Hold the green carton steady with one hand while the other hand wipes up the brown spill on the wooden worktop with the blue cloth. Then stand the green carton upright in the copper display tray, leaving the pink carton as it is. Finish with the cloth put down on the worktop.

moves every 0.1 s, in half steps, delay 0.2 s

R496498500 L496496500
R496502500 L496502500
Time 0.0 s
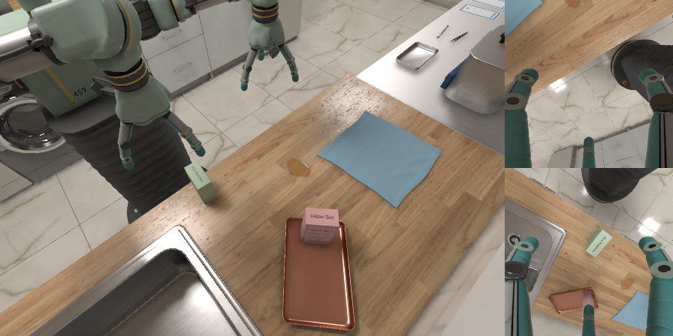C555 R446597337500600500576500565142t500418647i571541647m429541647e379547317 L500610408500600500424500435142t500582647i571459647m429459647e495576474

R496514500e504520502 L497514499e502518496
R496534500e504538502 L497534499e502536496
R496552500e506556501 L497552499e501554497
R497560499e504562500 L496560500e501560497
R497556499e504560500 L497556502e501558497
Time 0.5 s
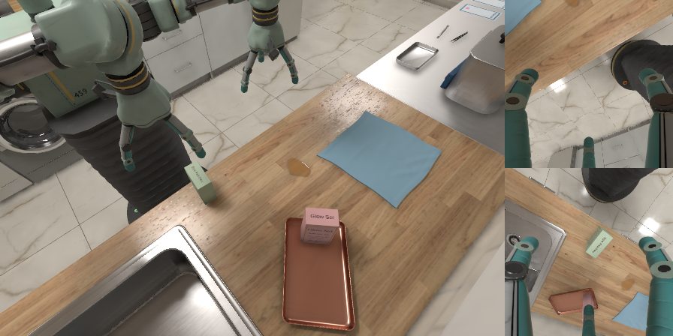C555 R446599337500600500576500565142t500418647i571541647m429541647e379549317 L500613408500600500424500435142t500582647i571459647m429459647e495578474

R497552502e506556501 L497550502e501554497
R497548502e504554502 L496546500e501550497
R496546500e505552504 L496544500e501550494
R496540500e503548505 L497540499e501548494
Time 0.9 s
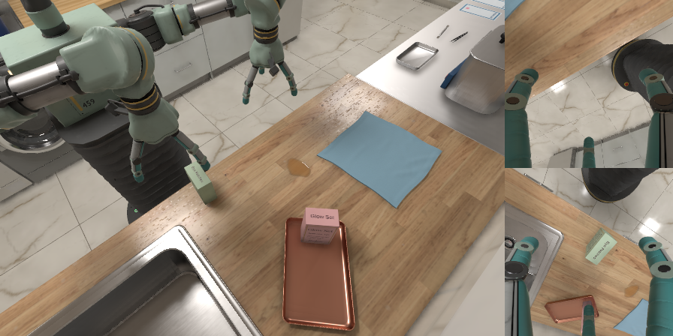C555 R446610336500600500576500565142t500418647i571541647m429541647e379560316 L500624408500600500424500435142t500582647i571459647m429459647e495588474

R496528500e503536508 L497526499e500538493
Re504520507
hold
hold
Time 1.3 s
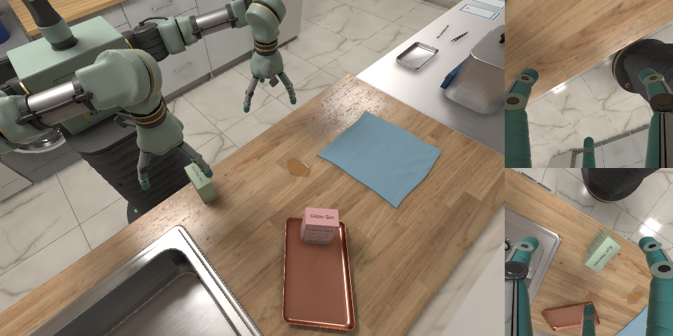C555 R446618337500600500576500565142t500418647i571541647m429541647e379567317 L500631408500600500424500435142t500582647i571459647m429459647e495596474

hold
hold
hold
R505498508491504494500t500502501i497498501m503498501 L523502488498502494500t500497501i496502502m504502502
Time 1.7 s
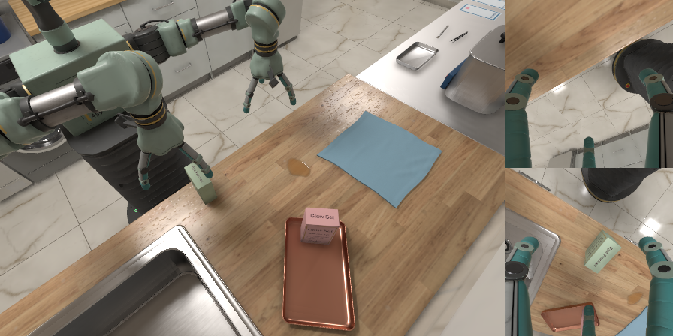C555 R446618337500600500576500565142t500418647i571541647m429541647e379568317 L500631408500600500424500435142t500582647i571459647m429459647e495597474

R512498516484508489500t500508503i489494504m511494504 L549506473495504489500t500489504i486508505m514508505
R523498528477510486500t500503501i497498501m503498501 L578508458495506484500t500495500i496502500m504502500
R528502532474510486500t500510503i487492504m513492504 L597510451494506483500
R531512537474510486500t500498498i503502498m497502498 L605510445494506483500t500501498i503498497m497498497
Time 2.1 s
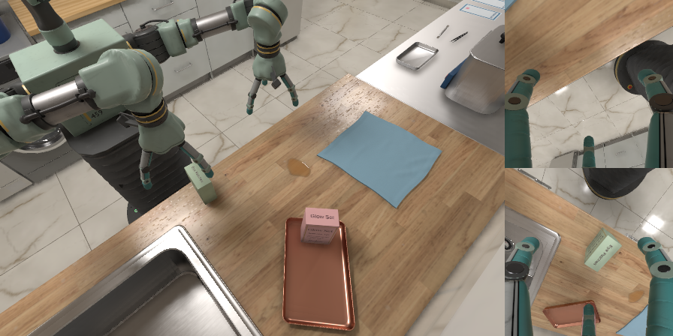C555 R448618338503600495578501563137t500422648i566538649m434538649e380567319 L505632405503600499423502436134t500576649i564463649m436463649e495597471

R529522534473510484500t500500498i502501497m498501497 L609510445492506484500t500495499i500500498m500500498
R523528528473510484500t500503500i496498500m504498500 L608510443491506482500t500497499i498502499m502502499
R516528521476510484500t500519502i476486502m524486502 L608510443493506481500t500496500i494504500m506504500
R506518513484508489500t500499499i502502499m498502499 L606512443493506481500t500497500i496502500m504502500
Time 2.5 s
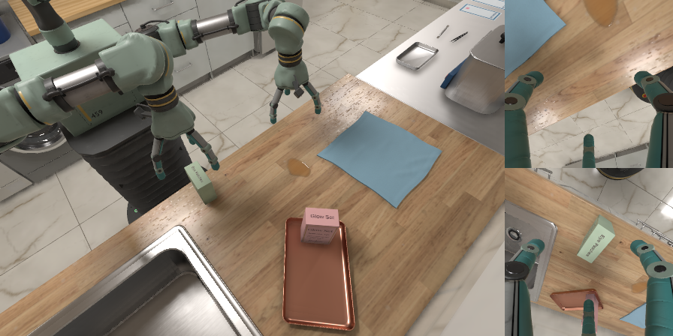C555 R454621343511597479582504558134t500424647i564537648m436537648e385566324 L524634396512599495421506439132t500573647i564463647m436463647e497597462

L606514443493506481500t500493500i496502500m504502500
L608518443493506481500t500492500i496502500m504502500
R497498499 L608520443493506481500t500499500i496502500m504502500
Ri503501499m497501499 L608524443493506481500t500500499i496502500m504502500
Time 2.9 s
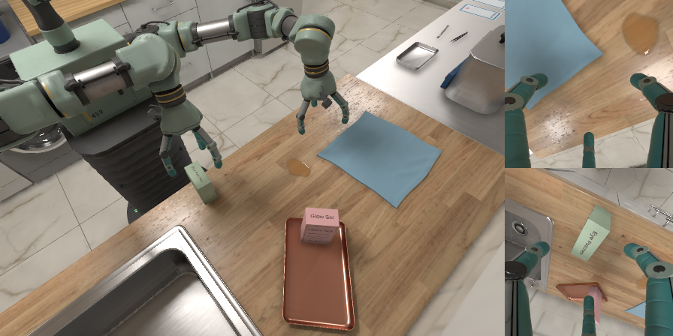C555 R456624345515594469584504554128t500426647i561536648m439536648e387567326 L543637386521597490420512441120t500567647i559466647m441466647e498598450

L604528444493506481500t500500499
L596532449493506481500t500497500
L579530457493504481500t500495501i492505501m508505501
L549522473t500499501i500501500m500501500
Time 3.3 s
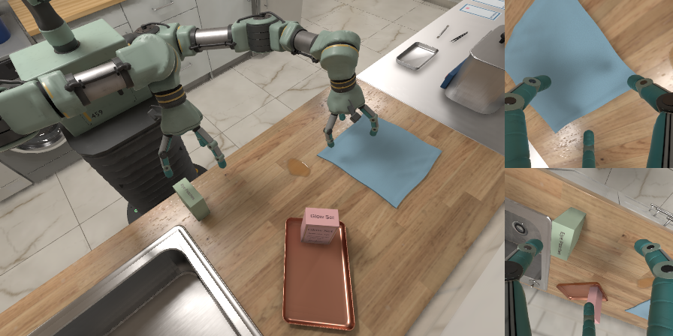C555 R456624345515594469584504554136t500424647i566538647m434538647e387567326 L563642376530594485419517443113t500565646i556468647m445468647e497600433

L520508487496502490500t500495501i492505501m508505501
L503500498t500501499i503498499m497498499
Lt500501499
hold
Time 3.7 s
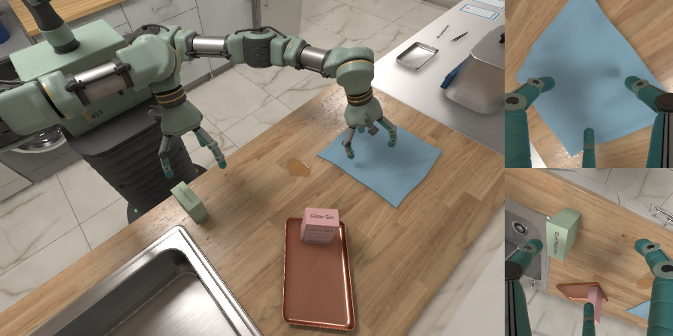C555 R456624345515594469584504554136t500424647i566538647m434538647e387567326 L572646371536592483420521444106t500562647i552470647m448470647e495602425

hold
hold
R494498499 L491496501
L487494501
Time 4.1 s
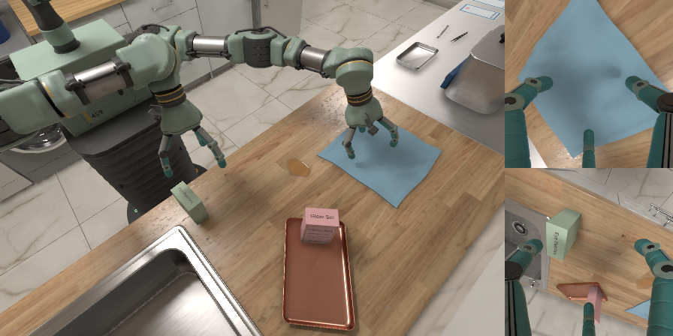C555 R456624345515594469584504554136t500424647i566538647m434538647e387567326 L572646371537591482420521444110t500563646i554469646m446469646e496602426

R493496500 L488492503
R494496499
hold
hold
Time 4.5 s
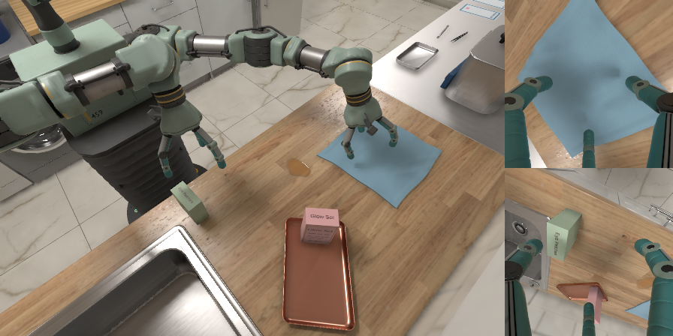C555 R455624345515594469584504554136t500424647i566538647m434538647e386567326 L571646371537591482420521444110t500563646i554469646m446468646e496602428

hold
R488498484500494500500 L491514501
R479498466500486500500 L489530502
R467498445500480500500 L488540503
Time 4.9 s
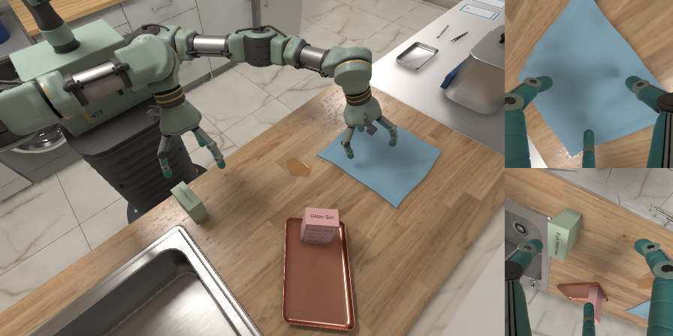C555 R455624345515594469584504554136t500424647i566538647m434538647e386566325 L571645371537591482420521444110t500563646i554468646m446468646e496602428

R462498436498478501500 L488534503
R464498440498478501500 L489526502
R470498453500480500500 L489518502499500503500
R480498472 L482512509503500508500
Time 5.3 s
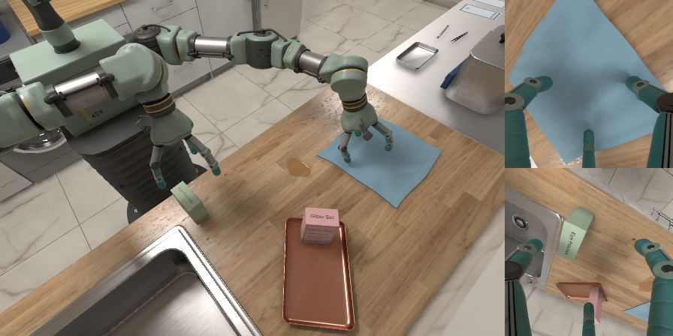C555 R451624336519594471578504563136t500424647i566538647m434538647e377567316 L570652371537591482420522444110t500563646i554468646m446468646e497607431

R489502486500494500500 L470506517507498515500
R498526494 L453506530512500523500
R503556493t500505500i497498500m503498500 L439508539515500531500m498501500
R505584492i496498500m504498500 L431510544518500536500t500501501e500496493
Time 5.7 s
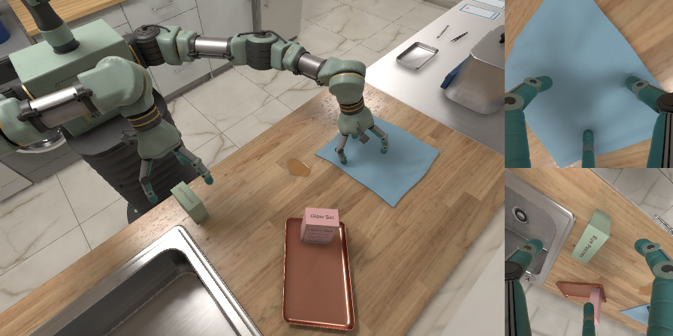C555 R448624331521594472573504569136t500424647i566538647m434538647e374568313 L567654373532593484419518444110t500563646i554468646m446468646e497606431

R504594491t500509500i493496500m507496500 L426510544520500539500m498501501
R504588491i499500500m501500500 L429510541519500538500t500501501
R503570493t500503501i494497501m506497501 L438508537516500533500t500496500i496503500m503504500
R501542497t500498500i498499500m502499500 L455506526511500521500t500495500i495503500m503503500
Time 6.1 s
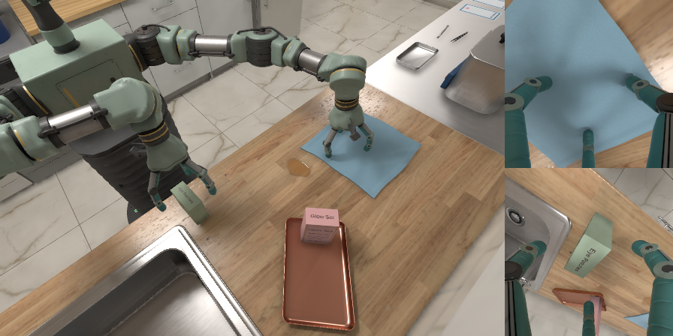C555 R449636329520594472573505569126t500429647i562535647m438535647e376575311 L557656379515599492416508446110t500563647i555468646m446468646e497605432

Rt500505500i491495500m509495500 L474504514t500491500i492505501m506505500
Rt500509499i492495499m508495499 L483502503t500490500i489506500m510507500
Rt500503499i498498499m502498499 L489500498i489506500m510507500
Rt500501500i497498500m503498500 L491500496t500494500i490506500m510507500
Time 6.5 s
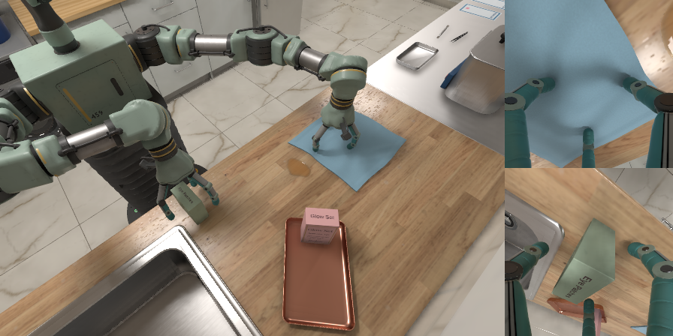C555 R449646328520594472573505568117t500432647i557533647m443533647e377582309 L549657384500600500416500446102t500559647i551471646m449470646e497604433

R497498499t500499500i496498500m504498500 L490500495t500495500i489506500m511506500
Rt500502500 L490500495t500494500i490506500m510506500
Rt500505500i496498500m504498500 L490500495t500492500i490506500m510506500
Rt500506500i496498500m504498500 L491500496t500488500i490506500m510506500
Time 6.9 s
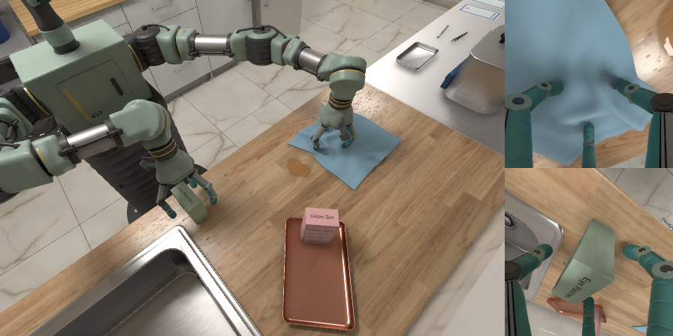C555 R449646329520594472573505569103t500437647i550529647m450529647e377582309 L548657383500600500416500446077t500549647i538478646m461477646e497604433

Ri496498500m504498500 L491500496t500495500i496503500m504502500
Rt500504500i496498500m504498500 L491500496t500495500i496503500m504502500
Rt500503500i496497500m504498500 L491500496t500495500i496502500m504502500
Rt500503500i496497500m504497500 L491500496t500495500
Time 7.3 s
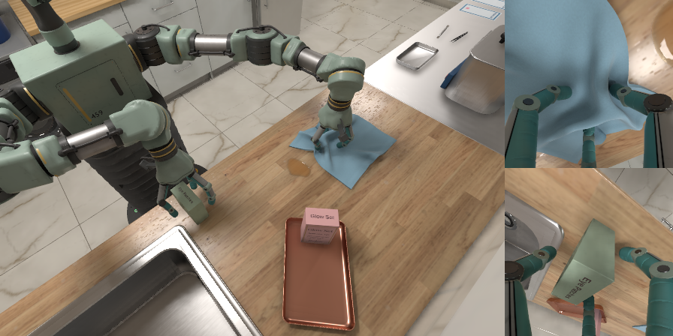C555 R449646329520594472573505568094t500443646i546527647m454527647e377582309 L547657383500600500416500446057t500540647i529483646m470482646e497604433

Rt500503500i496497500m504497500 L491500496t500495500i496502500m503503500
Rt500504500i496498500m504497500 L491500496t500495500i496503500m503503500
Rt500505500i496498500m504498500 L491498496t500495500m503503500
Rt500505500i496498500m504498500 L491488496t500495500i496503500m503502500
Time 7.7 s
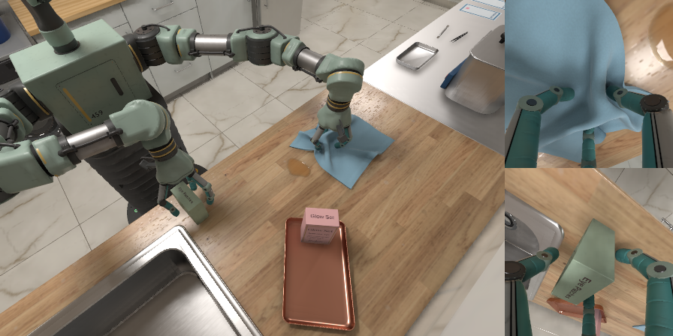C555 R449646328520594472573505568083t500447646i542524647m458524647e377582309 L546657382500600500416500446048t500535647i526485646m473484646e497604433

Rt500505500i496498500m505498500 L490474495t500495500i496503500m504502500
Rt500505500i496498500m504498500 L489460493t500495500
Rt500505500i495498500m504497500 L486454492t500495500i496502500m504502500
Rt500505500i495497500m504497500 L487464494t500495500i496502500
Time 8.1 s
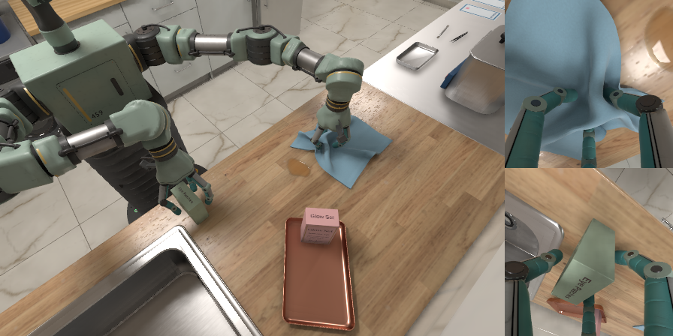C555 R450646328520594472573505568073t500453646i537521647m463521647e377582309 L546655381500600500416500446037t500529647i521488646m477487646e497602433

Rt500505500i495497500m505497500 Lt500495500i496502500m504502500
Rt500505500i495497500m505498500 Lt500495500i496502500m504502500
Rt500505500i495497500m505498500 Lt500495500i496502500
Rt500505500i495497500m505497500 L497496502t500495500i496502500m504502500
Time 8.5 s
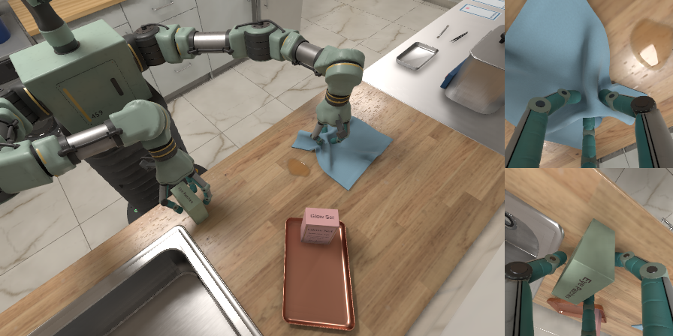C555 R449646328521594472573505568063t500458646i533519647m467519647e377582309 L544650380500600500416500446029t500523647i518490646m480488646e497600432

Rt500505500i495497500m505497500 Lt500495500i496503500m504502500
Rt500499500i495497500m505497500 Lt500495500i496503500m504502500
Rt500499500i495497500m500499500 L497496502t500495500i496503500m504503500
R497496502i495496500 Lt500495500i496502500m504503500
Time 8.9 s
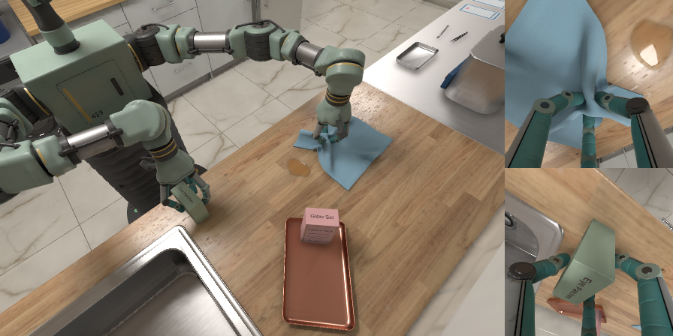C555 R449646328520594472573505568052t500463647i527516647m472516647e377582309 L544650380500600500416500446017t500517647i513492647m485491646e497600432

Ri494496500 L497496502t500494500i495502500m504503500
Ri494496499 Lt500494500i495503500m504503500
Ri493495499 Lt500493499i494503499m505503499
Ri493495499 Lt500492499i493504499m506503500
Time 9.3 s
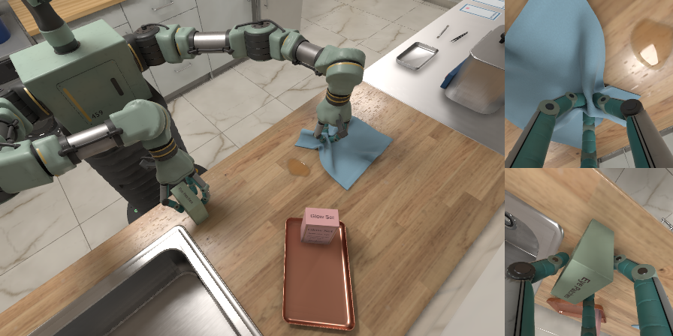C555 R449645329520594472573505569050t500460647i524514648m472515647e377582309 L545650380500600500416500446009t500512648i510494648m488493647e497600432

Lt500497498i497502498m506504499
Rt500501500i493495499 L486498492498500497500t500497498m507505499
Ri493494498 L468500475494500490500t500491496i491506495m508505495
Ri492494498 L443506455489500486500t500483493i482511490m516509490
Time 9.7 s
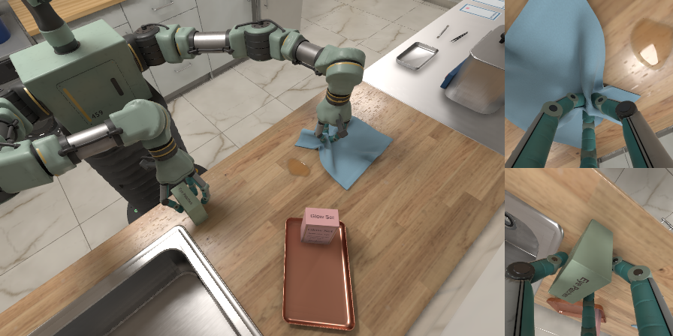C555 R449645329520594472573505569049t500459647i520513648m472515647e377582309 L545650380500600500416500446007t500511649i509494649m489493649e497600432

Rt500502499i492493498 L424512437487500482500t500477488i475515483m523513483
Rt500502499 L419522433484500482500t500477487i473517481m525515482
Rt500502499i493493498 L424532437484500482500
Rt500501500i493493498e503502501 L434534466487500487500e503550517
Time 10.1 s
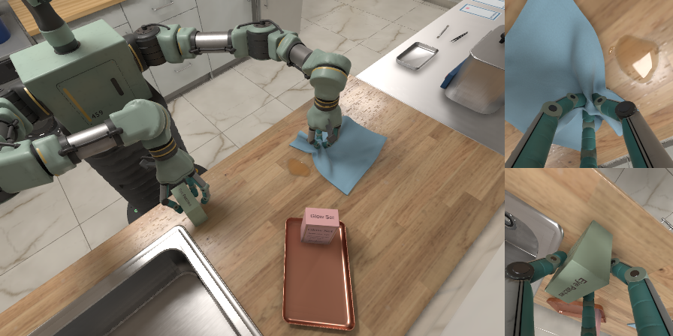C555 R449645329520594472573505569047t500457647i516512649m472515647e377582309 L536651372509599494416504446005t500509648i509494648m490494648e498604438

Ri492493498 L439522505493500493500
Rt500501500i492493498 L438508530
Ri492492498 L429506526500500500500m524515482
Rt500501499i492492497 L428506498
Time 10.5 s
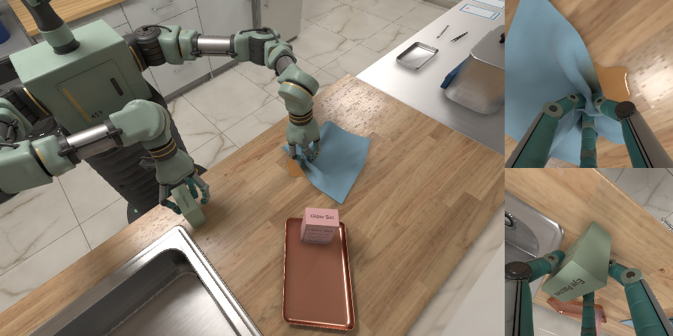C555 R449645329521594472573505569047t500454647i512510649m472515647e378581309 L525656367517598487416507446004t500509648i508494649m491494648e499610444

Rt500508498i490490493m509495497 L435506465
Rt500516497i483486487m517491493 L456506438
Rt500523495i478483481m523487489 L479506421
Ri482484485m517491492 L505506421
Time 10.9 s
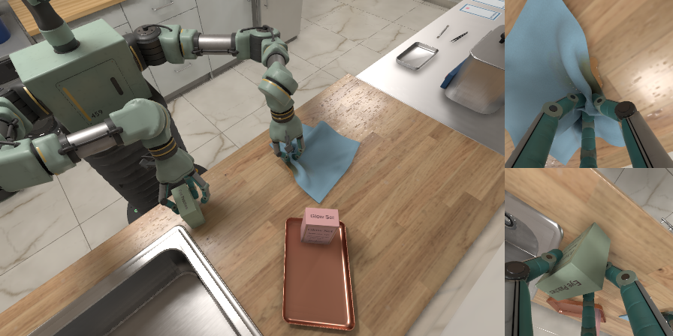C555 R449645329521594472573505569044t500452647i508508649m473515647e378581309 L515656367517598487417507445004t500508648i508493649m491493648e499611444

Rt500521495i486483487 L531504429
R498498501m508497497 L552504443
L570504461
L576504485
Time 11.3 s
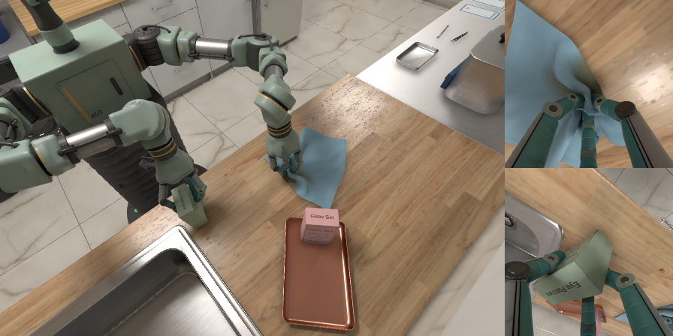C555 R449645329521594472573505568029t500456646i499509644m488506640e378581309 L514656355516598487416507446004t500509648i508494649m490494648e497610431

L577504513
L563506540
Re503502501 L545504564e512512545
L515502576e515514564
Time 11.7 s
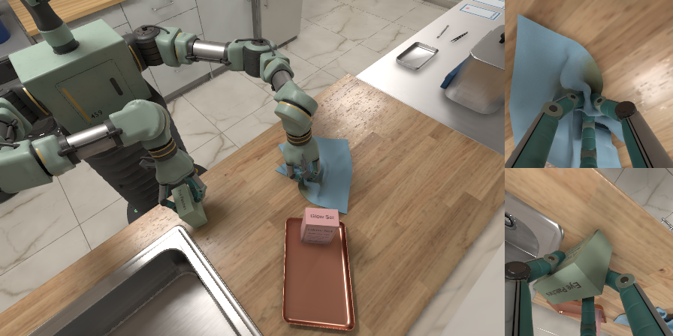C555 R449646329520594472573505568029t500456646i499509644m488506641e378581309 L526656350516598487416506446004t500509648i508494649m490494648e495608424

L481502574e514514574
L452502566e511512573
L437502557e507512567
L430502535e503512543
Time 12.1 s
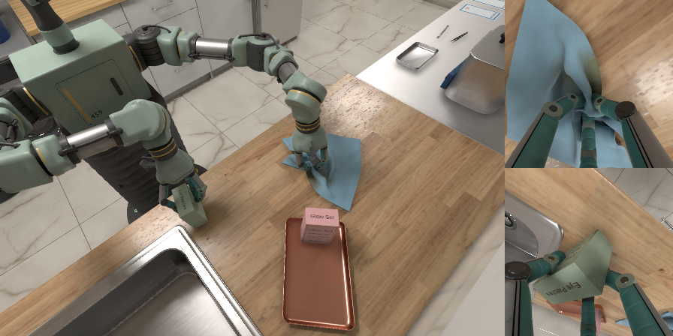C555 R450646329520594472573505569029t500456646i499509644m488506641e378581309 L530656362517598487416507446004t500509648i508494649m490494648e498610438

L430502502
L443504465
L463504438
L493504440
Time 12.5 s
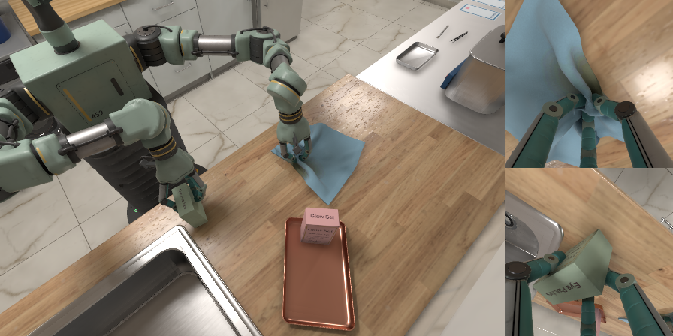C555 R449645329521594472573505569029t500456646i499509644m488506641e377582309 L519656366517598486416507446004t500509648i508494649m490494648e498611442

L523504469
L546504506
L560504538
L566494560
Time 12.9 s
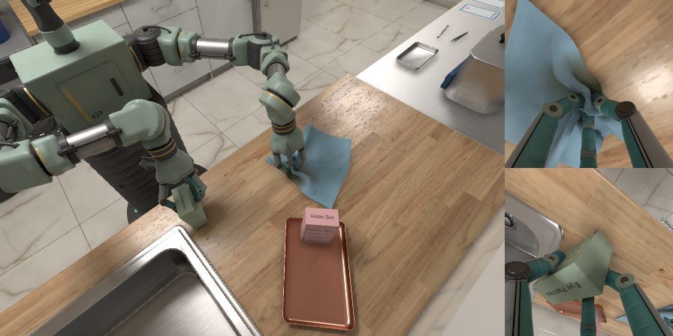C555 R449646329521594472573504568029t500456646i499509644m488506641e377582309 L518656358516598487416507446004t500509648i508494649m490494648e498610435

L569478575
L572460587
L573446593
L575440599
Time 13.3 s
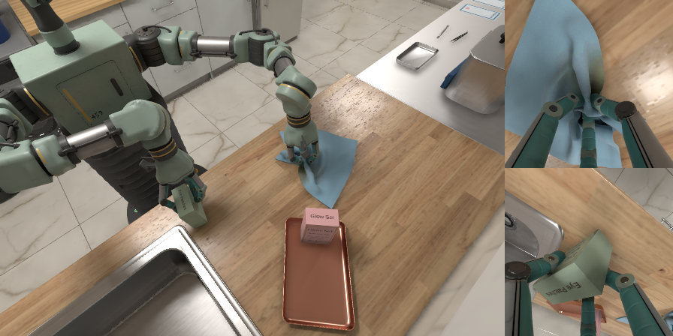C555 R450646329520594472573505568029t500456646i499509644m488506641e378582309 L529654367516598487416507446004t500509648i508494649m490494648e499608443

L574442602
L575444604
L577446603
L575448599
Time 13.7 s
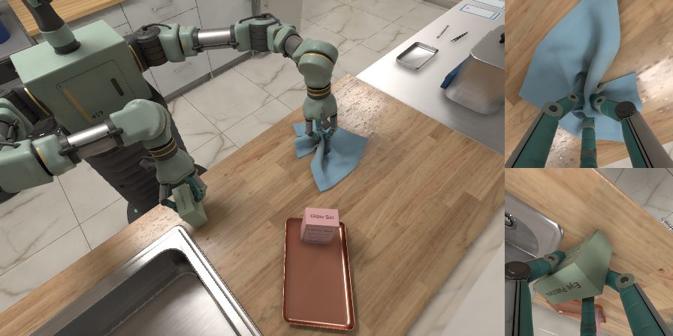C555 R449646329521594472573505569029t500456646i499509644m488506641e377582309 L541646382516598487416507446004t500509648i508494649m490494648e499603451

L566452589
Rt500520496i486482486 L546464565
L524478537
hold
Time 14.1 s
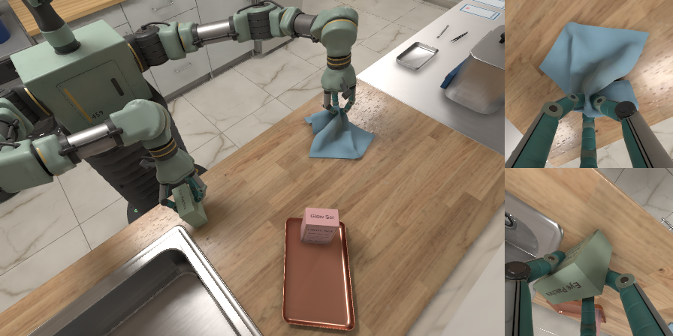C555 R449646329520594472573505569029t500456646i499509644m488506641e377582309 L555638399516598487416506446004t500509648i508494649m490494648e498598457

hold
hold
hold
hold
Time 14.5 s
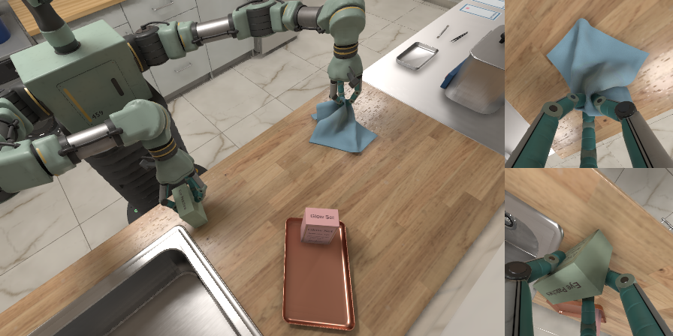C555 R449646329520594472573505569029t500456646i499509644m488506641e377582309 L558636404516598487416507446004t500509648i508494649m490494648e498596457

L497496499
L496496498
hold
hold
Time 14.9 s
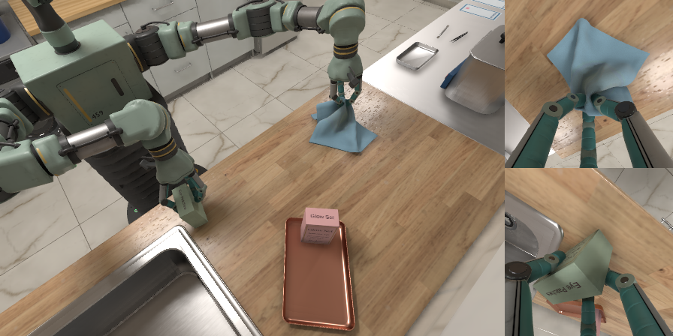C555 R449646329520594472573505568029t500456646i499509644m488506641e377582309 L558636404516598487416507446004t500509648i508494649m490494648e498596457

hold
hold
hold
hold
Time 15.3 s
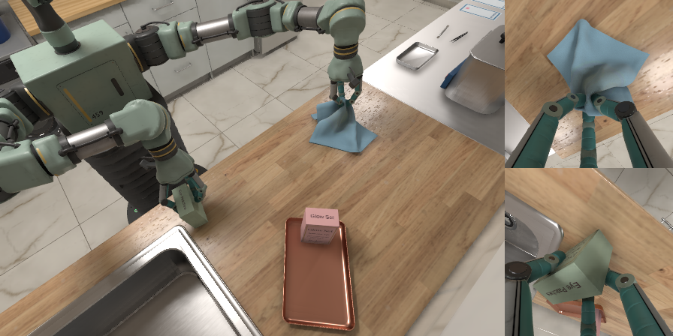C555 R449646329520594472573505568029t500456646i499509644m488506641e377582309 L558636403516598487416507446004t500509648i508494649m490494648e498596457

R503486498499504503500 L497510499
R511474495500510504500 L497524499
R523470492499522510500 L497544502e504538500
R532476491499530513500 L497554502e504542502
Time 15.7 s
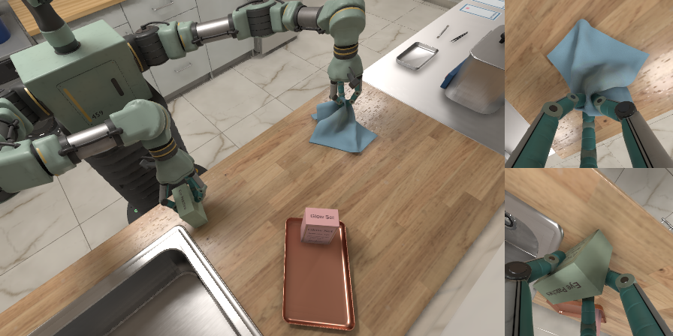C555 R450645329520594472573505568029t500456646i499509644m488506641e378581309 L558636403516598487416507446004t500509648i508494649m490494648e498597457

R540488491497536514500 L497562502
R542496488497538514500 L497562502
R542502488497538514500 L496552500
R541504486497538514500 L494538499t500479487i474516481
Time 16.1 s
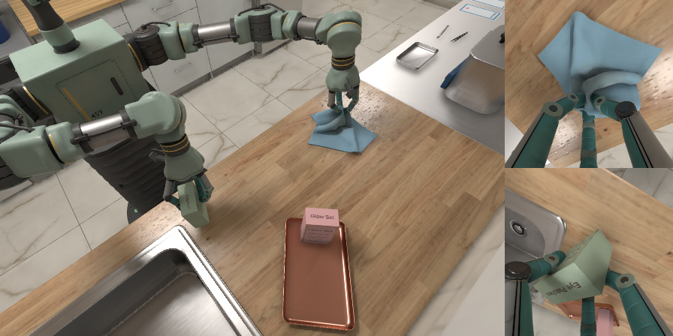C555 R455642327509595469582510556029t500456646i499509644m488506641e385578317 L558645403516598487416507446004t500509648i508494649m490494648e498603458

R539510487497536514500 L494520499t500486491i482512487m517510488
R535516487498532511500 Lt500494495i491507493m509506494
R527522490497520507500 L497500499t500509498i506498498m495498498
R517524494499510503500 L497496499t500502499i501501498m500500499
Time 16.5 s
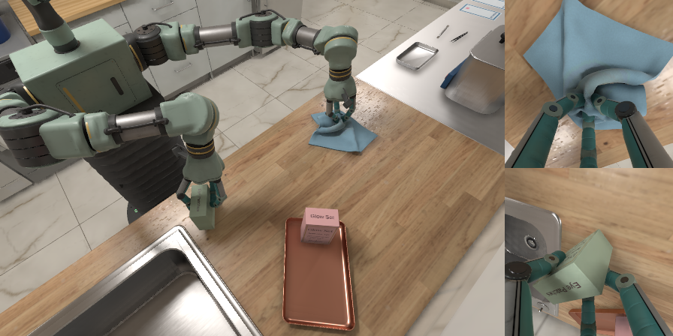C555 R462643325493594468591519536029t500456646i499509644m488506641e397581329 L558653403516598487416507446005t500509648i509494648m490494648e498607460

R508518497 L497494499t500510499i508496499m493496499
Rt500515497i489486490m506497497 L494486499t500519500i516491499m485491500
Rt500505499i496495497m502499499 L493462500t500531499i526485499m475485499
R494498502t500499500i501500500m499500500 L492432498t500539497i530483498m475485500
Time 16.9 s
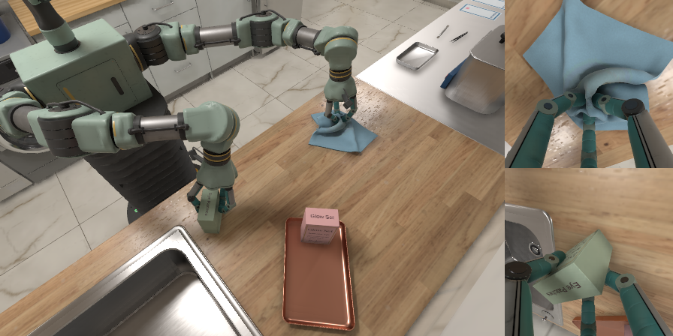C555 R466647323487594468594522527028t500456646i499509644m488506641e403586337 L558653403516598487416507446011t500513646i511493646m488493646e498606459

R489496502t500498500i502501500m498501500 L483400492494504499500t500534496i521488500m480488500
R485496502t500501500i501500500m500501500 L465384482487508499500t500503501i503498501m496498501
R482492505t500499500i502500500m499501500 L436394470479514497500t500497502i503499501m495497500
R483486506t500496500i506501500m495503501 L408418456473518496500t500496503i504498501m494497500
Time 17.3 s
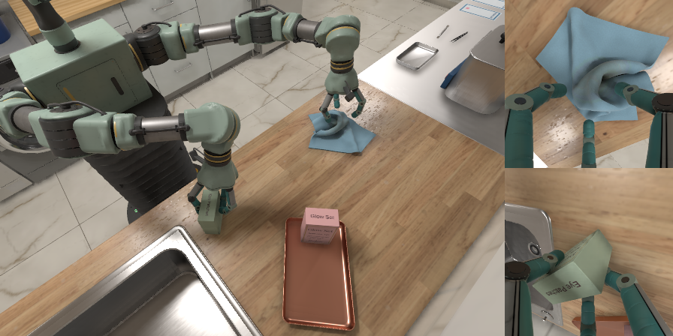C555 R466647323487594468594522527033t500453647i500511644m486506641e403586336 L557641402516598486416506446084t500557643i541476645m461477646e498600459

R488468510t500486500i525510501m480512504 L390452446472522494500m493496500
R493444511t500495500i524506502m486509504 L382474440471522495500t500502501i504498500m496498500
R496416512t500492500i532511502m481512504 L378488438470522498500t500503500i504497500m496498500
R489398509t500488500i529511501m481512502 L377492436470522498500t500503500m496498500
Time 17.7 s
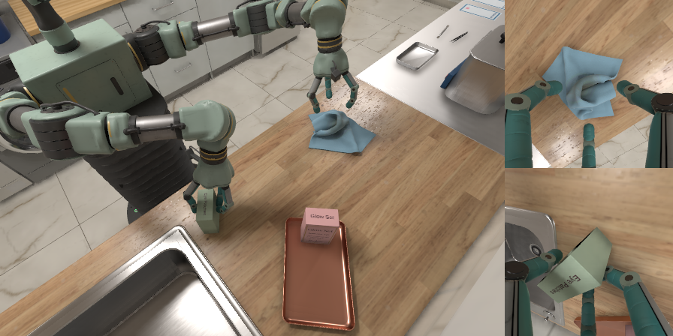C555 R464645324487594468594522527042t500449647i506513644m481510643e401584335 L545629395517594472411502454086t500552646i544475647m456475647e497599466

R462400496t500480500i529514500m476514501 L376492434470524498500t500505500i505497500m495497500
R429418478t500479500i527514500m475515500 L376492432469524496500i503498500m497498500
R402444461t500487501i519510500m481511500 L376492432469524496500t500505500i504498500m496497500
R391464451t500493500 L376492432469522496500m497498500
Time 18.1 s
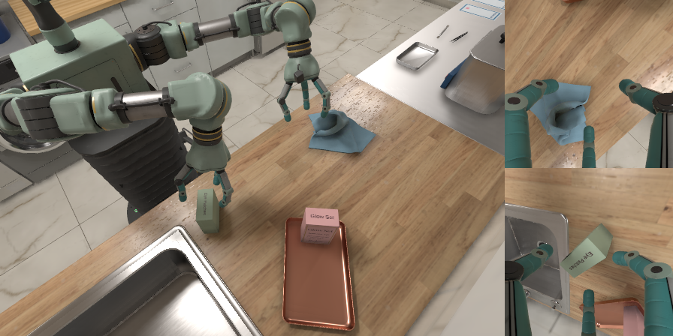C555 R461628325487594468594522527102t500430647i546528647m454527647e396571335 L522627383514587452405497468096t500556646i548472647m451472647e496605473

R385474450t500498499 L376494432469522496500t500505500i505498500m495497500
R385476450t500502499 L377494433468522499500t500502500i503499500m498499500
R385476450t500506499 L377496436468524499500t500503500i503498500m497498500
R384476448t500507500 L378494435469524496500m498499500
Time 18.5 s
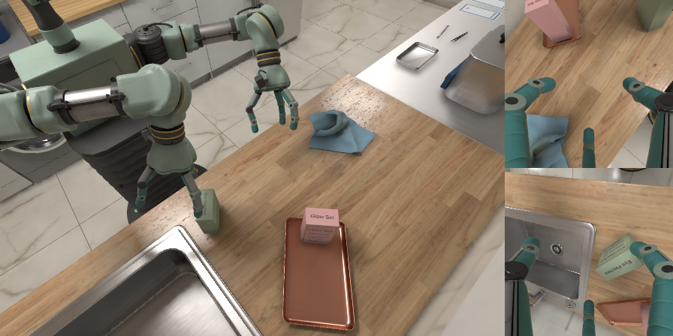C555 R443622317488594468594522527131t500420647i560535647m439535647e379563320 L501626370509576436402496481106t500561647i552470647m447469647e496610472

R383476446t500507500 L380498430469524496500
R386476447 L385504424469522496500i501499500
R396480452 L399516412472522497500
R414482462 L417528403475518497500
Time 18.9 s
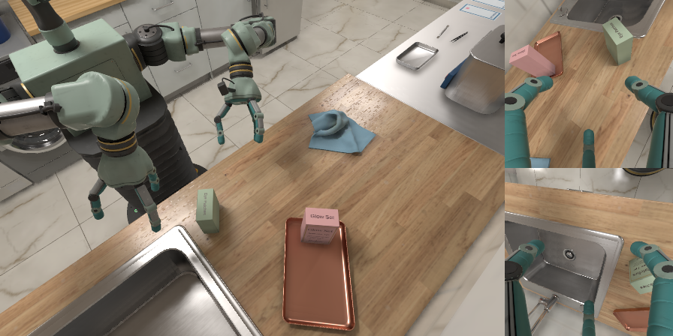C555 R426619309488594468594522527127t500427647i561536647m439535647e365560312 L483625360502565424400495494110t500563647i554469647m445468647e497614468

R446488478 L446538404482514497500
L470540415
R492496498 L489528445
L496514474
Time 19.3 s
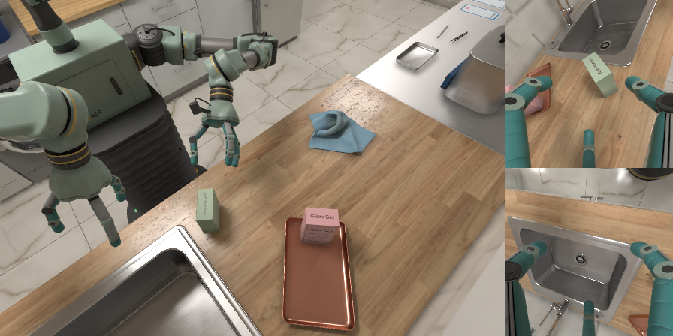C555 R411616302488594468594522527125t500429647i561536647m439535647e349558307 L467629344494553415400497506110t500563647i555468647m445468647e498623454

hold
hold
hold
L491510489500494500500
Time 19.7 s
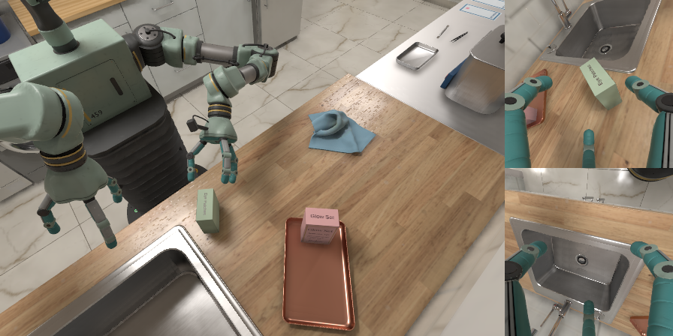C555 R410616302487594468594522527125t500429647i561536647m439535647e349558306 L466633337493551414400497507110t500563647i555468647m445468647e497627448

L483524477500490500500t500499500i499500500m501500500
L478536465497486499500
L478540462497486499500t500495500i497502500m503502500
L482542460i496503500m504503500
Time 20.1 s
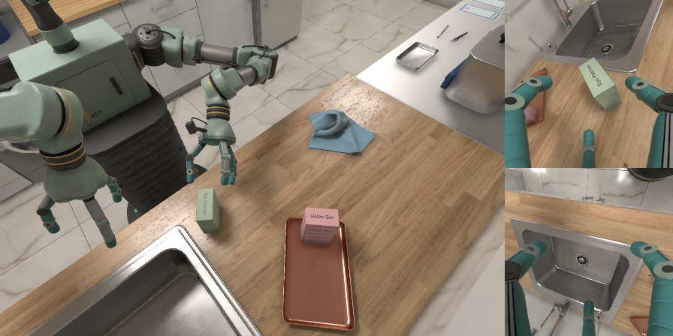C555 R410616302487594468594522527125t500429647i561536647m439535647e349558307 L465636335496551414400497503110t500563646i554468647m445468647e496629444

L487542461t500492500i493505500m507504500
L493534467t500500501i497502500m502502500
L496524474t500494500i490506500m510506500
L498512485t500500499i496502500m504502500
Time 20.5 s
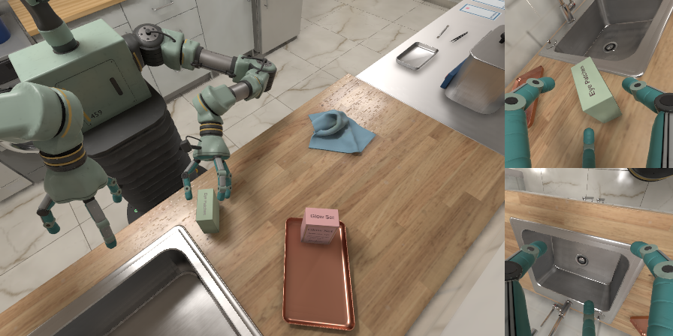C555 R410616302487594468594522527125t500429647i561536647m439535647e349558307 L462644327500550414400497498098t500556647i549472647m450471647e494635437

L498504494t500498500m504502500
Lt500499500
Lt500493500i497502500m503502500
Lt500489500i490506500m510506500
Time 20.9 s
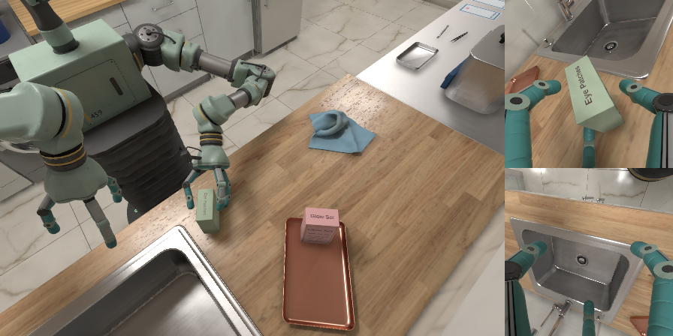C555 R410616302487594468594522527125t500429647i561536647m439535647e349558307 L462646325500550414400497498089t500555646i544474647m455474647e493637435

Lt500488500i490506500m510506500
Lt500488500i490506500m510506500
Lt500495499i494503499m506503499
Lt500489498i487507497m513507497
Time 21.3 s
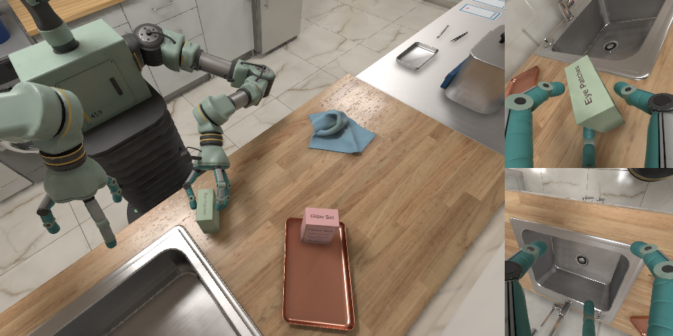C555 R410616302487594468594522527125t500429647i561536647m439535647e349558307 L462646325500550413400497498072t500545647i538478647m462478647e493637435

Lt500498500i497501500m503501500
Lt500492499i491505498m509505498
Lt500502501i503499501m501501501
Lm508506501
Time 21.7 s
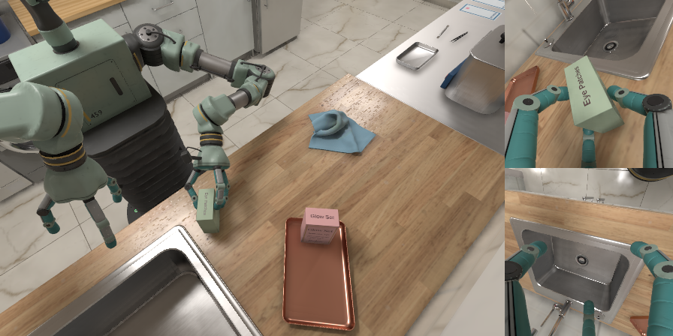C555 R410616302487594468594522527125t500429647i561536647m439535647e349558307 L462646325500550413400497498053t500537646i528483646m472483646e493637435

Lt500496500i497503500m502503500
Lt500488497i487508496m511507495
Lt500481494i479513491m517511490
Lt500481494i481512491m518512490
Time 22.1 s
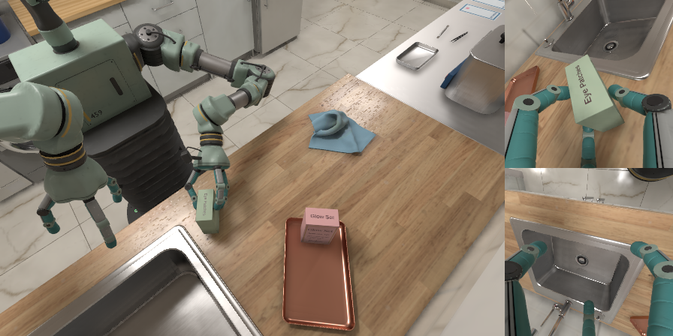C555 R410616302487594468594522527125t500429647i561536647m439535647e349558307 L463646325500550413400497498052t500538647i529483646m475485647e493637435

Lt500480493i483512492m516512492
Lt500480494
Lm510511495
Li492512495
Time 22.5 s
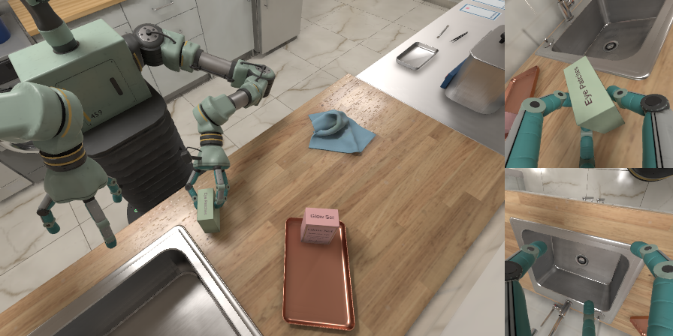C555 R410616302487594468594522527125t500429647i561536647m439535647e349558307 L463646325500550413400497498036t500535646i516485643m484486643e493637435

hold
L498494501
L498492501
L498474501i492513495m508512495
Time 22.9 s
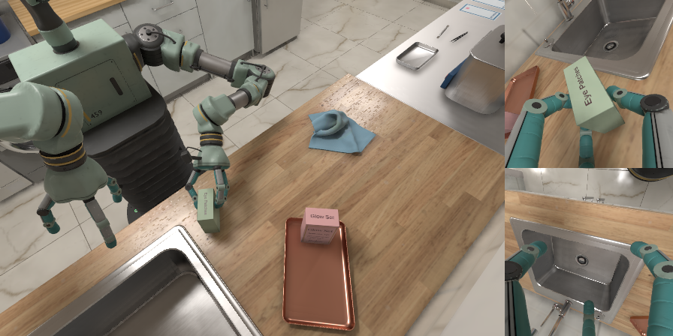C555 R410616302487594468594522527125t500429647i561536647m439535647e349558307 L462646325500550414400497498035t500535646i515485643m485486643e493637435

L500456500
L504436495
L507434493i493514494m507513494
L506450494
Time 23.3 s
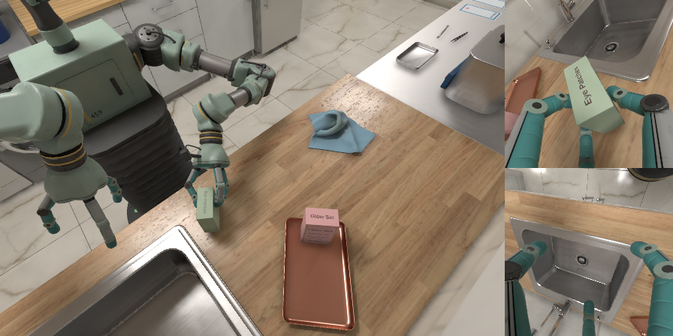C555 R410616302487594468594522527125t500429647i561536647m439535647e349558307 L463643325500550413400498498035t500535646i515485643m485486643e494635435

hold
L500490500
hold
L498496501
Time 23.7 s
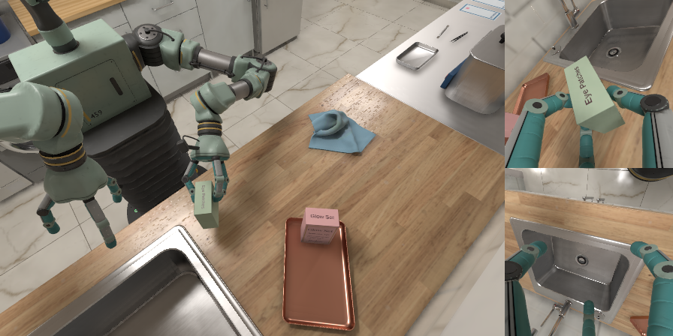C555 R410616301487594468594522527125t500429647i561536647m439535647e349558307 L464635324500550414400498498035t500536647i515486643m485486643e495629433

Li494515494m506513495
hold
hold
L498498501
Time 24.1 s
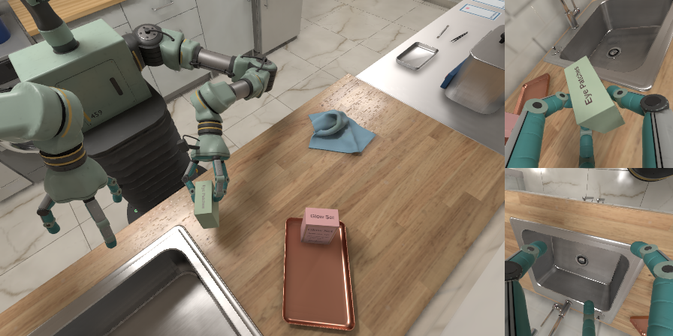C555 R410616302487594468594522527125t500429647i561536647m439535647e349558307 L464635324500550414400497498035t500536647i515486643m485486643e495629433

hold
hold
L516498488500484500500m505514495
L537498472500470500500
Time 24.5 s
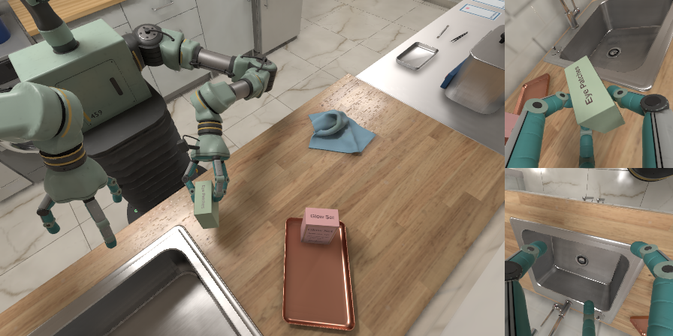C555 R410616302487594468594522527125t500429647i561536647m439535647e349558307 L464635323500550413400497498035t500536647i515486643m485486643e495629433

L555498456500458500500
L561500450500456500500i495515494e492466443
L558500449499458498500e502416454
L554500454499462498500e503366456
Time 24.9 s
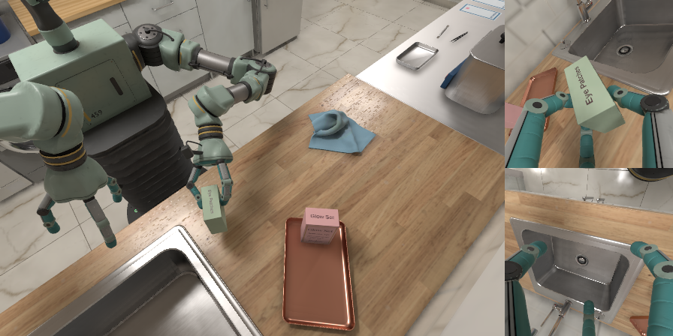C555 R410616302487594468594522527125t500429647i561536647m439535647e349558307 L471635318515551415402497481035t500536647i515486643m485487643e494627426

L555498456499464498500e493346452
L562500456500460500500t500479493i496515495m504514496e479362440
L567498453500458500500e467394433
L571498451500456500500e460436421
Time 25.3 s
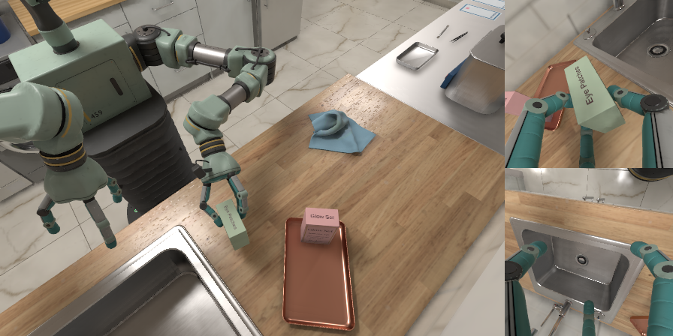C555 R410616302487594468594522527125t500429647i561536647m439535647e349558307 L482636310534550420409498460035t500536647i515486643m485487643e493604418

L571500448500456500500e456474416
L568500447500456500500e450484411
L567502446500456500500e441482407
L566502447500456500500e430480400
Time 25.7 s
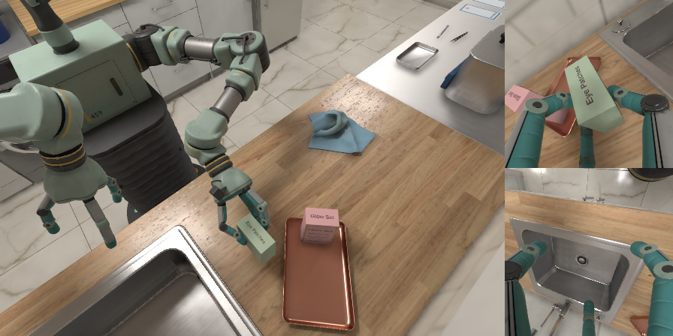C555 R410616301487594468594522527125t500429647i561536647m439535647e349558307 L493636302551550430420498440035t500537647i515487643m485487643e488596409

L566500447500458500500i497516496m503514496e421488398
L567502446500464500500e419506407
L566500447500474500500e426530417
L563500453e438544433
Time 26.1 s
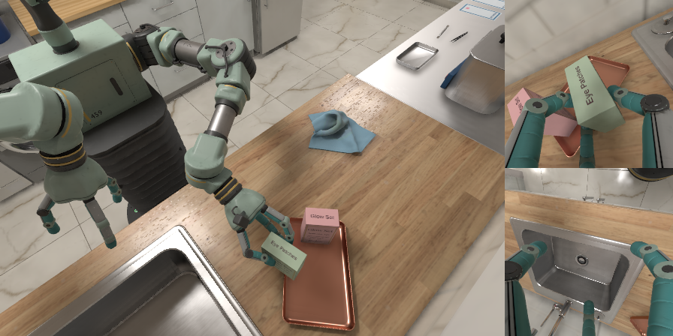C555 R410616301487594468594522527125t500429647i561536647m439535647e349558307 L506637293567550446438498421035t500537647i515487643m485487643e477592393

L550502466e455548451
L529504482
hold
hold
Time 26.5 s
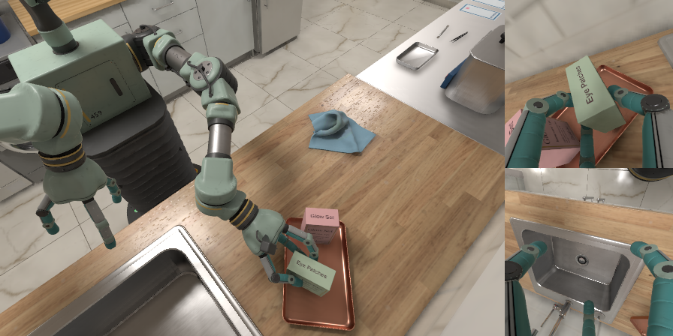C555 R410616301487594468594522527125t500429647i561536647m439535647e349558307 L517637284573550454448498415035t500537647i515487644m485487643e467596381

Li498516495m502514496
hold
hold
hold
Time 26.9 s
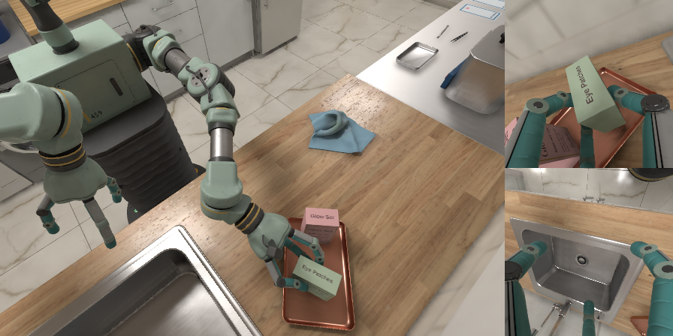C555 R410616301487594468594522527125t500429647i561536647m439535647e349558307 L519637283573550454448498415035t500537647i515487644m485487643e465598380

L498498508
Lm501514496
hold
hold
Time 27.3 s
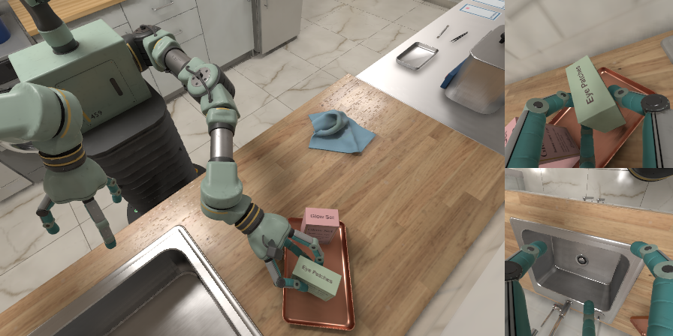C555 R410616301487594468594522527125t500429647i561536647m439535647e349558307 L519638283573550454448498415035t500537647i515488643m485488643e466598380

L507506500
L516516495
L518530491
L515532493
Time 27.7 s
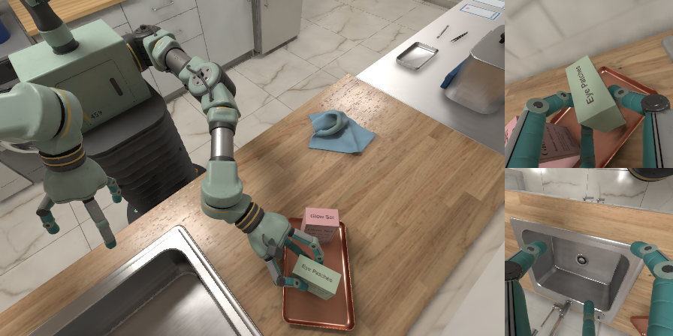C555 R410616301487594468594522527125t500429647i561536647m439535647e349558307 L519638283573550454448498415035t500537647i515488643m485488643e466598380

L508528497499500498500
L504520502
hold
hold
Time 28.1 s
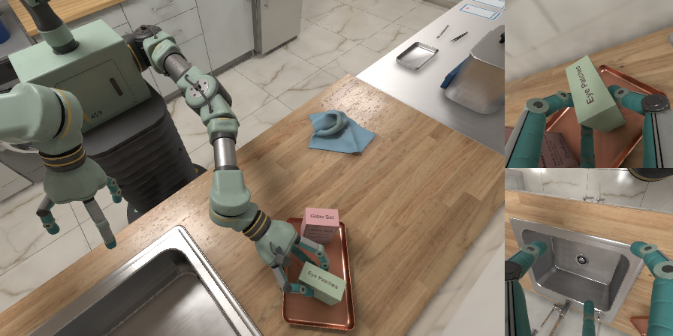C555 R410616301487594468594522527125t500429647i561536647m439535647e349558307 L522644281573550454448498415035t500537647i515488643m485488643e462605377

L497498507
hold
hold
hold
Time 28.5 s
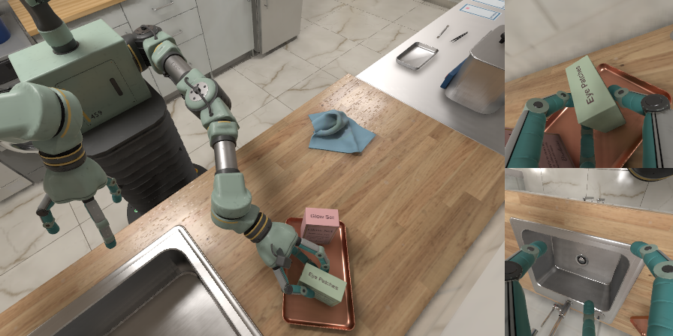C555 R410616301487594468594522527125t500429647i561536647m439535647e349558307 L523645281573550454448498415035t500537647i515488643m485488643e462605377

hold
hold
L497496507
hold
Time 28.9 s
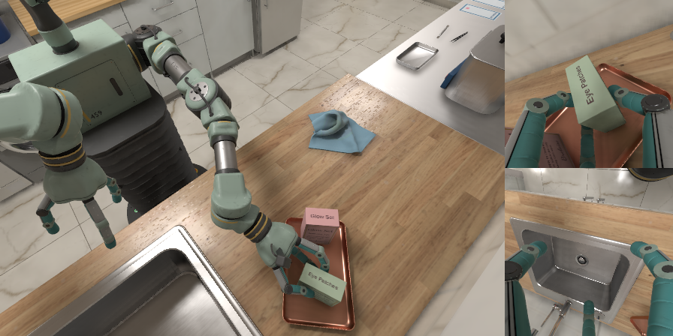C555 R410616301487594468594522527125t500429647i561536647m439535647e349558307 L523645281573550454448498415035t500537647i515488643m485488643e462605377

hold
hold
hold
hold
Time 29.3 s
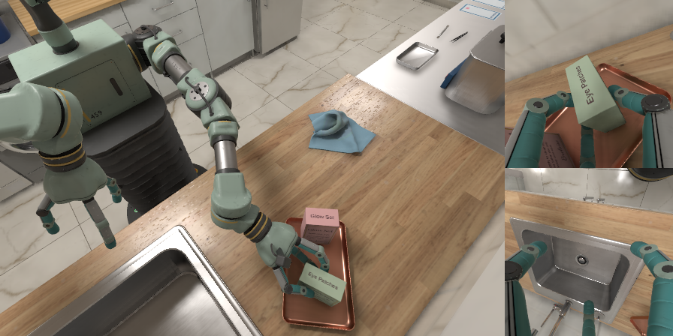C555 R410616301487594468594522527125t500429647i561536647m439535647e349558307 L523645281573550454448498415035t500537647i515488643m485488643e463605377

Lt500488497i498505498m502505498
Lt500501500i499500500m501500500
Lt500502500i501499500m499499500
Lt500503500i503499500m497499500
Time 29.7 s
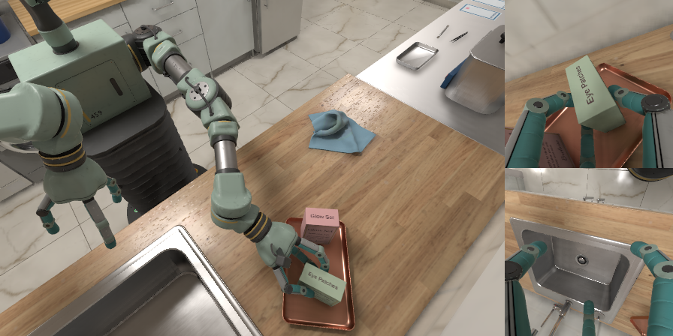C555 R410616301487594468594522527125t500429647i561536647m439535647e349558307 L523645281573550454448498415035t500538647i515488643m485488643e463605377

Lt500503500i504499500m496499500
Lt500503499i511496501m489496501
Li514495502m487495502
Lt500499500i512496503m488496503
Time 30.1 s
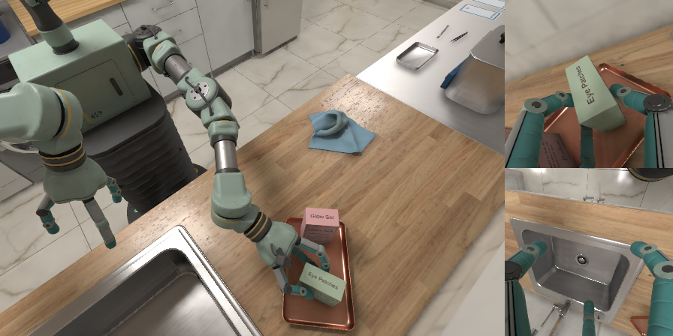C555 R410616301487594468594522527125t500429647i561536647m439535647e349558307 L523645281573550454448498415041t500541647i517486643m483486643e463605377

Lt500505500i514494502m486494502
Li512495501m488494501
L491486508t500503500
L477468517
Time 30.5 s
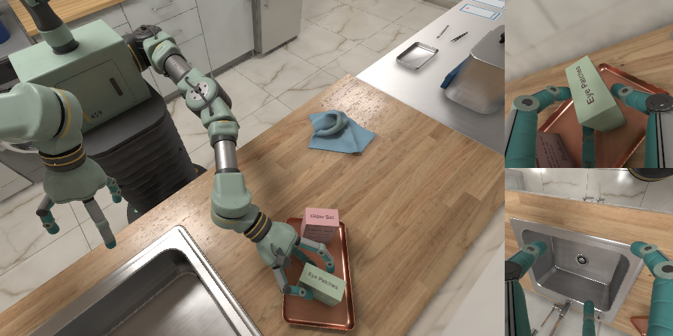C555 R410616301487594468594522527125t500429647i561536647m439535647e349558307 L523645281573550454448498415065t500545647i533480646m467480646e463605377

L462446526
L445426537
L431418541
L417418541
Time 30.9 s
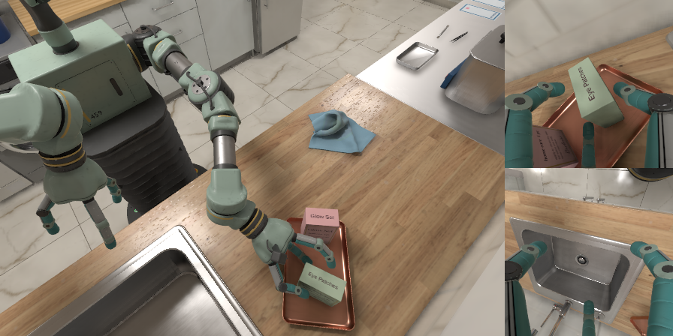C555 R410616301487594468594522527125t500429647i561536647m439535647e349558307 L520641282573550454448498415076t500546647i539477646m461477646e466600380

L408424537
L403430533
L404438528
L415448523
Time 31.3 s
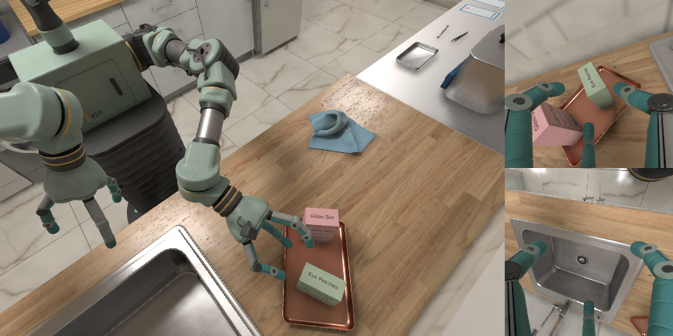C555 R410616302487594468594522527125t500429647i561536647m439535647e349558307 L507628289573549453447498415076t500546647i540477646m461477646e469585386

L437462516
L464478511
hold
hold
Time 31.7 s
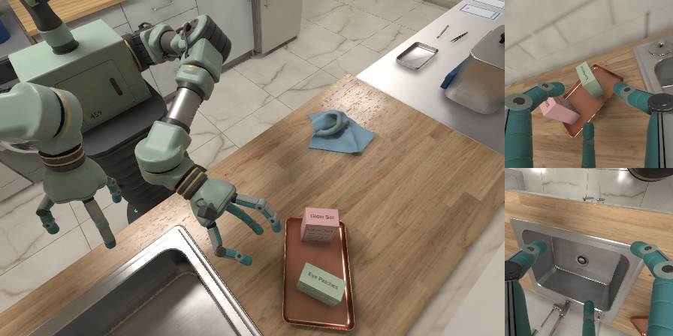C555 R410616301487594468594522527125t500429647i561536647m439535647e349558307 L492619293573550453447498415076t500546647i540477646m461477646e465574388

hold
hold
hold
L499496503
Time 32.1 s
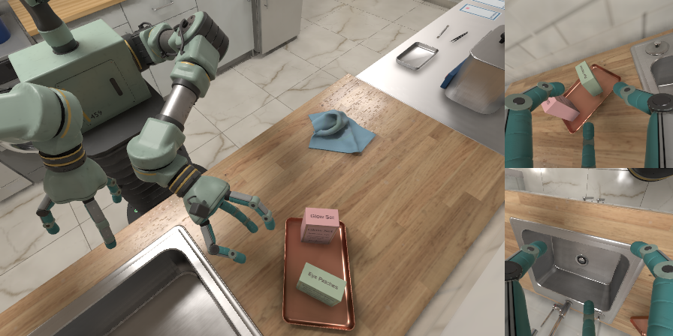C555 R410616301487594468594522527125t500429647i561536647m439535647e349558307 L491618293573550454448498415076t500546647i540477646m461477646e465573388

L500496500
hold
hold
hold
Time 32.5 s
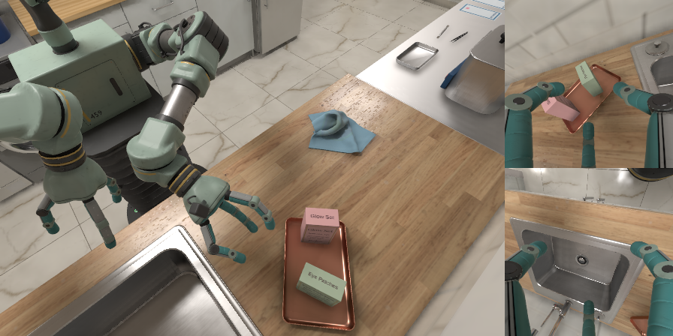C555 R410616301487594468594522527125t500429647i561536647m439535647e349558307 L491618293573550454448498415076t500546647i540477646m461477646e465573388

L499496503
hold
hold
hold
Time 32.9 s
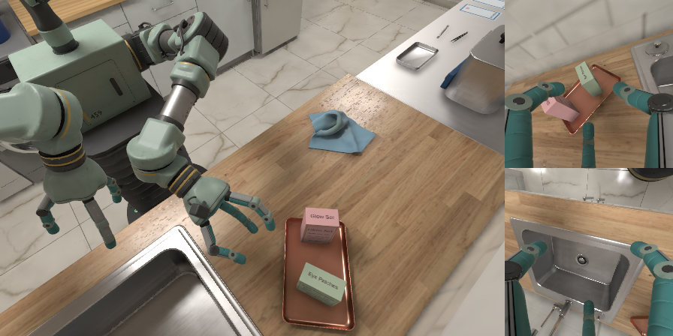C555 R410616301487594468594522527125t500429647i561536647m439535647e349558307 L491618293573550454448498415076t500546647i540477646m461477646e464573388

hold
hold
hold
hold
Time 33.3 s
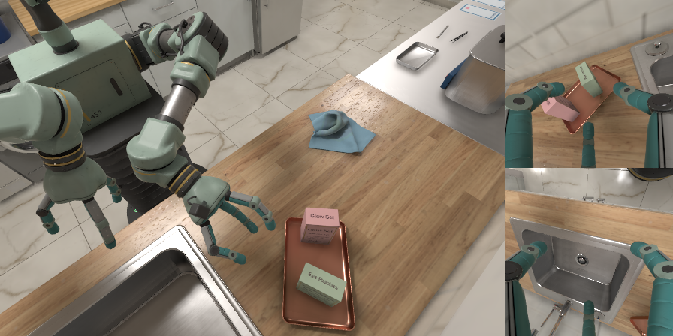C555 R410616301487594468594522527125t500429647i561536647m439535647e349558307 L491618293573550454448498415076t500546647i540477646m461477646e464573388

hold
hold
hold
hold
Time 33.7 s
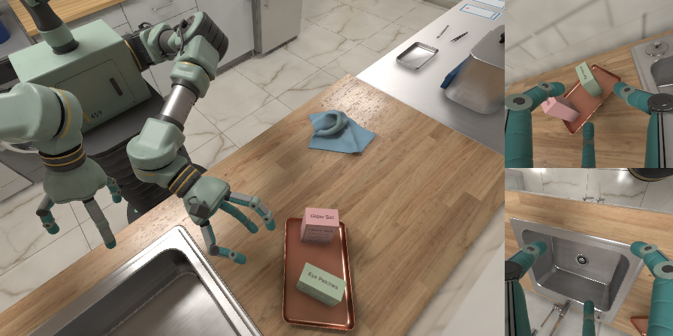C555 R410616301487594468594522527125t500429647i561536647m439535647e349558307 L491618293573550454448498415076t500546647i540477646m461477646e464573388

hold
hold
hold
hold
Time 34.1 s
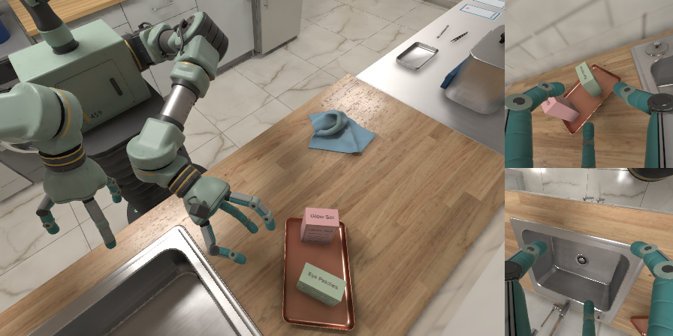C555 R410616301487594468594522527125t500429647i561536647m439535647e349558307 L491618293573550454448498415076t500546647i540477646m461477646e464573388

done
